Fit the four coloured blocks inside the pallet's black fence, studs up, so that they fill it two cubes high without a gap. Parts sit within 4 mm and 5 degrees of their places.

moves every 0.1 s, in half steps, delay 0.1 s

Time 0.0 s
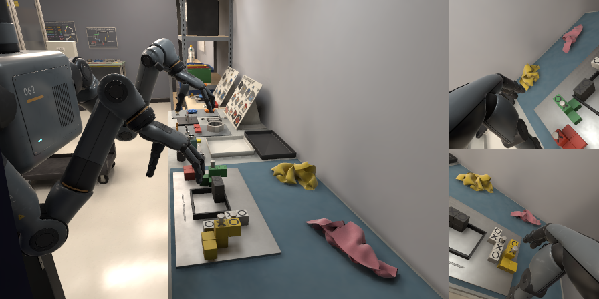C523 R473577398501600500600499503096t517487622i529606624m506607625r482607621e403599373 L475561494502600498400502498096t517513622i529394623m506393625r482393621e403586512

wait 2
Lr501511501
Lr504542495
Lr505563468
Lr504551450
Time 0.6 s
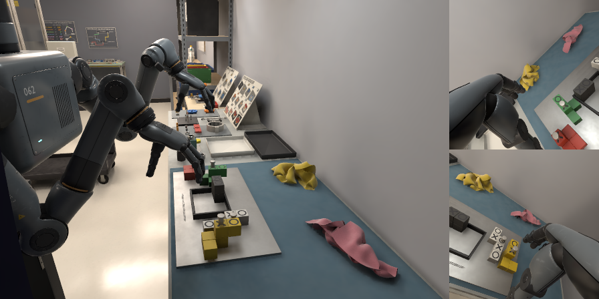C523 R473577398501600500600499503096t517487622i529606624m506607625r482607621e403599373 L475561494502600498400502498096t517513622i529394623m506393625r485423620e403586512

Lr501523457
hold
Lr500501493
Lm500501500r500499495
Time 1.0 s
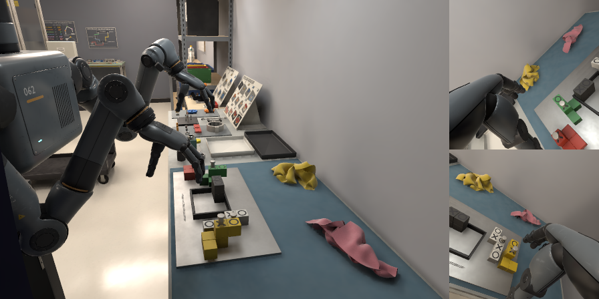C523 R473577398501600500600499503096t517487622i529606624m506607625r482607621e403599373 L475561494502600498400502498096t517513622i529394623m506393625r487461571e403586512

L500502500500506500500t500494502i499506501m500506500e492498509
L500506500500514500500t500489502i499511501m500512500r500499498e479492520
L498514502500528500500t500488501i499511501m500512500e460484533
L500522502500546498500t500488500i499512500m500512500e445476546
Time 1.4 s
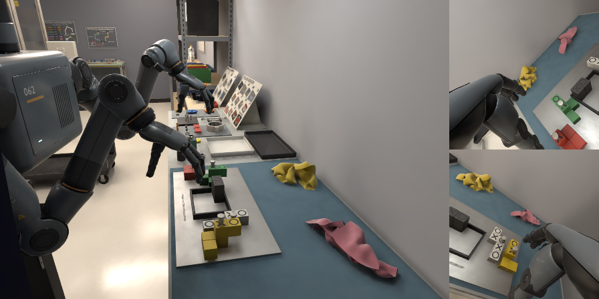C523 R473577398501600500600499503096t517487622i529606624m506607625r482607621e403599373 L475562494502600498400502506086t517505624i528403625m506402625r487460567e402585514

L500526502498558498500t500490500i499512500m500512500e442468551
L499528504498564498500t500488500i499511500m500512500e458474536
L499528504498564498500t500487500i499511500m500512500
L500526502498564498500t500489500i499512500m500512500
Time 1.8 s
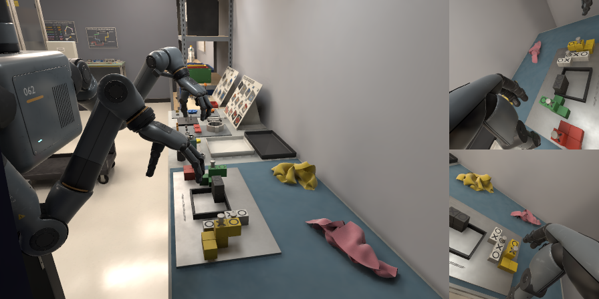C523 R473577398501600500600499503096t517487622i529606624m506607625r482607621e403599373 L475568495502600498412503548057t517491624i527417625m506417625r487460567e391580523

L500526502498564500500t500490500i500505500m500505500
L499526504498564500500t500498500i500505500m500505500e504476521
L497526504498564500500t500498500m500503500e504464529
L497526504498564500500i500502500m500501500e510460531
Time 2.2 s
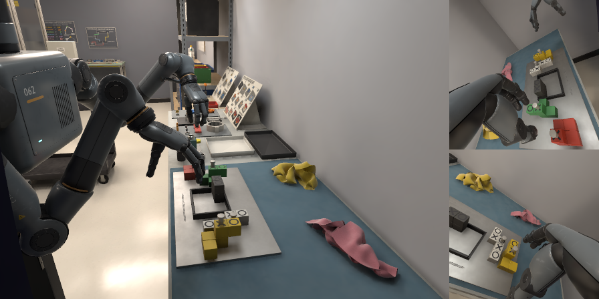C523 R473577398501600500600499503096t517487622i529606624m506607625r482607621e403599373 L475574496501600496445504584038t517481624i526426625m506426625r487460567e391577525

L500526502498564500500t500489498i500506499m500505499r500500499e516452532
L502528502498564500500t500497500i500501500m500501500r500500501e522450529
L502528500498564500500t500492499i500504499m500505499r500500499e527446528
L500530502498562500500t500503500i500498500m500499500r500500501e531438527
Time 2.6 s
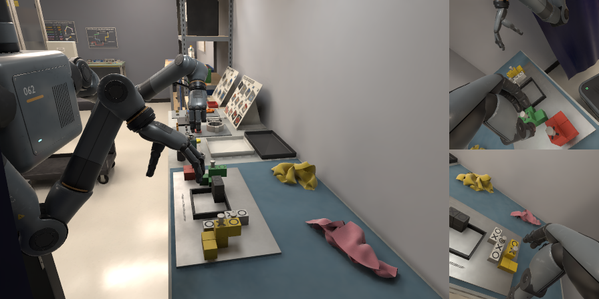C523 R473577398501600500600499503096t517487622i529606624m506607625r482607621e403599373 L475580497499600494492505600029t517476623i526430625m506430624r487460567e395567532

L497528504498562500500t500503500e536436522
L497526504498564500500e542440513
L500526502498564500500e548448506
L500526502498564502500e551454499
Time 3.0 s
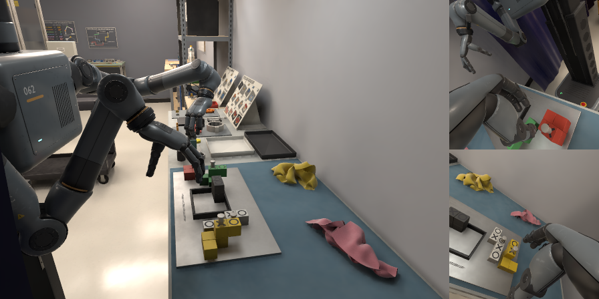C523 R473577398501600500600499503096t517487622i529606624m506607625r482607621e403599373 L476586497496600494539507592032t517478623i526429624m506429624r487460567e403554537

L502526502500564502500e551462492
L502526500500562500500e551466490
L500526500500562500500e548472488
L500524502500564500500e544472485
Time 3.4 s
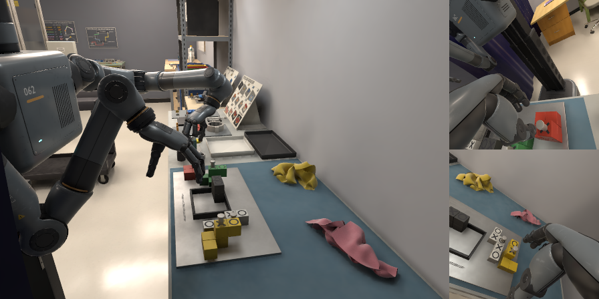C523 R473577398501600500600499503096t517487622i529606624m506607625r482607621e403599373 L476593497492600496577508563033t517478623i526429624m506429624r487460567e414545535

L500526500500564500500e543472482
L500528498500560502500e538474484
L500522500500548502500e529476488
L500514500500532500500e520478492
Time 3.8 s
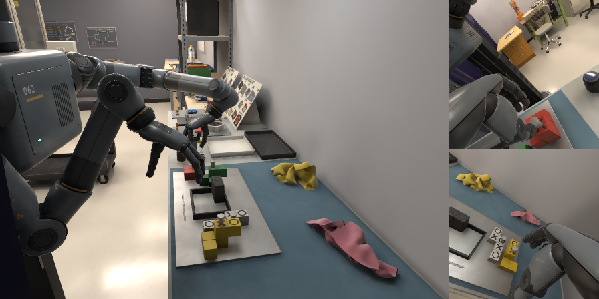C523 R473577398501600500600499503096t517487622i529606624m506607625r482607621e403599373 L476598497490600500597510522033t517478623i526429624m506429624r487460567e423539532

L498508500500518500500
hold
hold
hold
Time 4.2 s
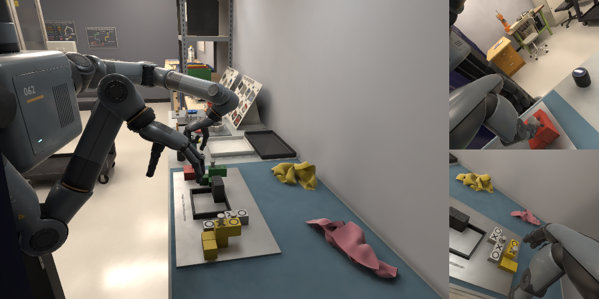C523 R473577398501600500600499503096t517487622i529606624m506607625r482607621e403599373 L476600497490600501599510510033t517478623i526429624m506429624r487460567e426537531

L500502500
L502510500e504494499
L502518498
L502522498e507494495
L500528500e507490495
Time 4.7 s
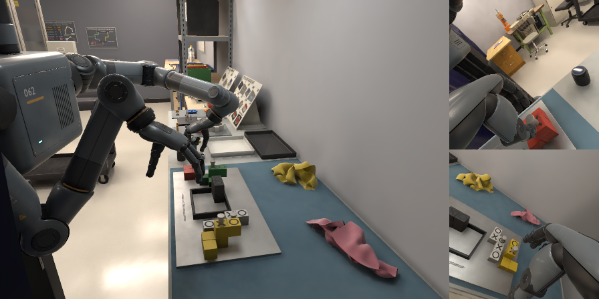C523 R473577398501600500600499503096t517487622i529606624m506607625r482607621e404599373 L476602497490600501599510510033t517478623i526429624m506429624r487460567e427537530

L500526500500500498500
L498520500e504494499
hold
hold
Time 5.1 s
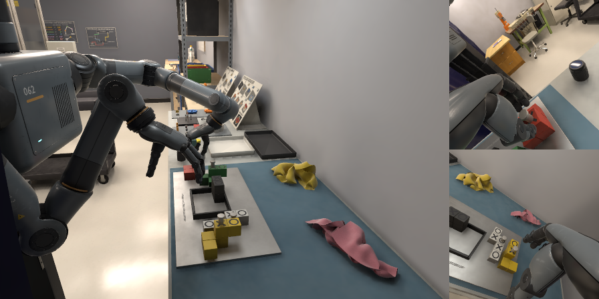C523 R473577398501600500600499503096t517487622i529606623m506607625r482607621e403599373 L476607497491600501599509511033t517478623i526429624m506429624r487460567e428535529

hold
Lt500498500i500502500m500502500
Lt500495500i500504500m500504500
Li500504500
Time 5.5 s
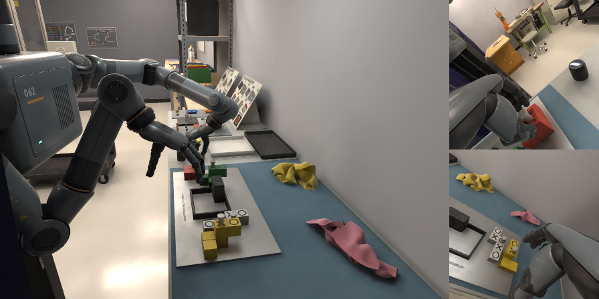C523 R473577398501600500600499503096t517487622i529606624m506607625r482607621e404599373 L476607497491600501599509511031t517477623i526430624m506430624r487460567e428535530

Lt500496500i500504500m500504500
Lt500497500i500504500m500504500
Lt500497500i500504500m500504500
Lt500497500i500504500m500504500
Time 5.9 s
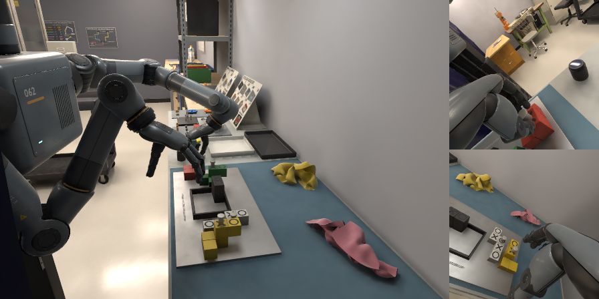C523 R473577398501600500600499503096t517487622i529606624m506607625r482607621e404599373 L476607497491600501599509511020t517472623i525435624m506435624r487460567e428535530

Lt500497500i500504500m500504500
Lt500497500i500504500m500504500
Lt500497500i500504500m500504500
Lt500496500i500505500m500504500
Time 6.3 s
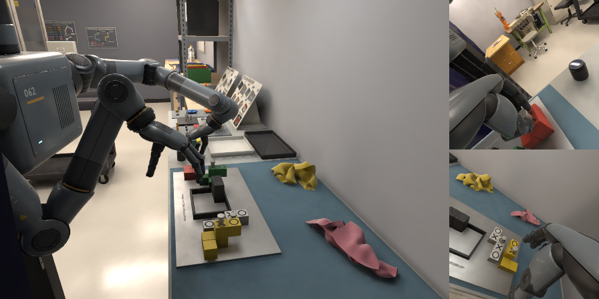C523 R473577398501600500600499503096t517487622i529606624m506607625r482607621e404599373 L476607497491600501599509511012t517469623i525440625m506440624r487460567e428535530

Lt500501500i500505500m500504500
Li500505500m500504500
Li500500499m500502500
Lt501487497i500505498m500504498r500500498
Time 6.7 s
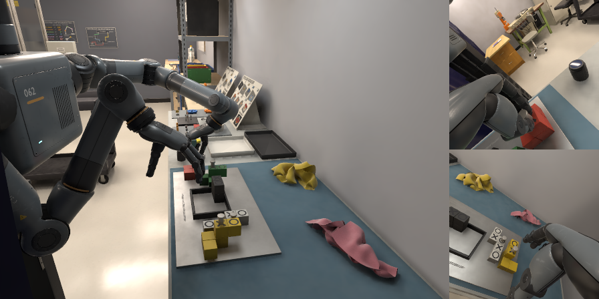C523 R473577398501600500600499503096t517487622i529606624m506607625r482607621e404599373 L476607497491600501599509511009t517469624i524444625m506444625r487460567e428535530

Lt503474491i499510496m500508495r500500497
Lt503471489i499513495m500510494r500500497
Lt502479492i499511496m500508496r500500497
Lm500509495r500500497
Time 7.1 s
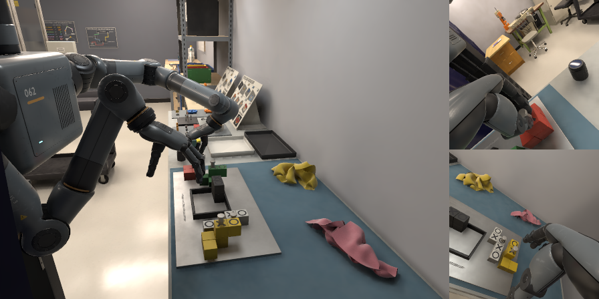C523 R473577398501600500600499503096t517487622i529606623m506607625r482607621e404599373 L477608497491600501599509511004t517465623i524444624m506445624r487460564e428535530

Lr500500497
Li499512495r500500497
L500498500
L500486500r500499497
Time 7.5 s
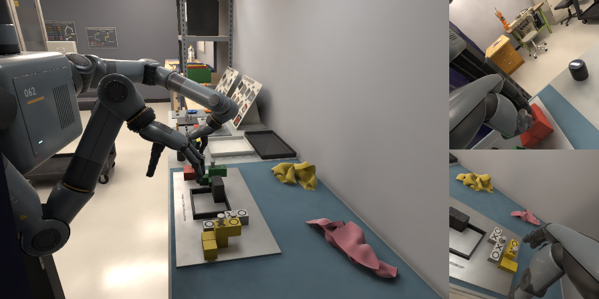C523 R473577398501600500600499503096t517487622i529606624m506607625r482607621e404599373 L476608497491600501599509511004t517465623i524445624m506445624r487460560e428535530

L500468500
L500438492500492500500t503478491m500510495r500499498
L500412480500480500500t503477491i499513495m500511495r500499498
L503404464498464502500t503474489i499514494m500513493r500499499
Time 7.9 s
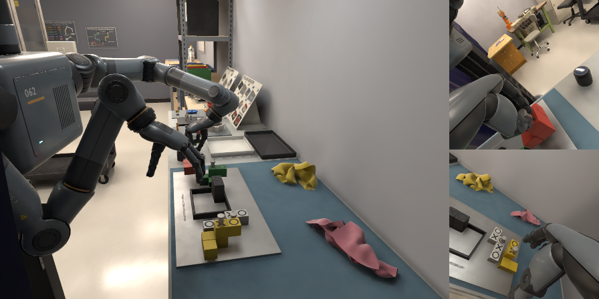C523 R473577398501600500600499503096t517487622i529606624m506607625r482607621e404599373 L477598496491600501598509515004t517465623i524445624m506444624r487459558e427532530

L504410450496448501500t504471487i499516493m500514492r500499499
L506430444496438501500e484466509
L504454444496436501500
L504480444494436501500
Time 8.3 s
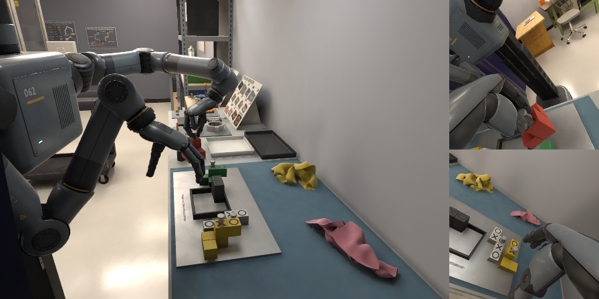C523 R473577398501600500600499503096t517487622i529606624m506607625r482607621e404599373 L477581485492600495585509552003t517464623i524445624m506444624r486457556e424524532

L506500442494434499500
L506512442494434499500
L506516440495434497500
L508516440496434497500e467484513
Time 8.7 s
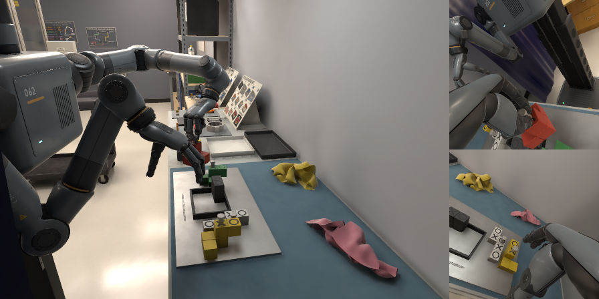C523 R473577398501600500600499503096t517487622i529606624m506607625r482607621e404599373 L478582473496599490551511585003t517464623i524445624m506444624r486457556e419522535

L508514442496434497500
L506514442497436495500
L506514444497442495500
L503510456497456495500
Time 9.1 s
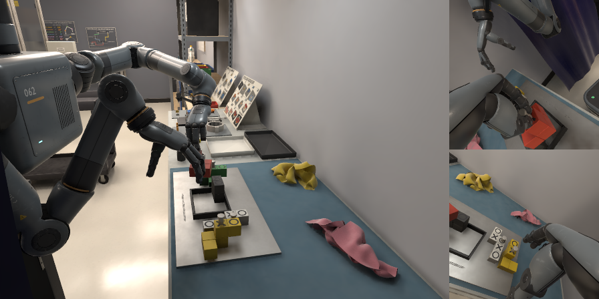C523 R473577398501600500600499503096t517487622i529606624m506607625r482607621e404599373 L480585461503599489507511599003t517464623i524445624m506444624r486457556e413519538

L501506474497472495500
L501504488498486498500
hold
L500498498498500498500
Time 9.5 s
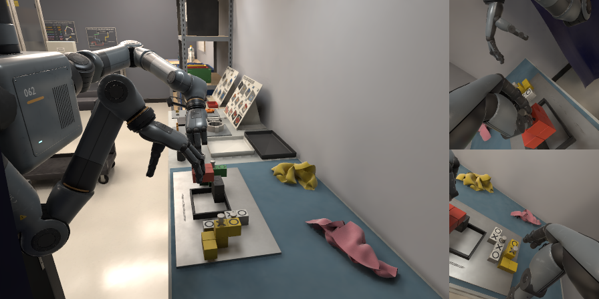C523 R473577398501600500600499503096t517487622i529606624m506607625r482607621e404599373 L480587456507599489489512599003t517464623i524445624m506444624r486457556e411518538

L500498500
hold
L500500500
L498510502498500500500
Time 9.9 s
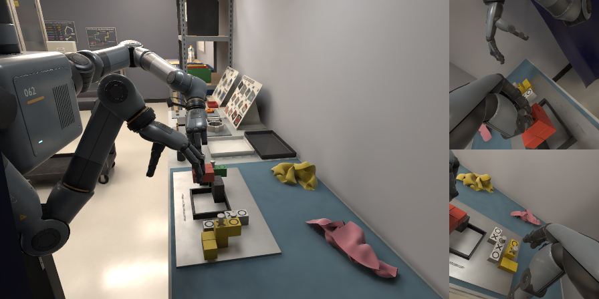C523 R473577398501600500600499503096t517487622i529606624m506607625r482607621e404599373 L480587456507599488489513599003t517464623i524445624m506444624r486457556e410518538

L495520503
L496522501498500500500
L498520500
L498518500
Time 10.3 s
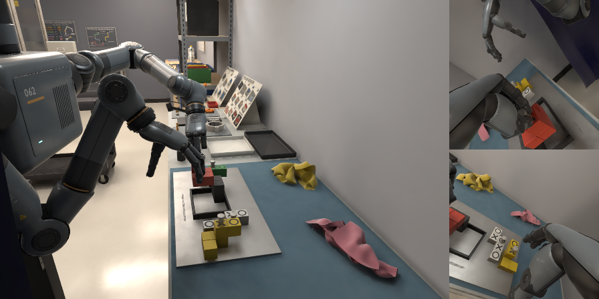C523 R473577398501600500600499503096t517487622i529606623m506607625r482607621e404599373 L479591456507599487489514598003t517464623i524445624m506444624r486457556e410520539

L498516500
L500508500t504473488m500515492
hold
hold
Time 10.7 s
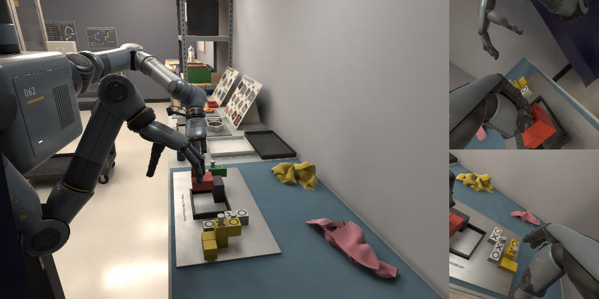C523 R473577398501600500600499503096t517487622i529606624m506607625r482607621e404599373 L479594456507599487489514598003t517464623i524445624m506444624r486457556e411521539

hold
L500514498
L502528498502502500500e513508497
L500532498
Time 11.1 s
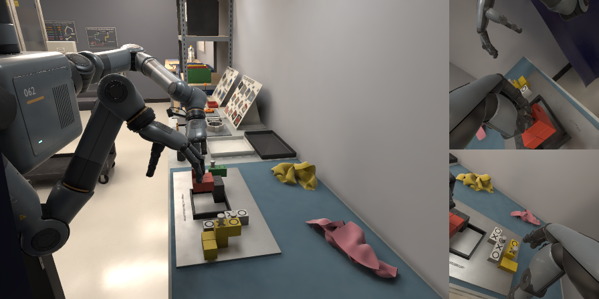C523 R473577398501600500600499503096t517487622i529606624m506607625r482607621e404599373 L479597456507599487489514598003t517464623i524445624m506444624r486457556e411522538

L500526498
L498526500
L498522500
L500522500
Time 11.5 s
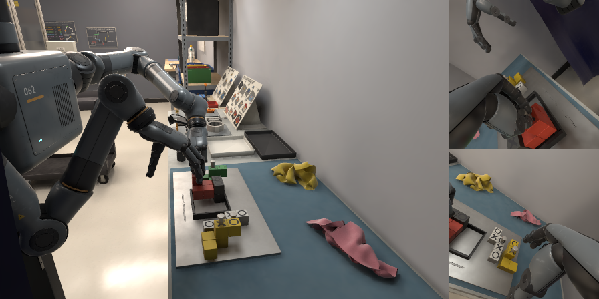C523 R473577398501600500600499503096t517487622i529606624m506607625r482607621e403599373 L480603456507599488490513599003t517464623i524445624m506444624r486457556e414525538

L500520498
L498518498
L498512500
L500506502
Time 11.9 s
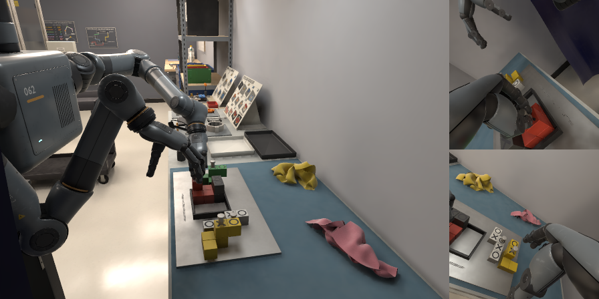C523 R473577398501600500600499503096t517487622i529606624m506607625r482607621e403599373 L480608455507599488490513599003t517464623i524445624m506444624r486457556e415527537

hold
L500502500
hold
L500504500t503479491i499512495m500512493
Lt501493498i500504499m500504498
Lt500501500i500499500m500499500
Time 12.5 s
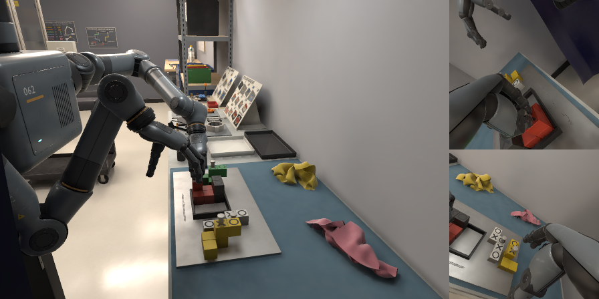C523 R473577398501600500600499503096t517487622i529606624m506607625r482607621e403599373 L480608455507599488490513599003t517464623i524445624m506444624r486457556e415528537

Lt500501500i500499500m500499500
Lt500501500i500498500m500498500
Lt500502500i500498500m500498500
Lt500505500i501493500m500493500r500501502
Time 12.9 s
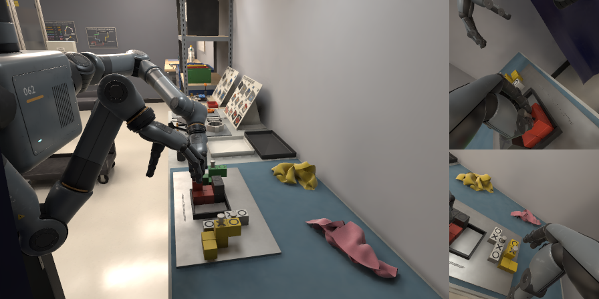C523 R473577398501600500600499503096t517487622i529606624m506607625r482607621e403599373 L480608456507599488490513599008t517466623i524442625m506442624r486457556e415528537

Lt500512500i501486499m500486500r500501505
Lt500509501i501488500r500501505
Li501494500m500494500r500501506
Lt500501500r500501505
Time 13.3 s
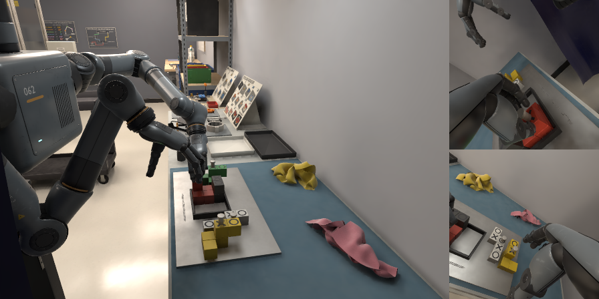C523 R473577398501600500600499503096t517487622i529606624m506607625r482607621e403599373 L480608456507599488490513599031t517476624i526430624m506429625r487459561e415528537

Lm500501500r500501504
hold
Lr500500501
Lr500500501
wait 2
L500490500
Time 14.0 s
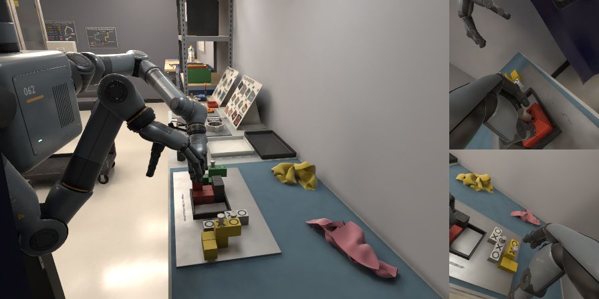C523 R473577398501600500600499503096t517487622i529606624m506607625r482607621e403599373 L480608456507599487490513599030t517477623i526430624m506430624r487460567e415528537

L500480502
L503464507500508500500
L506454511502518500500
L514460521502534502500
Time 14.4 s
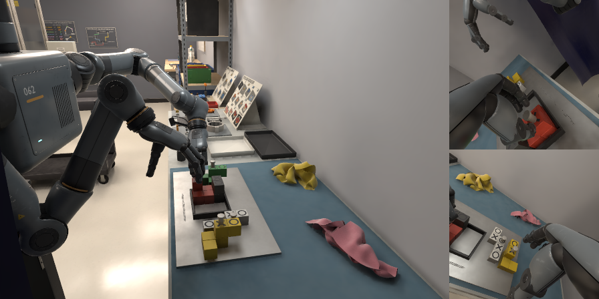C523 R473577398501600500600499503096t517487622i529606624m506607625r482607621e403599373 L480602457507599487494513599030t517477623i526430624m506430624r487460567e414526538

L520474531501548504500t500502500i500499500m500499500
L523488537501556504500e545518479
L522496539503558505500
L522502539504560503500
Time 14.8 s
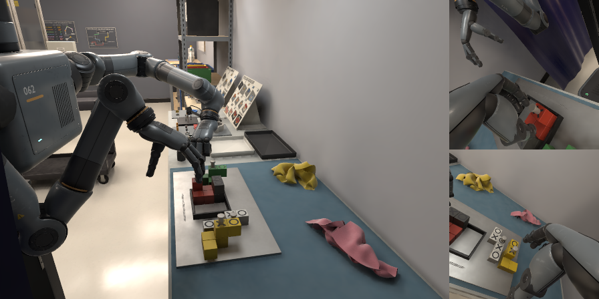C523 R473577398501600500600499503096t517487622i529606624m506607625r482607621e403599373 L484597464500599487529512595033t517478623i526429624m506429625r487460567e420528535

L522504539504560503500
L522506539505560503500
L522510539505560503500e554514456
L521510537506558501500
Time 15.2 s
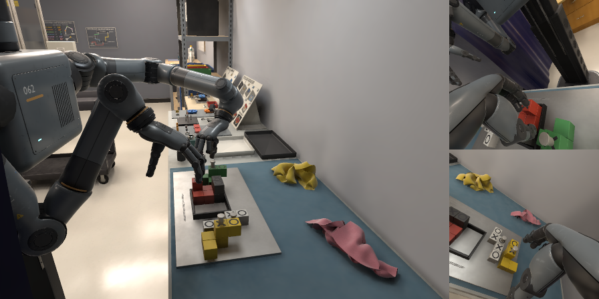C523 R473577398501600500600499503096t517487622i529606623m506607625r482607621e403599373 L489598472494599491567511573033t517478623i526429624m506429625r487460567e431533527

L519508535506554501500
L515506526506540501500
L509504516504526499500
L504502509
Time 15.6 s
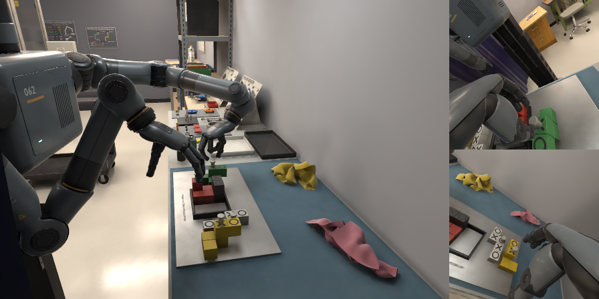C523 R473577398501600500600499503096t517487622i529606624m506607625r482607621e403599373 L493600478491599496588510546033t517479623i526429624m506429625r487460567e440535519

hold
hold
hold
L498508498
L499518496
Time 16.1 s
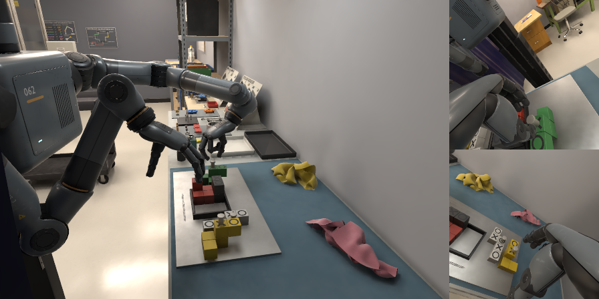C523 R473577398501600500600499503096t517487622i529606624m506607625r482607621e403599373 L494600479491600497589509544033t517479623i526429624m506429625r487460567e441535518

L498526498
L500528500
L500526500
L500520498
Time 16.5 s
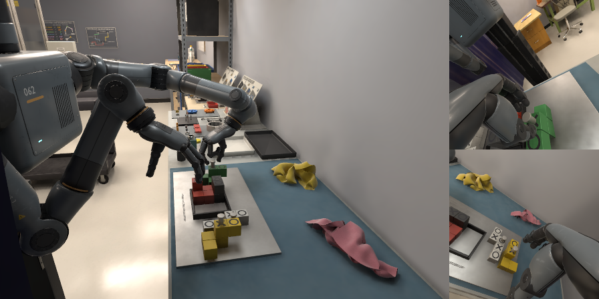C523 R473577398501600500600499503096t517487622i529606624m506607625r482607621e403599373 L494605479491600497589509544033t517479623i526429624m506429625r487460567e441538518

L498510498
hold
hold
Lt500497500i500502500m500503500
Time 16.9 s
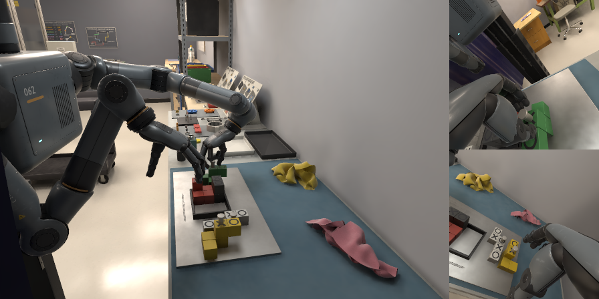C523 R473577398501600500600499503096t517487622i529606624m506607625r482607621e403599373 L494608478491600497589509544033t517479623i526429624m506429625r487460567e441539517

Lt500495500i500504500m500505500
Li500504500m500505500
Lt500496500i500504500m500505500
Lt500496500i500504500m500505500
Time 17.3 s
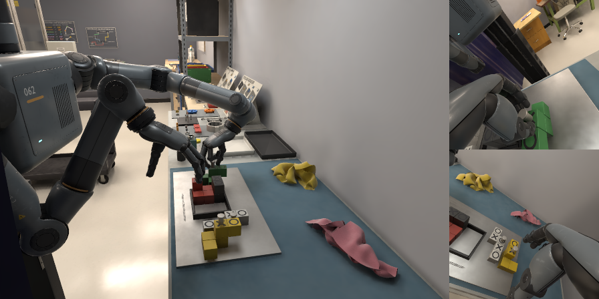C523 R473577398501600500600499503096t517487622i529606624m506607625r482607621e403599373 L494608478491600497589509544024t517474623i525432624m506434625r487460567e441539517

Li500504500m500505500
Lt500497500i500504500m500505500
Lt500496500i500505500m500505500
Lt500496500i500505500m500505500
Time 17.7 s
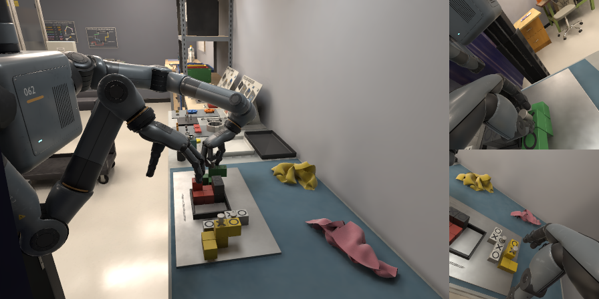C523 R473577398501600500600499503096t517487622i529606624m506607625r482607621e403599373 L494608478491600497589509544015t517470623i525437625m506440625r487460567e441539517

L500500500t500496500i500505500m500505500
Lt500501500i500505500m500505500
Li500505500m500505500
Lt500499500i500502500m500501500
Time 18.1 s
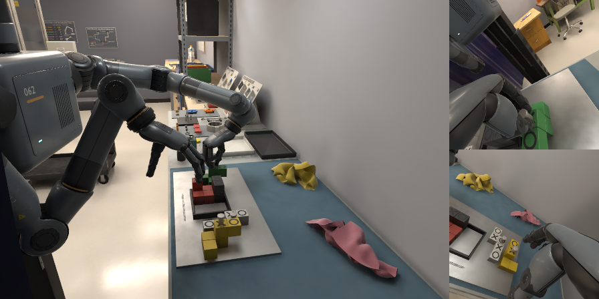C523 R473577398501600500600499503096t517487622i529606624m506607625r482607621e403599373 L494608478491600497589509544008t517469624i524443625m506445625r487460567e441539517

Lt501486496i500504498m500505497r500500499
Lt503473491i499509496m500510494r500500497
Lt503471488i499512494m500512492
Lt502478492i499510496m500510495r500500497
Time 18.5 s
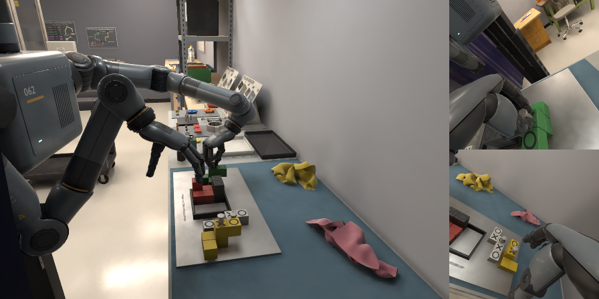C523 R473577398501600500600499503096t517487622i529606624m506607625r482607621e403599373 L494608479491600497589509544004t517466623i524444624m506446625r487460565e441539517

Lt502480492m500510495r500500497
Li499511496r500500497
Lr500500497
L498498500
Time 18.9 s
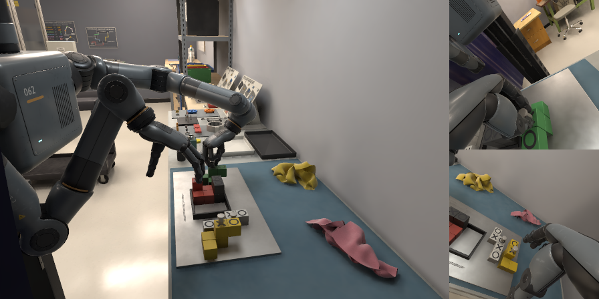C523 R473577398501600500600499503096t517487622i529606624m506607625r482607621e403599373 L494608479491600497589509544004t517465623i524444624m506446625r487460561e441539517

Lr500499497
hold
hold
L500486498r500499499e504488499
L500470498
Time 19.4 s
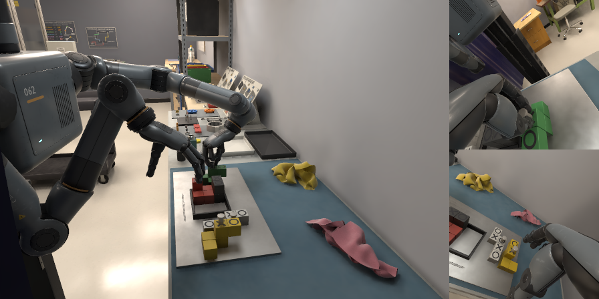C523 R473577398501600500600499503096t517487622i529606624m506607625r482607621e403599373 L493608479491600497589509544004t517465623i524444625m506446625r487459558e441539517

L500442500500502500500t503479492i499512495m500511494r500499499
L500420500500500500500t502480492i499511495r500499499
L499410494500490500500t503477491i499513495m500512493
L497416483500480502500t503474489i499514494m500513492e488462516
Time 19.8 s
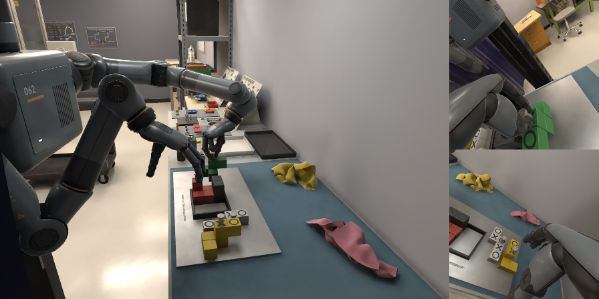C523 R473577398501600500600499503096t517487622i529606624m506607625r482607621e403599373 L494596478491600497590509544004t517465623i524444624m506446625r486458557e440534519

L492434468498462502500t504472487i499516493m500515491
L491456453498444500500
L489476447498436500500
L485492446496432499500
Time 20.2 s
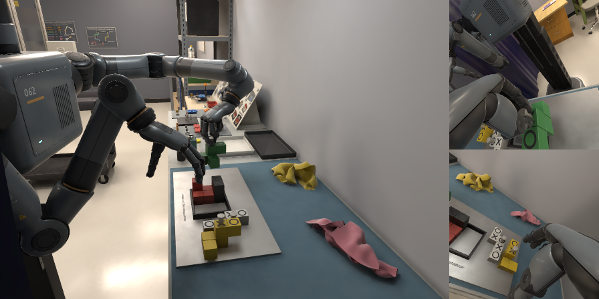C523 R473577398501600500600499503096t517487622i529606624m506607625r482607621e404599373 L492582472492600495574509566003t517464623i524444624m506446624r486457556e436527524

L483498445496430499500e451480537
L483500443496432499500
L484500441496432497500
L486502440498430498500
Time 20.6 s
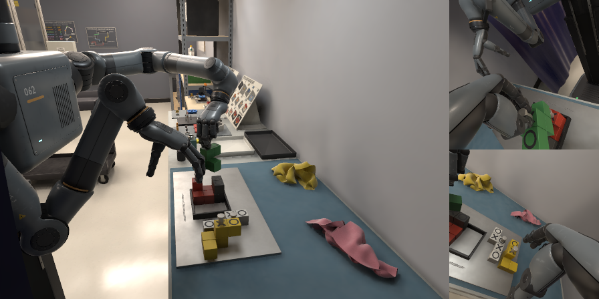C523 R473577398501600500600499503096t517487622i529606624m506607625r482607621e403599373 L489581460497600491532510594003t517464623i524444624m506446624r486457556e427524531

L488500442499430496500
L487502444499432496500
L486506448497440495500e482480506
L488512452497450495500
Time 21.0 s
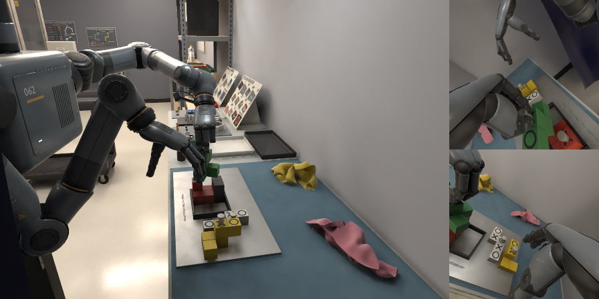C523 R473577398501600500600499503096t517487622i529606624m506607625r482607621e403599373 L486582448503600491481509598002t517464623i524444624m506446624r486457556e419519535

L488516459497458495500
L491520467496468497500
L494518478498478498500
L496510491
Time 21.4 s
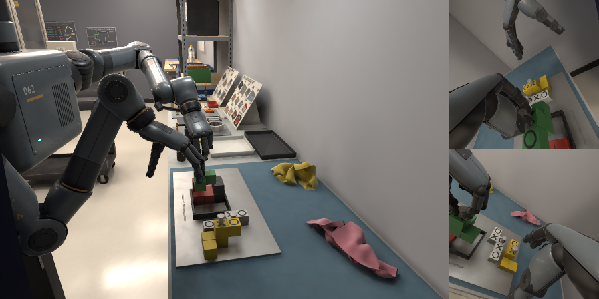C523 R473577398501600500600499503096t517487622i529606624m506607625r482607621e403599373 L483586439507599492451511587002t517464622i524444624m506446624r486457556e419521535

hold
hold
hold
hold
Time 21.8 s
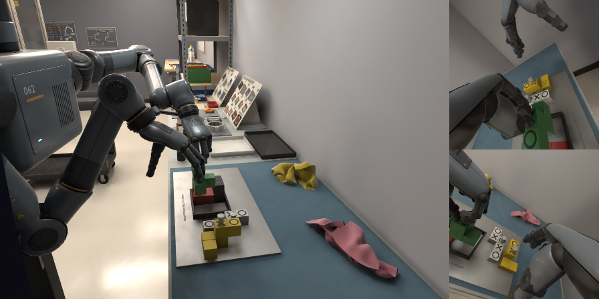C523 R473577398501600500600499503096t517487622i529606624m506607625r482607621e403599373 L482587438508599492448511584002t517464622i524444624m506446624r486457556e420523535

Lt503473488
hold
L500498500
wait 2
L500508500498504498500
L500518502496508497500
L500522502
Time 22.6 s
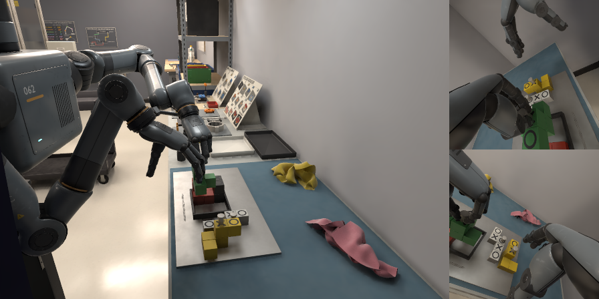C523 R473577398501600500600499503096t517487622i529606624m506607625r482607621e403599373 L483588438509599491449512585002t517464622i524444624m506446624r486457556e420523535

L500518502
L498518500
L498516498
L498508498
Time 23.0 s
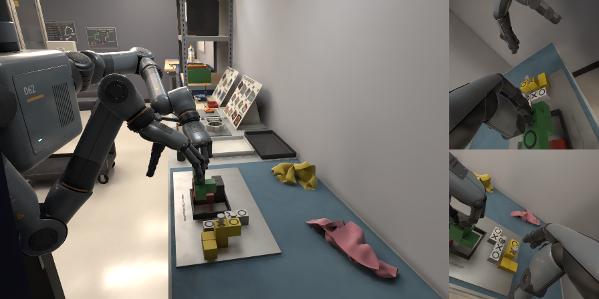C523 R473577398501600500600499503096t517487622i529606624m506607625r482607621e403599373 L483593439509599490451513586002t517464622i524444624m506446624r486457556e420525535

hold
hold
L498514500
L498528502500502498500
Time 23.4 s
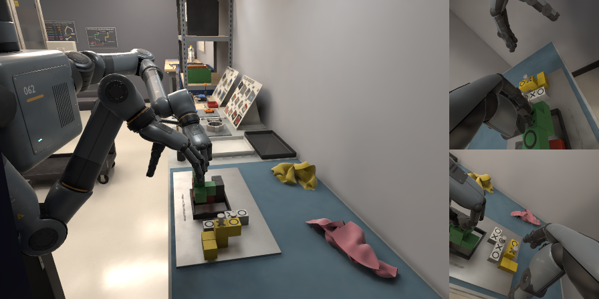C523 R473577398501600500600499503096t517487622i529606624m506607625r482607621e403599373 L483594438509599490451513586002t517464622i524444624m506446624r486457556e420526535

L500532502
L500528500
L498526500t502474489
L498524500
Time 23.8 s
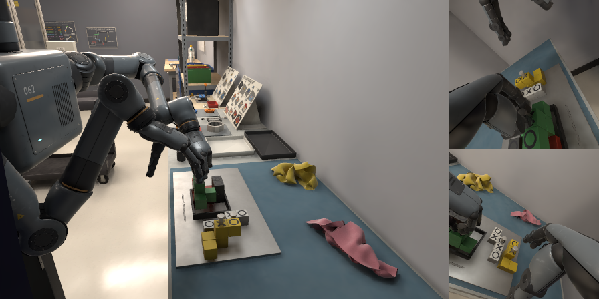C523 R473577398501600500600499503096t517487622i529606624m506607625r482607621e403599373 L483601439510599490452513587002t517464622i524444624m506446624r486457556e420531535

L498522500
L498520500e502508498
L498516500
L500512500
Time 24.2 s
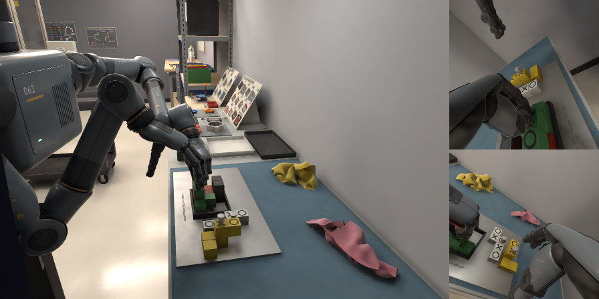C523 R473577398501600500600499503096t517487622i529606624m506607625r482607621e403599373 L482606439510599490452513587002t517464623i524444624m506446624r486457556e421534534

hold
hold
L498504500t502480492i499513495m500511494
L500504500t500493498i500504498m500504498
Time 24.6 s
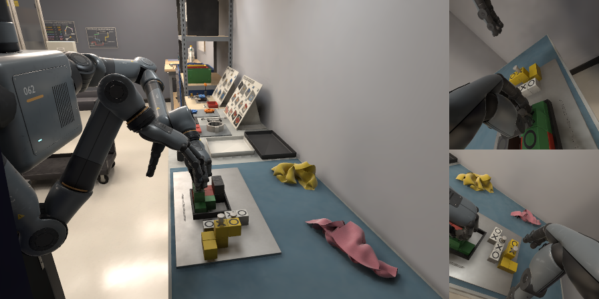C523 R473577398501600500600499503096t517487622i529606623m506607625r482607621e403599373 L483608439510599490452514587002t517464623i524444624m506446624r486457556e421535534

Lt500501500i500499500m500499500
Lt500501500i500499500m500499500
Lt500502500i500499500m500498500
Lt500502500i500498500m500498500
Lt500506500i501494500m500492500r500501502
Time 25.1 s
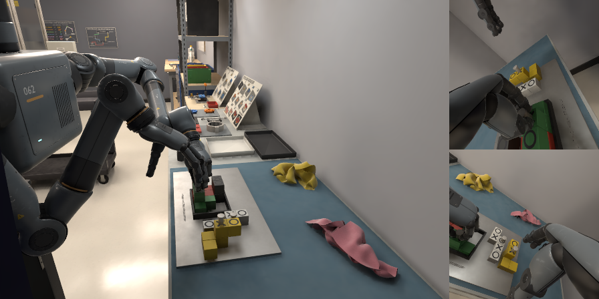C523 R473577398501600500600499503096t517487622i529606624m506607625r482607621e403599373 L483608439510599490452514587007t517466623i525442625m506444624r486457556e421535534

Lt500513501i501487500m500484500r500501505
Lt500515501i501489500m500485500r500502506
Li501494500m500493500r500502506
Lt500510501i500499500r500501505
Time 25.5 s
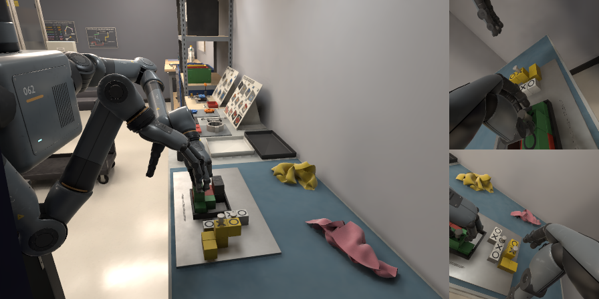C523 R473577398501600500600499503096t517487622i529606624m506607625r482607621e403599373 L483608438510599490452514587028t517474623i526430625m506429625r487459562e421535534

Lt499509501
Lt499509501m500501500r500500502
Lt499510501
Lr500500501
Lt499510501
Lt499511501
R500498500 L499502506t499511502
R506490499500500498500 L499498506
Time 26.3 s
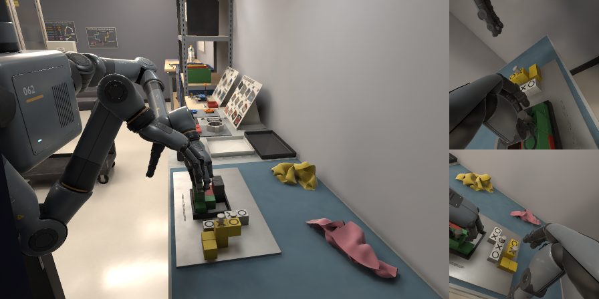C523 R473577398501600500600499503096t517487622i529606624m506607625r482607621e403599373 L483608438510599490452514587030t517476623i526430625m506430624r487460567e421535534

R515478499500500492500e524496495 L499492504t499511502
R526458495499500485500e544492487 L500480502t499508501
R535438489500500482500e559484482 L500468498t500497500
R539428488503500478500e563478481 L504464491500508500500t500492499
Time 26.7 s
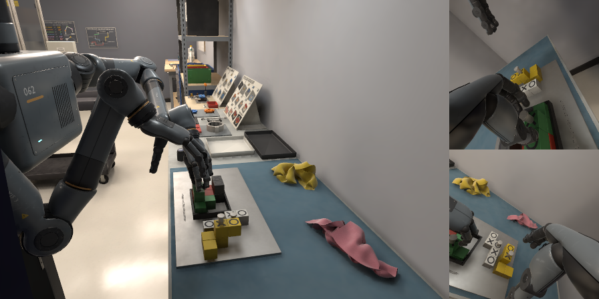C523 R476572397507600500600493503096t517487622i529606624m506607625r482607621e408598372 L482605439510599490452514586040t516486625i526430625m506430624r487460567e421533534

R537424487501500476500 L508466479500518502500t501492499i500499500m500499500
R533422489501500476500e557472492 L518476463502534502500
R531420488501500478500 L528486447502550502500
R532422484501500478500 L532492435502558502500m500499500
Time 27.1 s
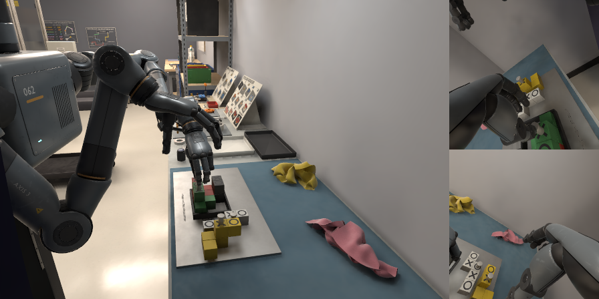C523 R485555395524597500597476503096t517487622i529606623m506607625r482607621e422592369 L484599434508599489464513593033t517479624i526429625m506429624r487460567e426527531

R528422483501500476500 L531496429501562504500
R522420484501500476500 L531500429501562504500
R517418485499500475500 L531502431502562502500
R513418484501500476500 L530504435502562502500
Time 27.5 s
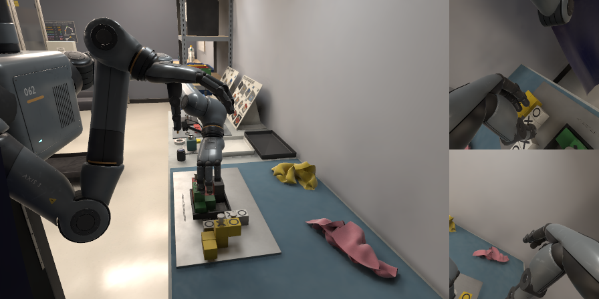C523 R492538391540592501592460502096t517487622i529606623m506607625r482607621e432585369 L492598420500599488508512599033t517478624i526429625m506428625r487460567e444530515

R510420484501500476500 L530506435502560500500
R506424483501500478500e541462470 L532508433504558501500
R504430482500500480500e542460447 L530508437504556501500
R501448484501500484500e528470455 L518506453502542500500
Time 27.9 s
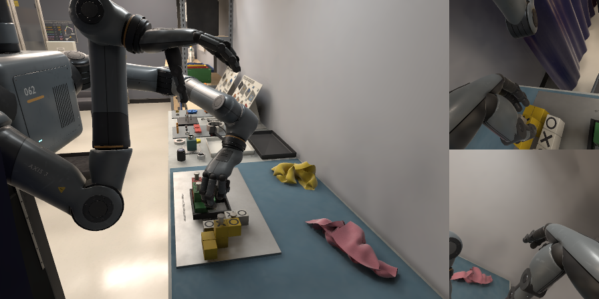C523 R495520389555583501583445503096t517487622i529606623m506607625r482607621e442577366 L499599405494599491552511585033t517478624i526429625m506428625r487460567e456538489

R500470492500500490500 L510504473502524498500
R498486502e505494485 L506500493502510498500
R499494506500500498500
hold
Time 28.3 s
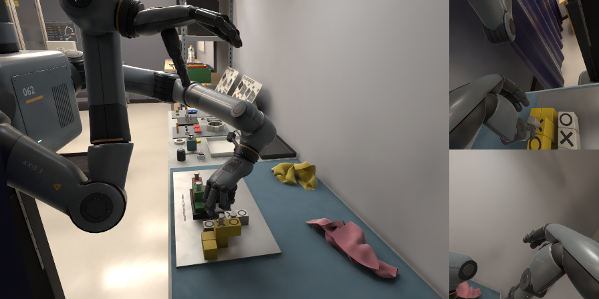C523 R496512386562579501579438502096t517487622i529606623m506607625r482607621e446572360 L502600397491599494569510572033t517478624i526429625m506428625r487460567e459539471

hold
hold
hold
hold
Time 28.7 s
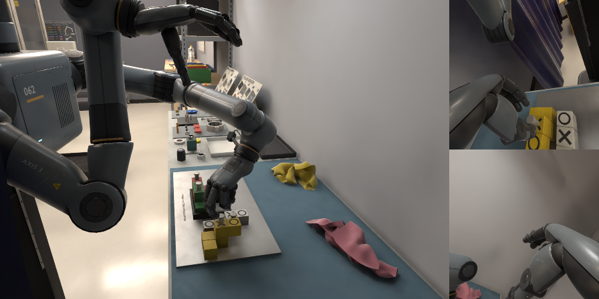C523 R496512386562578501578438502096t517487622i529606623m506607625r482607621e446572359 L502600398492599494569510572033t517478624i526429625m506428625r487460567e459539471

R498500502
L500500500
hold
R500500498
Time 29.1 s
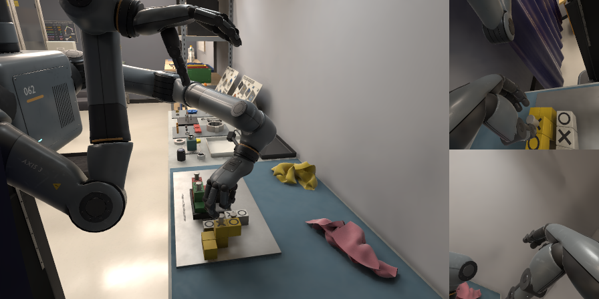C523 R496512386562578501578438502096t517487622i529606623m506607625r482607621e446573359 L502600398492599494569510572033t517478624i526429625m506428625r487460567e459539471

hold
L500504500
L500512500
L500522500
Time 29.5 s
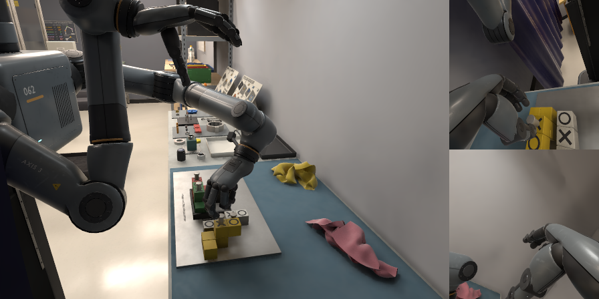C523 R496512386562578501578438502096t517487622i529606623m506607625r482607621e446573359 L502601398492599494569510572033t517478624i526429625m506428625r487460567e459539471

L500528500
L498526500
L500520500
L500512500
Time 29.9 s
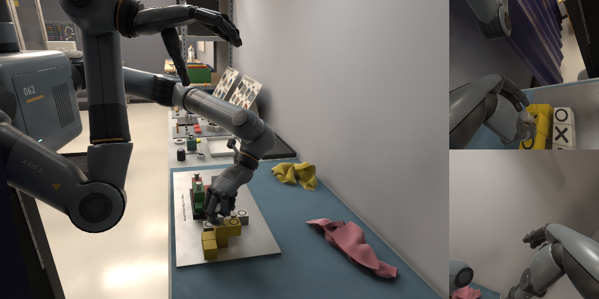C523 R496512386562578501578438502096t517487622i529606623m506607625r482607621e446573359 L502606398491599494569510572033t517478624i526429625m506428625r487460567e458541470

hold
L500502500500502498500
Lt500497500i500502500m500503500
Lt500495500i500505500m500505500
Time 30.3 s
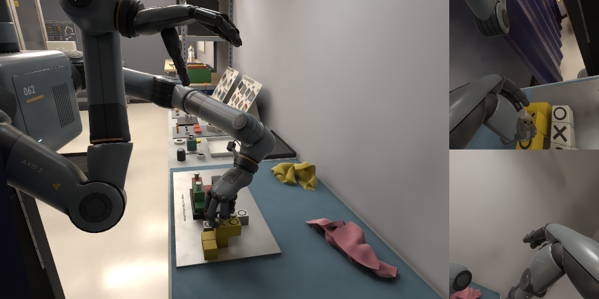C523 R496512386562578501578438502096t517487622i529606623m506607625r482607621e446573359 L502608398492600495569509571033t517478624i526429625m506428625r487460567e458542469

Lt500495500m500505500
Lt500495500i500505500m500505500
Lt500496500i500505500m500505500
Lt500495500i500505500m500505500
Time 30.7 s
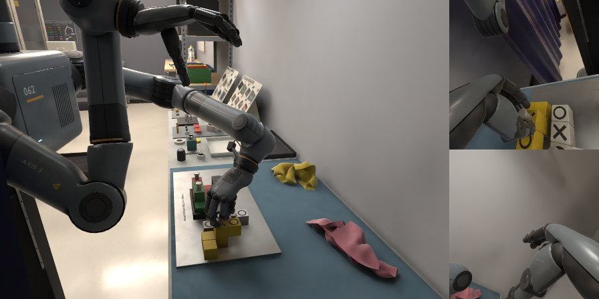C523 R496512386562578501578438502096t517487622i529606623m506607625r482607621e446573359 L502608398492600495570509571023t517473624i525434625m506434625r487460567e458542469

Lt500495500i500505500m500505500
Lt500500499i500505500m500505500
Lt500502500i500505500m500505500
Li500505500m500505500
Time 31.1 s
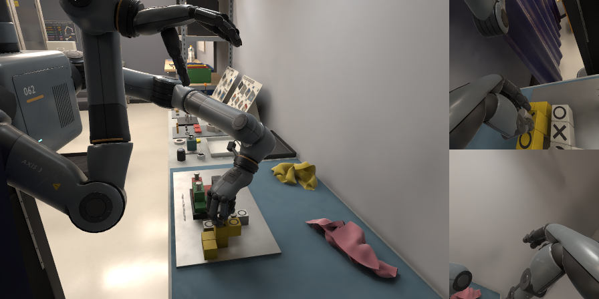C523 R496512386562578501578438502096t517487622i529606623m506607625r482607621e446573359 L502608398492600495570509571012t517468624i525440625m506440625r487460567e458542469

Li500505500m500505500
Lt500501500i500501500m500503500
Lt500491498i500504498m500503498r500500499
Lt502480494i499508496m500507495r500500497
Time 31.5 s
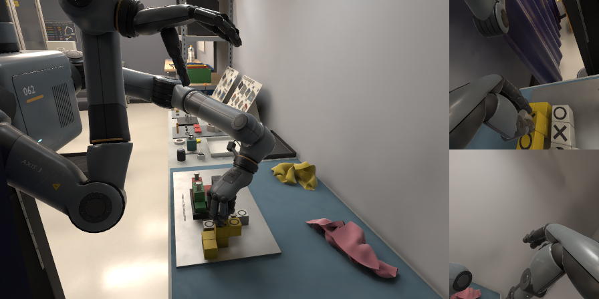C523 R496512386562578501578438502096t517487622i529606623m506607625r482607621e446573359 L502608398492600495570509571009t517471624i524445625m506445625r487460567e458542469

Lt503472489i499513494m500511493
Lm500511494r500500497
Lt503475490i499514495m500512494r500500497
Li499514494m500513493r500500497
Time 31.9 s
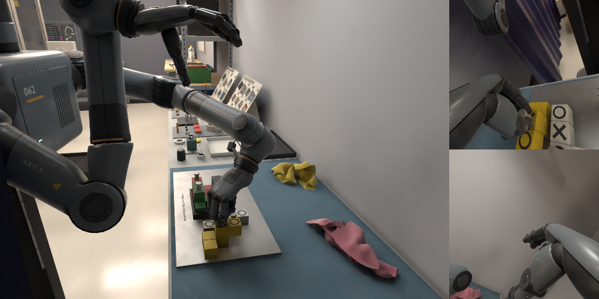C523 R496512386562578501578438502096t517487622i529606623m506607625r482607621e446573359 L502608398492600495570509571004t517466623i524446624m506446624r487460564e458542469

Lt503474489r500500497
Lt503473489r500500497
Lt504472488i499514494m500513493
L500496500r500499498
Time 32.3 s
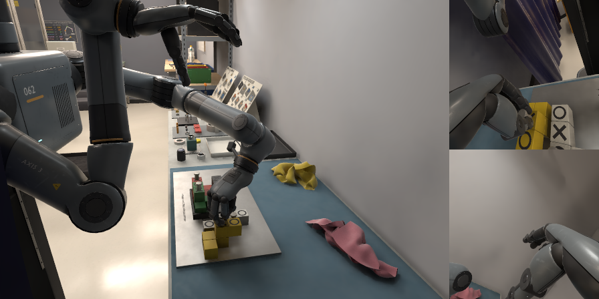C523 R496512386562578501578438502096t517487622i529606623m506607625r482607621e446573359 L502608398492600495570509571003t517466623i524446624m506446624r487460560e458542469

L498486500t504471487i499515493r500499498
L498474500498498500500
L499454504498490500500e506474530
L500434508500480500500t504472488m500514492r500498499
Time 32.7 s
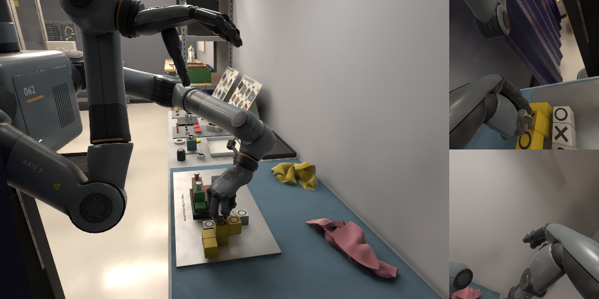C523 R496512386562578501578438502096t517487622i529606623m506607625r482607621e446573359 L502605398492600494569509572003t517466623i524446624m506446624r487459557e458541470

L499428516500462500500
L492434521498446500500
L490448527498438500500e478462606
L490466527498436502500
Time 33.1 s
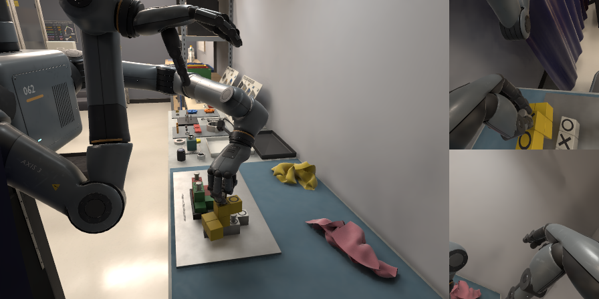C523 R496512386562578501578438502096t517487622i529606623m506607625r482607621e445573359 L502591401495600492547509588003t517466623i524446624m506446624r486457556e457534487

L492484527498434500500e469458581
L493494525498434500500
L493498523498436500500
L493500523500436500500
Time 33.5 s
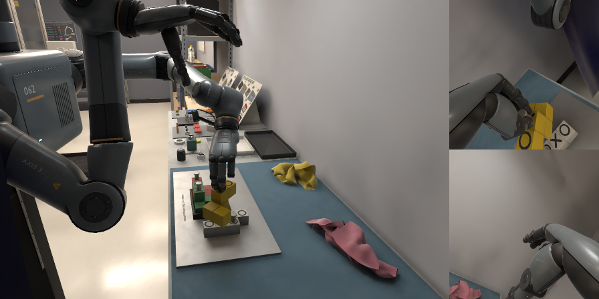C523 R496512386562578501578438502096t517487622i529606623m506607625r482607621e445573359 L500587407500600490500510600003t517466623i524446624m506446624r486457556e451525505

L491500523500438500500e474482537
L490498520498438500500
L492498521498436500500
L493498523498434498500
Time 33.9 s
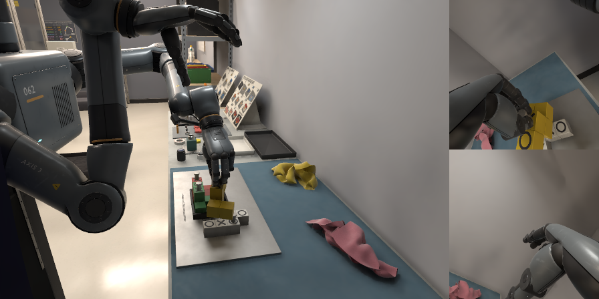C523 R496512386562578501578438502096t517487622i529606623m506607625r482607621e446573359 L498587412504600491454510588003t517465623i524446624m506446624r486457556e445520513

L495498522498432498500
L496496520500432498500
L494496521500434498500
L493498523500434498500
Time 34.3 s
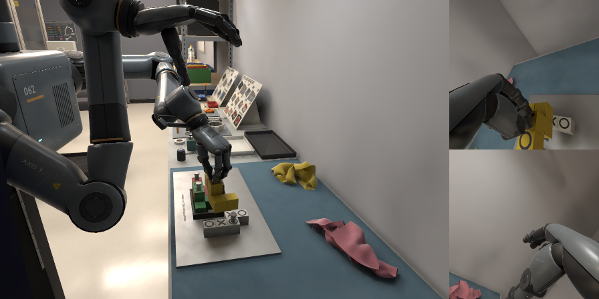C523 R496512386562578501578438502096t517487622i529606623m506607625r482607621e446573359 L496587416509599494417511555003t517465623i524446624m506446624r486457556e443529517

L495498523502434498500
L495498523502434498500
L495498522502432498500e527510461
L495498522504432501500e530498455
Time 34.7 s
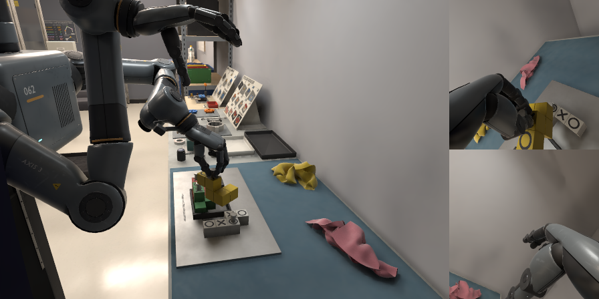C523 R496512386562578501578438502096t517487622i529606623m506607625r482607621e446573359 L494587421512599499401512509003t517465623i524446624m506446624r486457556e446534512

L495498523504434501500
L495500523504434501500e526508454
L495500523504434501500e526492452
L497496522504438501500e526468452
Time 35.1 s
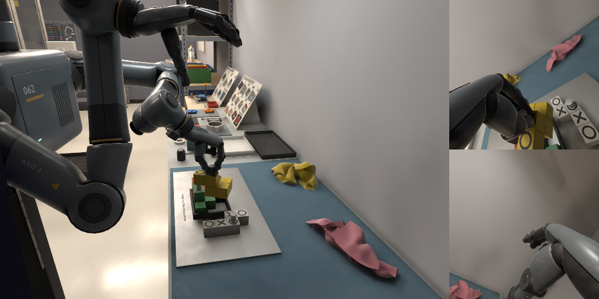C523 R496512386562578501578438502096t517487622i529606623m506607625r482607621e446573359 L493587426511599505409512461002t517465623i524446624m506446624r486457556e451535503

L497496516504452501500e520458461
L496498511504468501500e514466472
L497496505502484500500
hold
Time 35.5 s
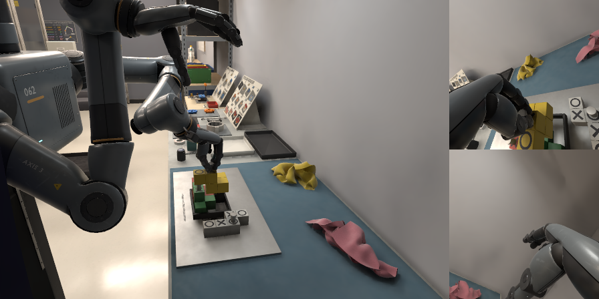C523 R496512386562578501578438502096t517487622i529606623m506607625r482607621e446573360 L493587429508599510429513431002t517465623i524446624m506446624r486457556e455529496

L500496502
hold
hold
L502506498e501488496
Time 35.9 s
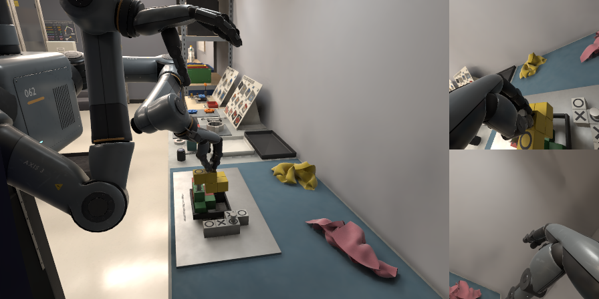C523 R496512386562578501578438502096t517487622i529606623m506607625r482607621e446573360 L493587430508599510430513429002t517465623i524446624m506446624r486457556e455528496

L509516498502504500500
L509520498500506500500e503488495
L502522500
L500516502e502496498
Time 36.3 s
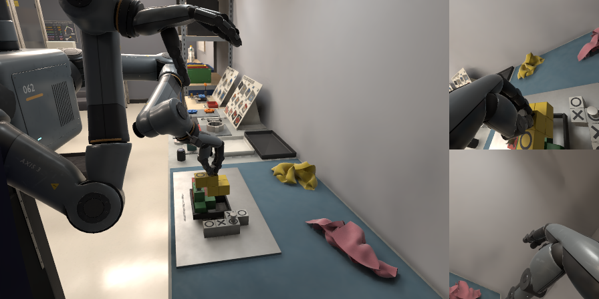C523 R496512386562578501578438502096t517487622i529606623m506607625r482607621e445573359 L494590429507599511429513431002t517465623i524446624m506446624r486457556e456527495

L498516502
L498508500
hold
hold
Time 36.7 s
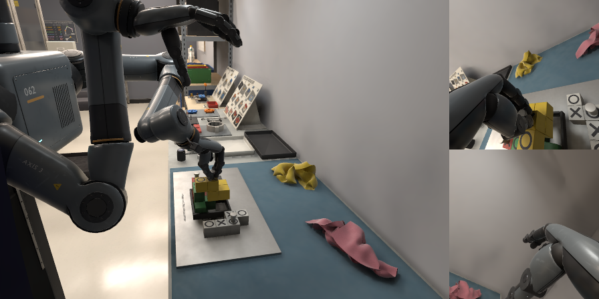C523 R496512386562578501578438502096t517487622i529606623m506607625r482607621e446573359 L494594430508599510428512431002t517465623i524447624m506446624r486457556e456527494

L500514500
L500528500
L500530500t502473488
L500526500
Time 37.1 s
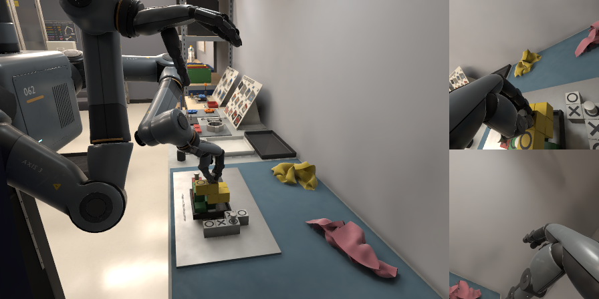C523 R496512386562578501578438502096t517487622i529606623m506607625r482607621e446573359 L494597430508599510428512431002t517465623i524447624m506446624r486457556e456528494

L498526500
L498524500
L498522500
L500522502e501504494
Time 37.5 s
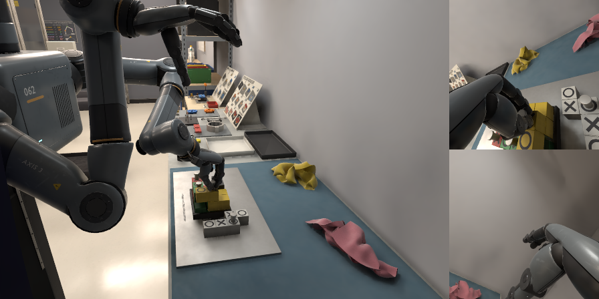C523 R496512386562578501578438502096t517487622i529606623m506607625r482607621e446573359 L494603429508599510428512431002t517465623i524447624m506446624r486457556e456532493

L504524503
L507524504500500502500
L509524504t504470487i499512495m500513493
hold
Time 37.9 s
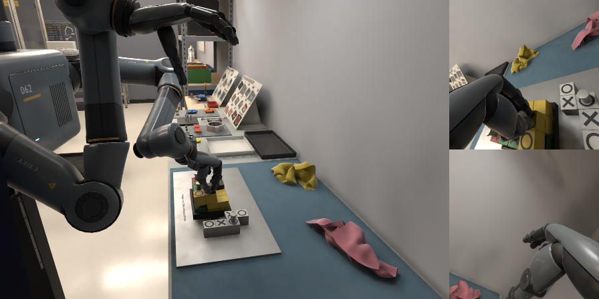C523 R494511386563578501578437502096t517487622i529606623m506607625r482607621e445573359 L492605429508599510428513432003t516467623i524449623m506447623r486457556e456532492

hold
hold
L515502505
L515488505
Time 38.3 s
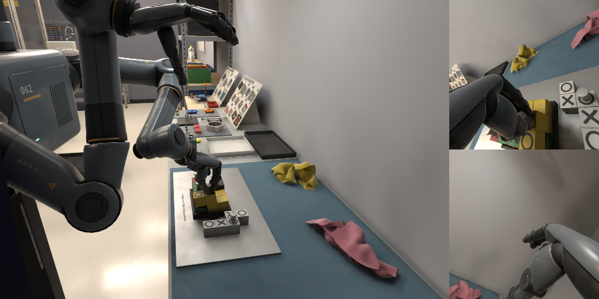C523 R494511386563578501578437502096t517487622i529606623m506607625r482607621e445573359 L492605429508599510428513432003t516468623i524450623m506447623r486457556e456533492

L511478504
L502466500t504472488i499514493m500514492
L496474499
hold
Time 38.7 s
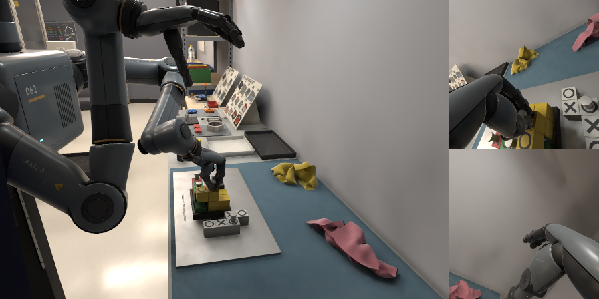C523 R497512386562578501578438502096t517487622i529606623m506607625r482607621e446573359 L495602430507599510428512431002t517466623i524448624m506446624r486457556e456531493

L500496500
hold
hold
hold
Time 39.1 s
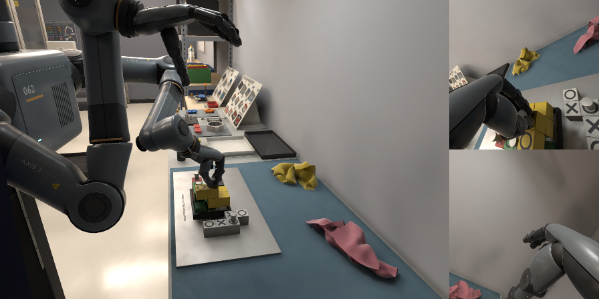C523 R496512386562578501578438502096t517487622i529606623m506607625r482607621e445573359 L494600430507599510428512431002t517466623i524448624m506446624r486457556e456530494

hold
L496498499
hold
hold
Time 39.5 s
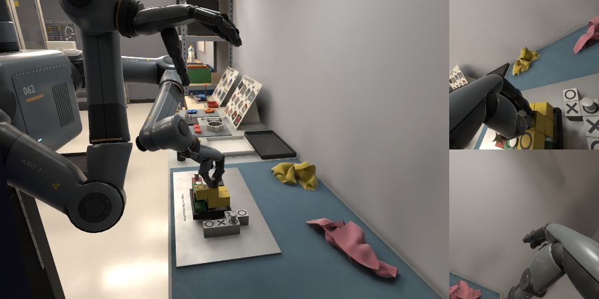C523 R496512386562578501578438502096t517487622i529606623m506607625r482607621e445573359 L494600430507599510428512431002t517466623i524448624m506446624r486457556e456530494

hold
hold
L500508502502500502500
L502520502501500504500
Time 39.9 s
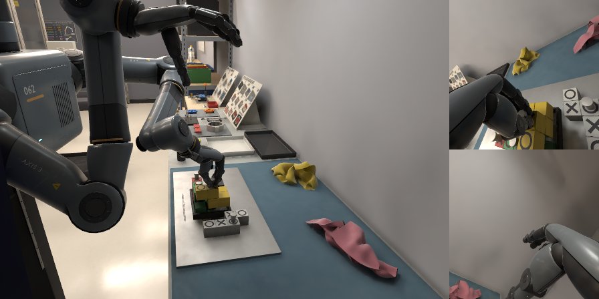C523 R496512386562578501578438502096t517487622i529606623m506607625r482607621e445573359 L494600430507599510428512431002t517466623i524448624m506446624r486457556e456530494

L500526500
L500524500e501508494
L502526502
L506528501500498502500
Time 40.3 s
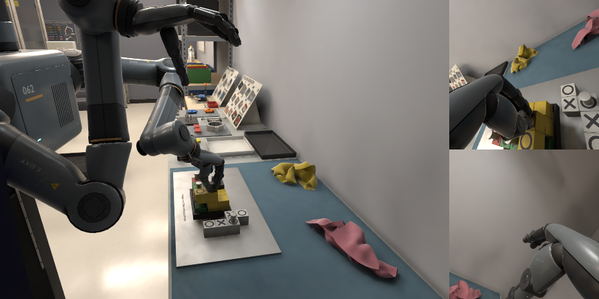C523 R495511386562578501578438502096t517487622i529606623m506607625r482607621e445573359 L493604430505599511428511432002t517467623i524449623m506446624r486457556e456532493

Lt504470487i499511495m500513493
L514520503
hold
Li499513494m500514492
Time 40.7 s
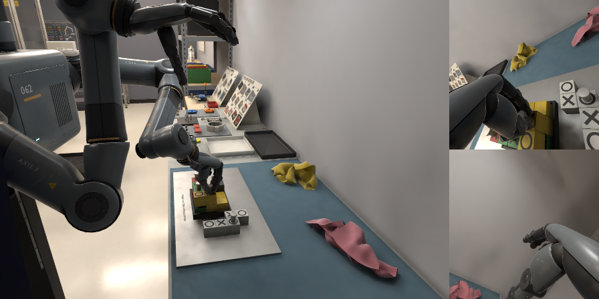C523 R495512386562578501578438502096t517487622i529606623m506607625r482607621e445573359 L493607430505599510428511431002t517466623i524449623m506446624r486457556e456533492

L502502502t503478491i499509495m500511494
Lt501492498i500503498m500504498
Lt500501500i500499500m500499500
Lt500501500i500499500
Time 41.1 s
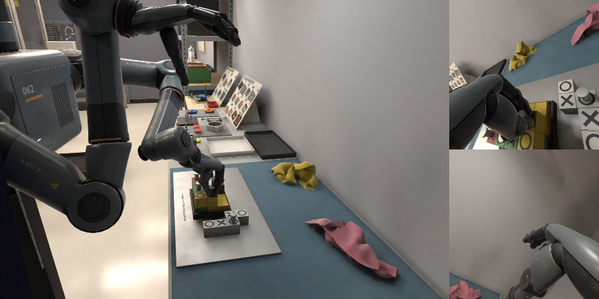C523 R495512386562578501578438502096t517487622i529606623m506607625r482607621e445573359 L494608430504599510428510431003t517467623i524448623m506446624r486457556e456534492

Lt500501500i500498500m500498500
Lt501501499i500497500m500498499
Lt501504500i501492501m500493500r500501502
Lt501511500i501486501m500486500r500501505
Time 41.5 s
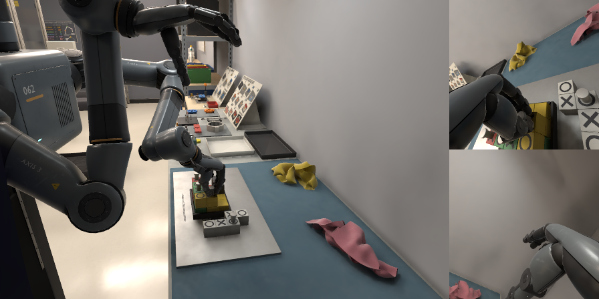C523 R496512386562578501578438502096t517487622i529606623m506607625r482607621e445573359 L494608430504599510428510431009t516470623i524446623m506443624r486457556e456534492

Lt501512501i501487501r500501505
L498500500t500511501i501491501r500501505
Lt500504500m500498500r500501505
Lt500503500r500501504
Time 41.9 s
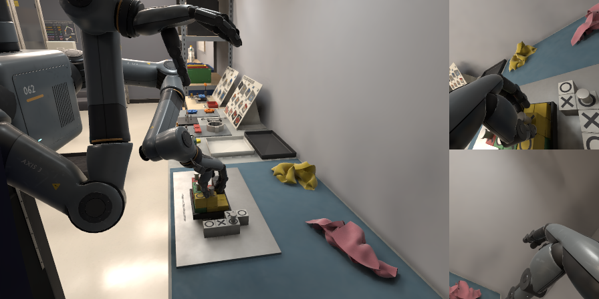C523 R496512386562578501578438502096t517487622i529606623m506607625r482607621e445573359 L495608430505599510428510431032t517479623i525432624m506430624r487458562e456534492

Lr500501503
Lt500500501
hold
Lt499499501
Lt499499500
L500500502t499498500
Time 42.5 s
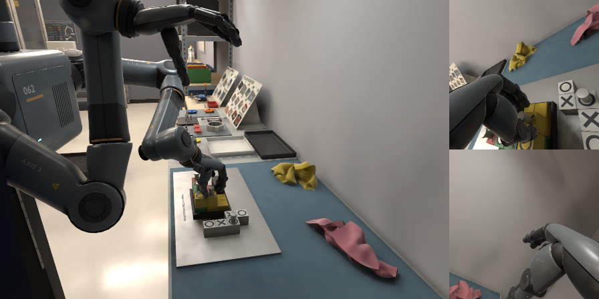C523 R496512386562578501578438502096t517487622i529606623m506607625r482607621e445573359 L494608430504599510428510431034t517481624i526430625m506430624r487460566e456533492

L502488502
L502474502
L500466500t500498500
L500470498t500497500
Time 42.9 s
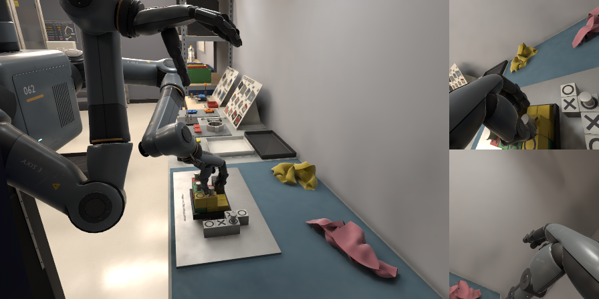C523 R496512386562578501578438502096t517487622i529606623m506607625r482607621e445573359 L494604430504599510428510431032t516479624i526430625m506430624r487460566e456532493

L506482489498496500500e504488491
L517496477498488498500t501500500i500498500m500499501
L532506456498476498500
L544514436496468497500t500501500m500499500
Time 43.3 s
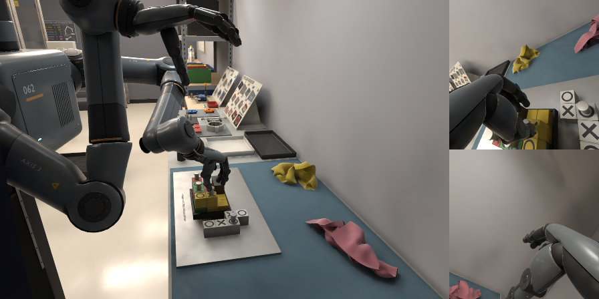C523 R496512386562578501578438502096t517487622i529606623m506607625r482607621e445573359 L497601427505599510433511426031t517477624i526429625m506429625r487460566e457531490

L550526427496464497500
L548534428497464495500
L536528446497474495500
L523516470497484495500
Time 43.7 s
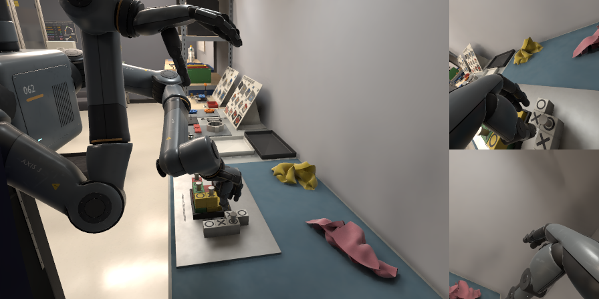C523 R496512386562578501578438502096t517487622i529606623m506607625r482607621e445573359 L508607411504600509455510411033t517478624i526429625m506428624r487460566e459538468

L511506488
L502502498498498498500
hold
L502500500500500500500
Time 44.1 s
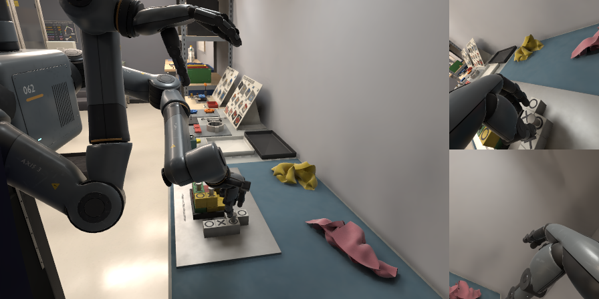C523 R496512386562578501578438502096t517487622i529606623m506607625r482607621e445573359 L510609409505600508460509409033t517478624i526429625m506428624r487460566e458541461

hold
hold
hold
hold
hold
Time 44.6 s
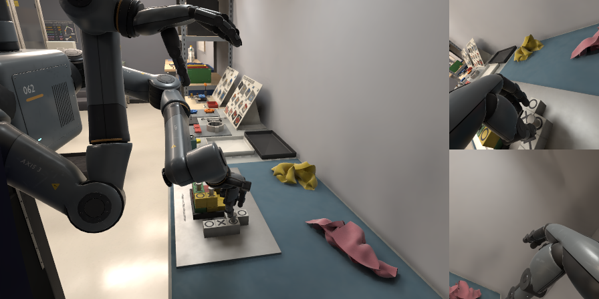C523 R496512386562578501578438502096t517487622i529606623m506607625r482607621e445573359 L510609409505600508460509409033t517478624i526429625m506428624r487460566e458541461

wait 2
L502508500
L502518500e501502496
L500526500
L498528500
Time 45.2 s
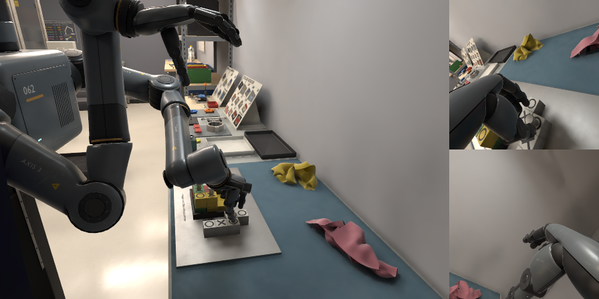C523 R496512386562578501578438502096t517487622i529606623m506607625r482607621e446573359 L510611409505600508460509409033t517478624i526429625m506428624r487460566e458541460

L498524500
L498518500
L500510500
hold
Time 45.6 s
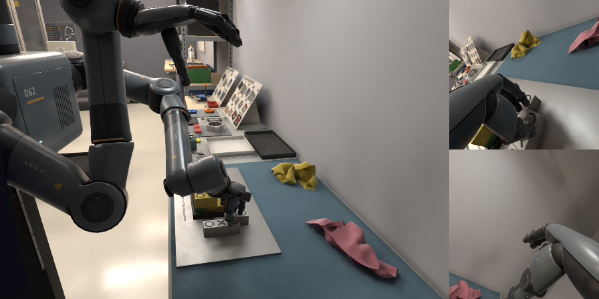C523 R496512386562578501578438502096t517487622i529606623m506607625r482607621e446573360 L510616409505600508460509409033t517478624i526429625m506428624r487460566e457544459

hold
Lt500496500i500504500m500502500
Lt500494500i499506500m500505500
Lt500494500i499506500
Lt500495500i499506500m500505500
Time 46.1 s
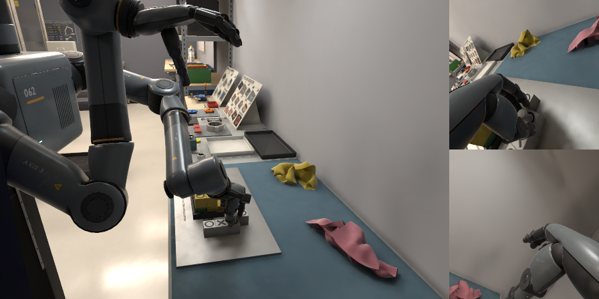C523 R496512386562578501578438502096t517487622i529606623m506607625r482607621e446573360 L510616409505600508460509409027t517474624i525432625m506430624r487460566e457544459

Lt500495500i499506500m500505500
Lt500495500i499506500m500505500
Lt500495500i499507500m500505500
Lt500495500i499507500m500505500
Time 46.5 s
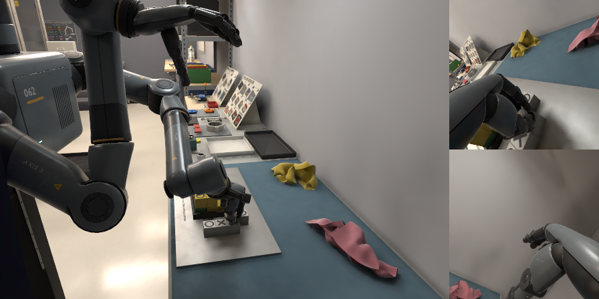C523 R496512386562578501578438502096t517487622i529606623m506607625r482607621e446573360 L510616409505600508460509409013t517468624i525439625m506437625r487460566e457544459

Lt500499499i499507499m500505500
Lt500500499i500502499m500505500
Lm500505500
Lt501490498i500505499m500502499
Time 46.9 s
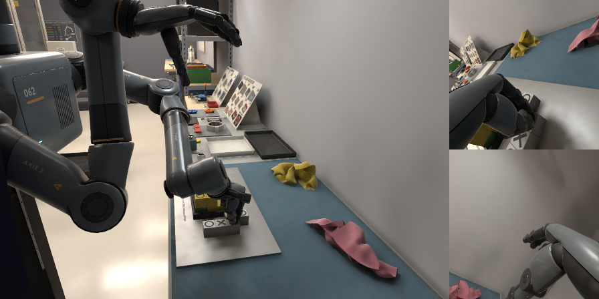C523 R496512386562578501578438502096t517487622i529606623m506607625r482607621e446573360 L510616409505600508460509409008t516468624i524445625m506443625r487460566e457544459

Lt502478493i499511496m500506496r500500498
Lt503474491i499514495m500508495r500500497
Lm500509495
L500496502m500510495r500500497
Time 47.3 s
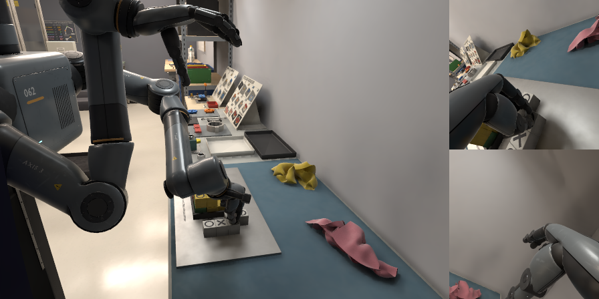C523 R496512386562578501578438502096t517487622i529606623m506607625r482607621e446573360 L510616408505600508460509409004t516465624i524446625m506443624r487460565e457544459

L500486502r500500497
L500470500500502500500
L497442504500508500500r500500497
L492418511502518500500t504476490i499514494m500511494e514448542
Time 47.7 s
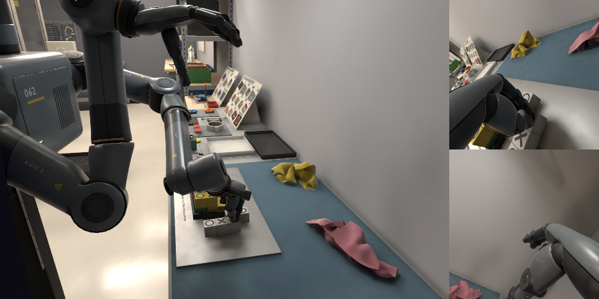C523 R496512386562578501578438502096t517487622i529606623m506607625r482607621e446573360 L510613409505600508459509409003t516465624i524446625m506443625r487460561e457543460

L485402523502536500500t504473488i499515493m500513493r500499497
L478404534504552503500t505470486i499517492m500514492
L475426540504560503500t505469485
L475452542504562503500t505469486m500515492r500499499
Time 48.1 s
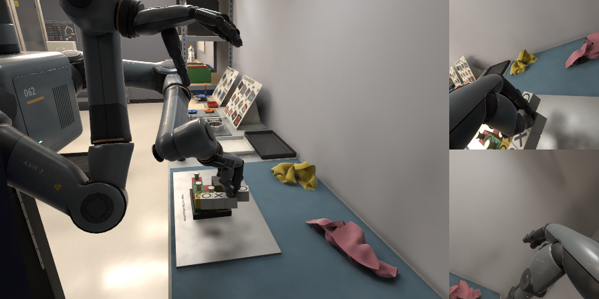C523 R496512386562578502578438502096t517487622i529606623m506607625r482607621e446573360 L507594413507599507437510423003t516464623i524446625m506443625r487459558e460530475

L473476541505562503500e478460596
Re496500497 L473490541505562503500
L471498541504564501500e460472594
L471500543504564501500
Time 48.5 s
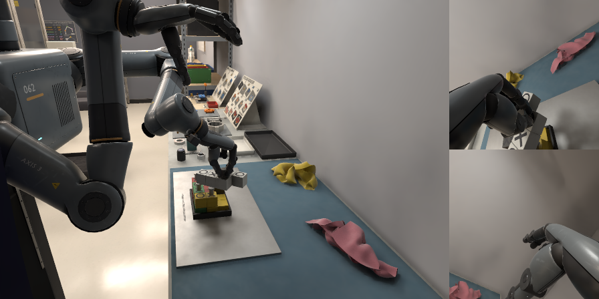C523 R496512386562578501578438502096t517487622i529606623m506607625r482607621e445572359 L501588423509599507409511460002t516464623i524446625m506443625r487458557e455522496

L473494543504562501500
L471498543504562501500
L473504541504560499500
L476514538502556498500e433488564
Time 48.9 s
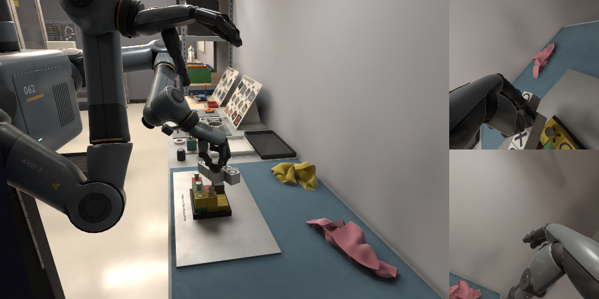C523 R496512386562578501578438502096t517487622i529606623m506607625r482607621e445573359 L495588433512599505401511508002t516463623i524446625m506443625r487458557e443518516

L482526529502542500500
L488534518502526500500
L496530507500512500500
L502520502
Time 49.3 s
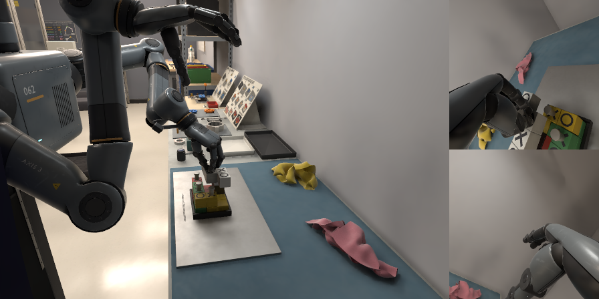C523 R496512386562578501578438502096t517487622i529606623m506607625r482607621e446573359 L491593439514599503409512540002t516463623i524446625m506443625r487458557e432517526

hold
hold
Lt505470486m500516491r500499499
hold
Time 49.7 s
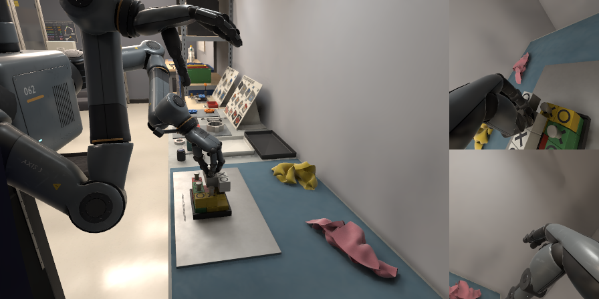C523 R496512386562578501578438502096t517487622i529606623m506607625r482607621e446573359 L491596440514599502409512541002t516463623i524446625m506443625r487458557e432519527

L500500498
L500504498500500502500
L498506498500502502500
L498508498500502502500
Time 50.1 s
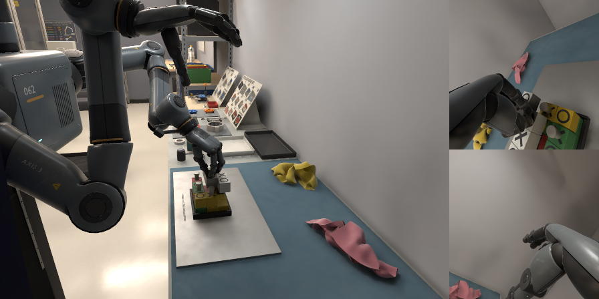C523 R496512386562578501578438502096t517487622i529606623m506607625r482607621e446573359 L491597439513599502409511541002t516463623i524446625m506443625r486457556e433519526

L500510500499502504500
L500514500
L498518500
L498518500
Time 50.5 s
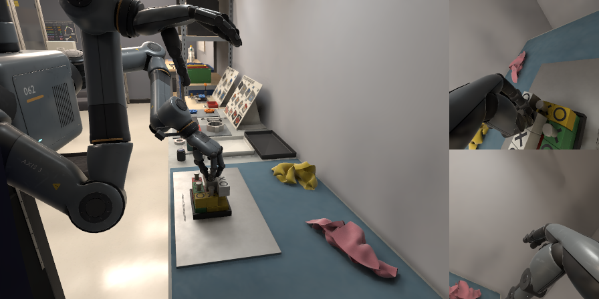C523 R496512386562578501578438502096t517487622i529606623m506607625r482607621e446573359 L491600439511599501410509542002t516463623i524446625m506443625r486457556e433520526

L502518502
L503516505
L505514507
hold
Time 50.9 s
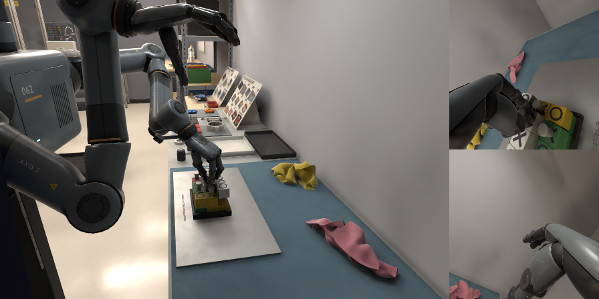C523 R495512386562578501578438502096t517487622i529606623m506607625r482607621e445573359 L490601438512599501410510542002t517464623i524446625m506444624r486457556e434522526

hold
L504502509
L505492507
L503482505
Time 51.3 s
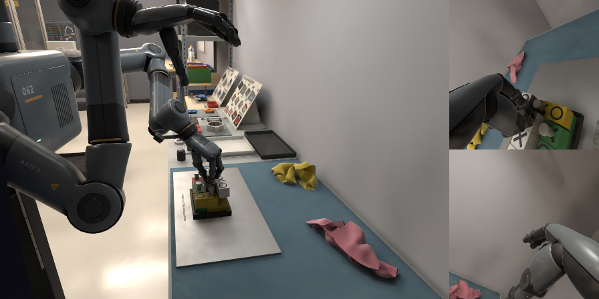C523 R495512386562578501578438502096t517487622i529606623m506607625r482607621e445573359 L490600439511599502410510542002t517464623i524446625m506444624r486457556e434522526

L502476502
L498482500e498484500
hold
L498496500
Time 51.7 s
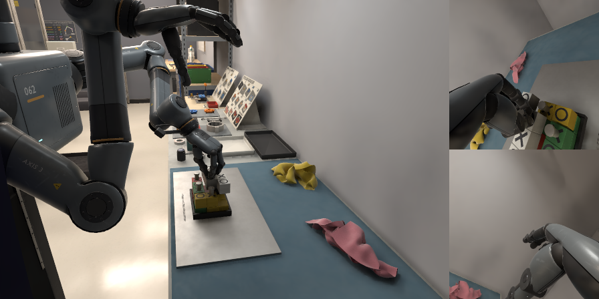C523 R496512386562578501578438502096t517487622i529606623m506607625r482607621e446573359 L491597439511599501410510542002t517463623i524446625m506443624r486457556e433519526

hold
hold
L500500500500504500500
L500500500500506502500
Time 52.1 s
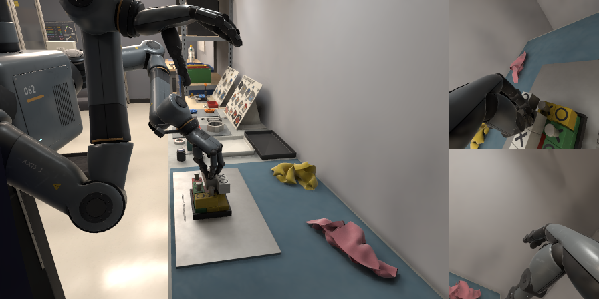C523 R496512386562578501578438502096t517487622i529606623m506607625r482607621e446573359 L491597439511599501410509542002t517463623i524446625m506443624r486457556e433519526

L502502500499506504500
L504502501498506502500
L502508500
L500514500
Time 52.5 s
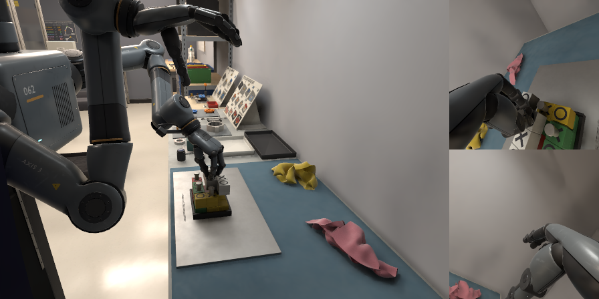C523 R496512386562578501578438502096t517487622i529606623m506607625r482607621e445573359 L492598439510600500412509546002t517463623i524447625m506443624r486457556e432519527

L498518500
L498518502
L499516504502500502500
L501514506
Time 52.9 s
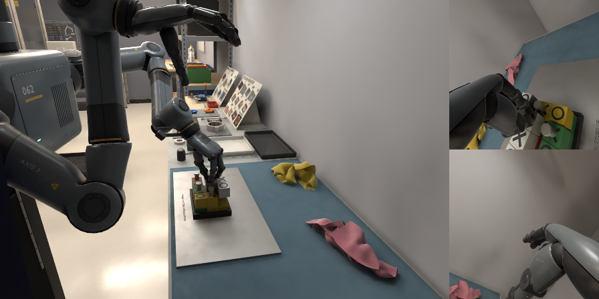C523 R495512386562578501578438502096t517487622i529606623m506607625r482607621e445573359 L491600439510599499412509547002t517463623i524446625m506443624r486457556e433521526

hold
hold
L500502508
L500492508
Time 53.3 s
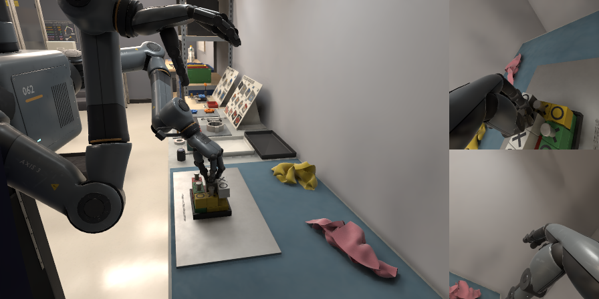C523 R495512386562578501578438502096t517487622i529606623m506607625r482607621e445573359 L491600439510600500412509547002t517463623i524446625m506443624r486457556e433520526

L501484504t503471486i499516493m500516490
L500478500
L498480498
hold
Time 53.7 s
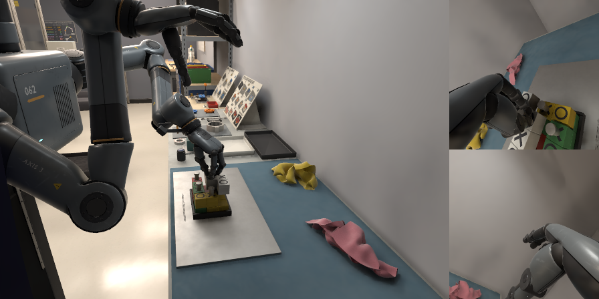C523 R496512386562578501578438502096t517487622i529606623m506607625r482607621e446573359 L491597440509600500412508547002t516463623i524447625m506443624r486457556e432518527

hold
hold
L502502502500498500500
L500504502498496500500
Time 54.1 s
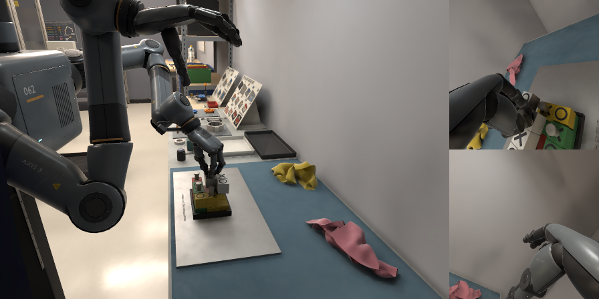C523 R496512386562578501578438502096t517487622i529606623m506607625r482607621e446573359 L491597440509600500412508546002t516463623i524447625m506443624r486457556e432518527

L498506500498494500500
L498506500498494500500
L500512502
L500516502
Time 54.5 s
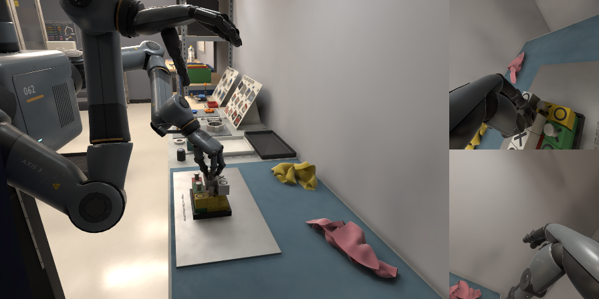C523 R496512386562578501578438502096t517487622i529606623m506607625r482607621e446573359 L491598440509600498410509543002t516463623i524447625m506443624r486457556e432520527

L498520500e505508497
L498522500
L499520504
hold
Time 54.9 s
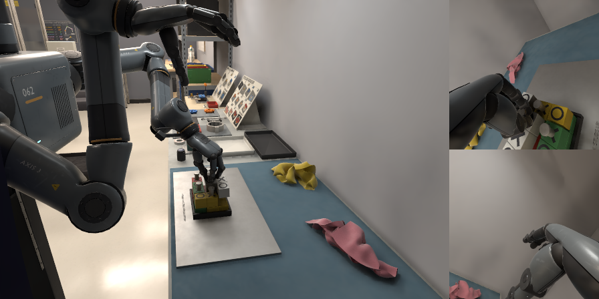C523 R495512386562578501578438502096t517487622i529606623m506607625r482607621e446573359 L491601439510599499410510543002t516463623i524447625m506443623r486457556e433521526

hold
hold
L503504507
L505494507
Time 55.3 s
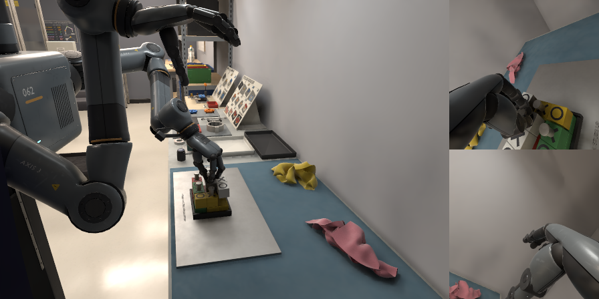C523 R495512386562578501578438502096t517487622i529606623m506607625r482607621e446573359 L491601439510599499410509543002t516463623i524447625m506442623r486457556e433521526

L503484505t505471487m500517491
L502478502
L498482500
hold
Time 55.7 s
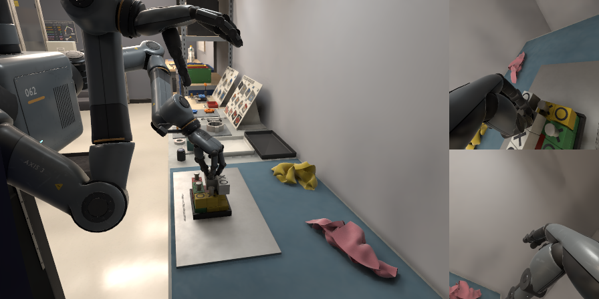C523 R496512386562578501578438502096t517487622i529606623m506607625r482607621e446573360 L491598440509600499410509543002t516463623i524447624m506442624r486457556e432519527

hold
hold
L502500500500498500500
L502502500500496500500
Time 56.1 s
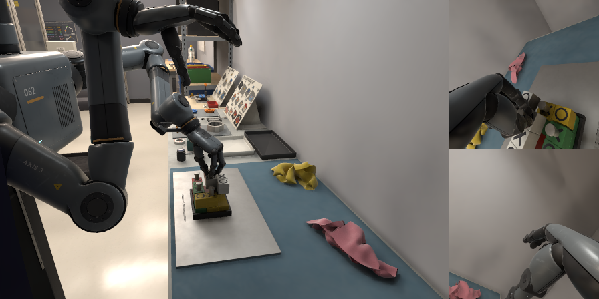C523 R496512386562578501578438502096t517487622i529606623m506607625r482607621e446573360 L491597440509600498410509543002t516463623i524447624m506442624r486457556e431519527

L500504500500496500500
L500506500
L500510500500498500500
L500516500
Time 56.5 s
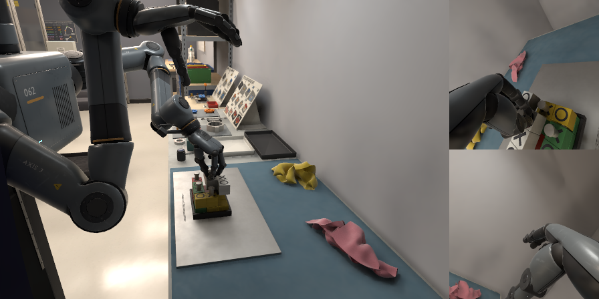C523 R496512386562578501578438502096t517487622i529606623m506607625r482607621e446573359 L492599440509600498409508541002t516463623i524447624m506442624r486457556e432520527

L500518500
L500520502e505506495
L499520504
hold
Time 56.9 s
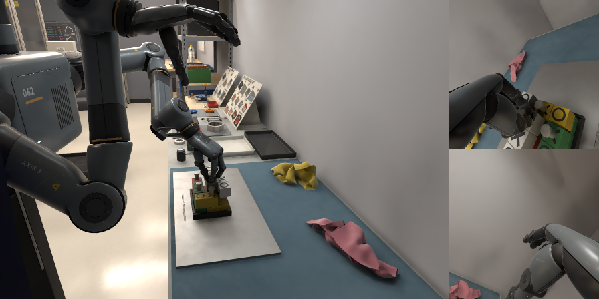C523 R495512386562578501578438502096t517487622i529606623m506607625r482607621e446573359 L491600439510600499409509541002t516463623i524447625m506443624r486457556e433521526

hold
hold
L503506507
L503496507
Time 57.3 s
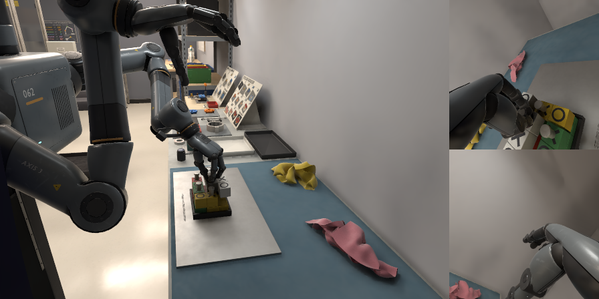C523 R495512386562578501578438502096t517487622i529606623m506607625r482607621e446573360 L491600439510600499409509541002t516463623i524447625m506443624r486457556e433521526

L503488505
L502482502
L498482498
hold
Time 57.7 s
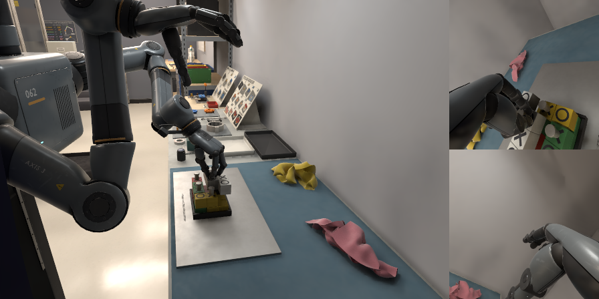C523 R496512386562578501578438502096t517487622i529606623m506607625r482607621e447573360 L492598440508600498409508540001t516463623i524448624m506442624r486457556e432519527

L498496500
hold
hold
L498500500500502502500
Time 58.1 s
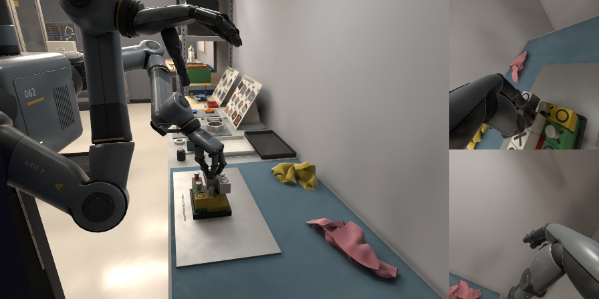C523 R496512386562578501578438502096t517487622i529606623m506607625r482607621e447573360 L492597440508600498409508540001t516463623i524448624m506442624r486457556e432519527

L494502499
L494502499502502500500
L494502501502502500500
L496508501
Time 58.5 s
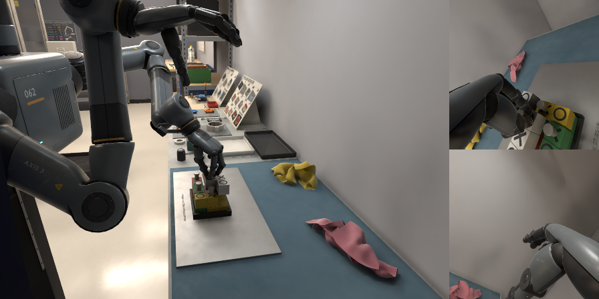C523 R496512386562578501578438502096t517487622i529606623m506607625r482607621e447573360 L491598440507600499409507541001t516463623i524448624m506442624r486457556e432519527

L498516502
L500518500
L500518502500500500500
L500514502
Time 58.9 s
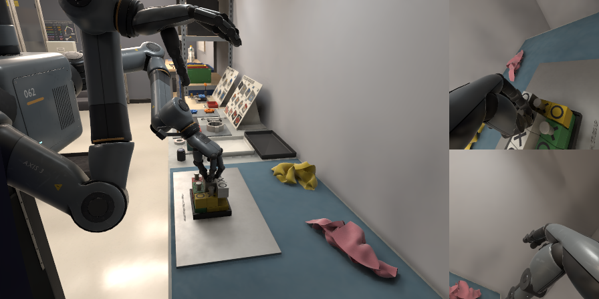C523 R496512386562578501578438502096t517487622i529606623m506607625r482607621e447573360 L490601440507600499409507542001t516463623i524448624m506442624r486457556e432521527

Lt506471487i499514494m500518490
L500498500
hold
L498500500
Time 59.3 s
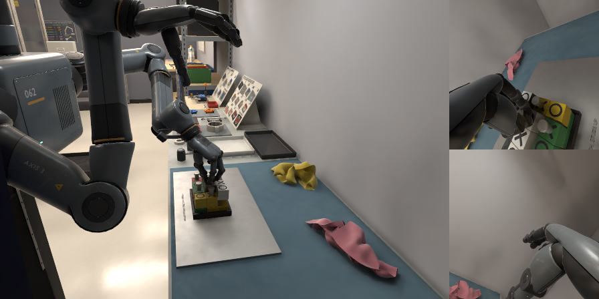C523 R496512386562578501578438502096t517487622i529606623m506607625r482607621e447573360 L491603440507600498409507542001t517463623i524448624m506442624r486457556e432522527

L500512498502502498500
L500524498505502497500
L500524498
L500518500
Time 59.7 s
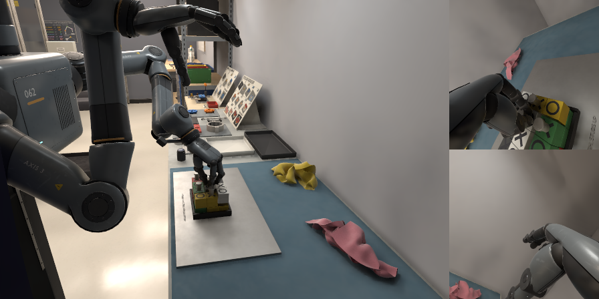C523 R496512386562578501578438502096t517487622i529606623m506607625r482607621e447573360 L490606439508600500410507543001t517463623i524448624m506443624r486457556e433524526

hold
L500502502
hold
hold
L502502500t502485495i499507497m500509495
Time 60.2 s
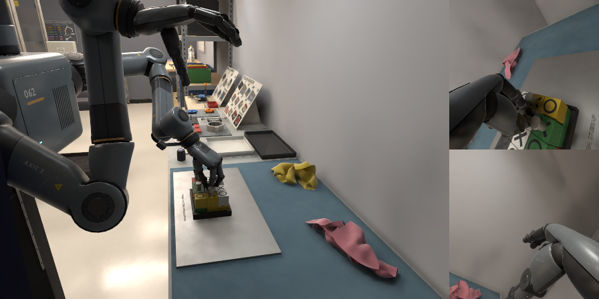C523 R496512386562578501578438502096t517487622i529606623m506607625r482607621e447573360 L490608439508600500410507543001t517463623i524448624m506443624r486457556e434526526

Lt501500500i500501500m500501500
L500502502t500501500i500499500m500499500
Lt500501500i500499500m500498500e502490498
Lt500501500i500498500m500498500
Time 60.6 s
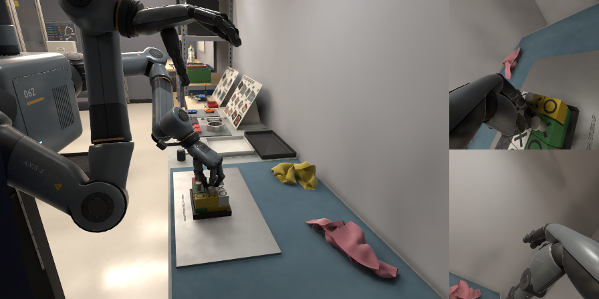C523 R496512386562578501578438502096t517487622i529606623m506607625r482607621e446573360 L490608439508600500410507543004t517465624i524447625m506442624r486457556e434526525

Lt501502500i500497500m500498500
Lt501509500i501486500m500491500r500501504
Lt501512500i502482500m500488500r500503506
Lt501512500i502482499m500493500r500502507
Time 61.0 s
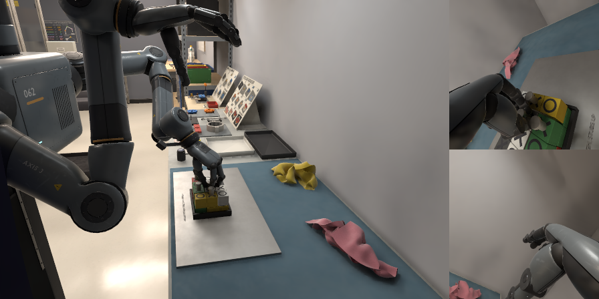C523 R496512386562578501578438502096t517487622i529606623m506607625r482607621e446573360 L490608439508600500410507543010t517467623i524444624m506437624r486457557e434524525

Lt500511500i501492499m500499500r500501506
L496494497i500501500m500503500r500500504
L495484497t500509501i500504501r500500503
L499464504t500500501
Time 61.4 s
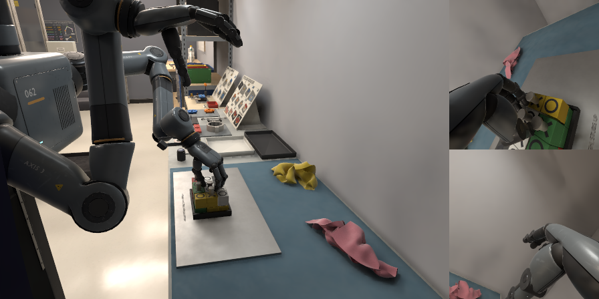C523 R496512386562578501578438502096t517487622i529606623m506607625r482607621e446573360 L491608439508600500410507543031t517478623i526428624m506431624r487460565e434524525

L504442509t500495500
L508430520498502502500t500494500i500501500
L511428535496502501500
L515428546496500501500
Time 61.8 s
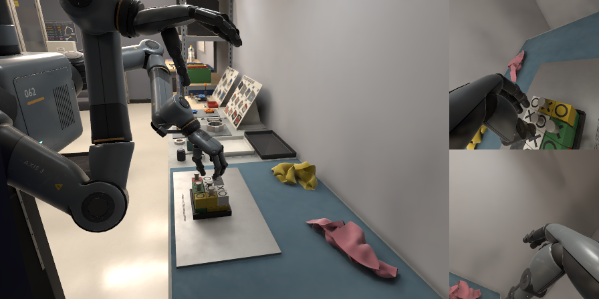C523 R496512386562578501578438502096t517487622i529606623m506607625r482607621e446573360 L491597442508600499410507543027t517476623i525432624m506433624r487460566e430517528

L518430553496500501500
L520440553
L518456549496500499500
L516474540
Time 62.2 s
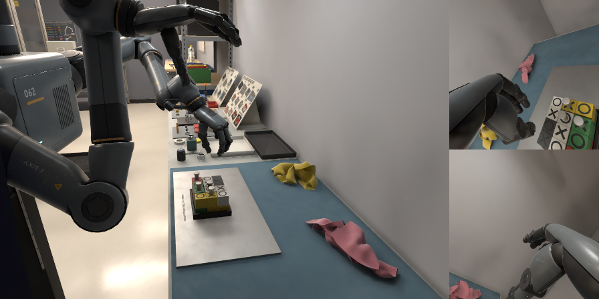C523 R496512386562578501578438502096t517487622i529606623m506607625r482607621e446573360 L495582453508600496410509543026t517474623i525432624m506433624r487460567e419509533

L510490529498500502500
L506500518
hold
hold
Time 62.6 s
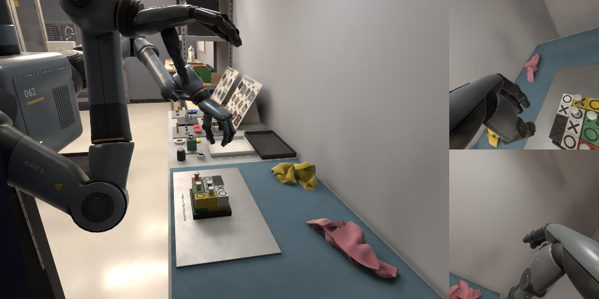C523 R496512386562578501578438502096t517487622i529606623m506607625r482607621e446573360 L498579459507600494410509543026t517474623i525432624m506433624r487460567e414507535

hold
hold
hold
hold
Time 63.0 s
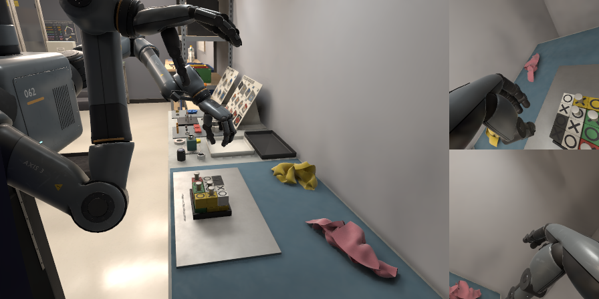C523 R496512386562578501578438502096t517487622i529606623m506607625r482607621e446573360 L498579459507600494410509543026t517474623i525432624m506433624r487460567e414507535

hold
hold
hold
hold
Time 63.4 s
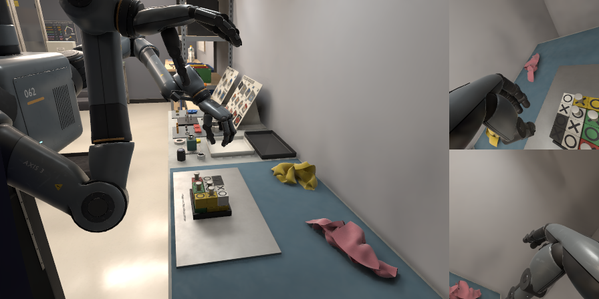C523 R496512386562578501578438502096t517487622i529606623m506607625r482607621e446573360 L498579459507600494410509543026t517474623i525432624m506433624r487460567e414507535

done
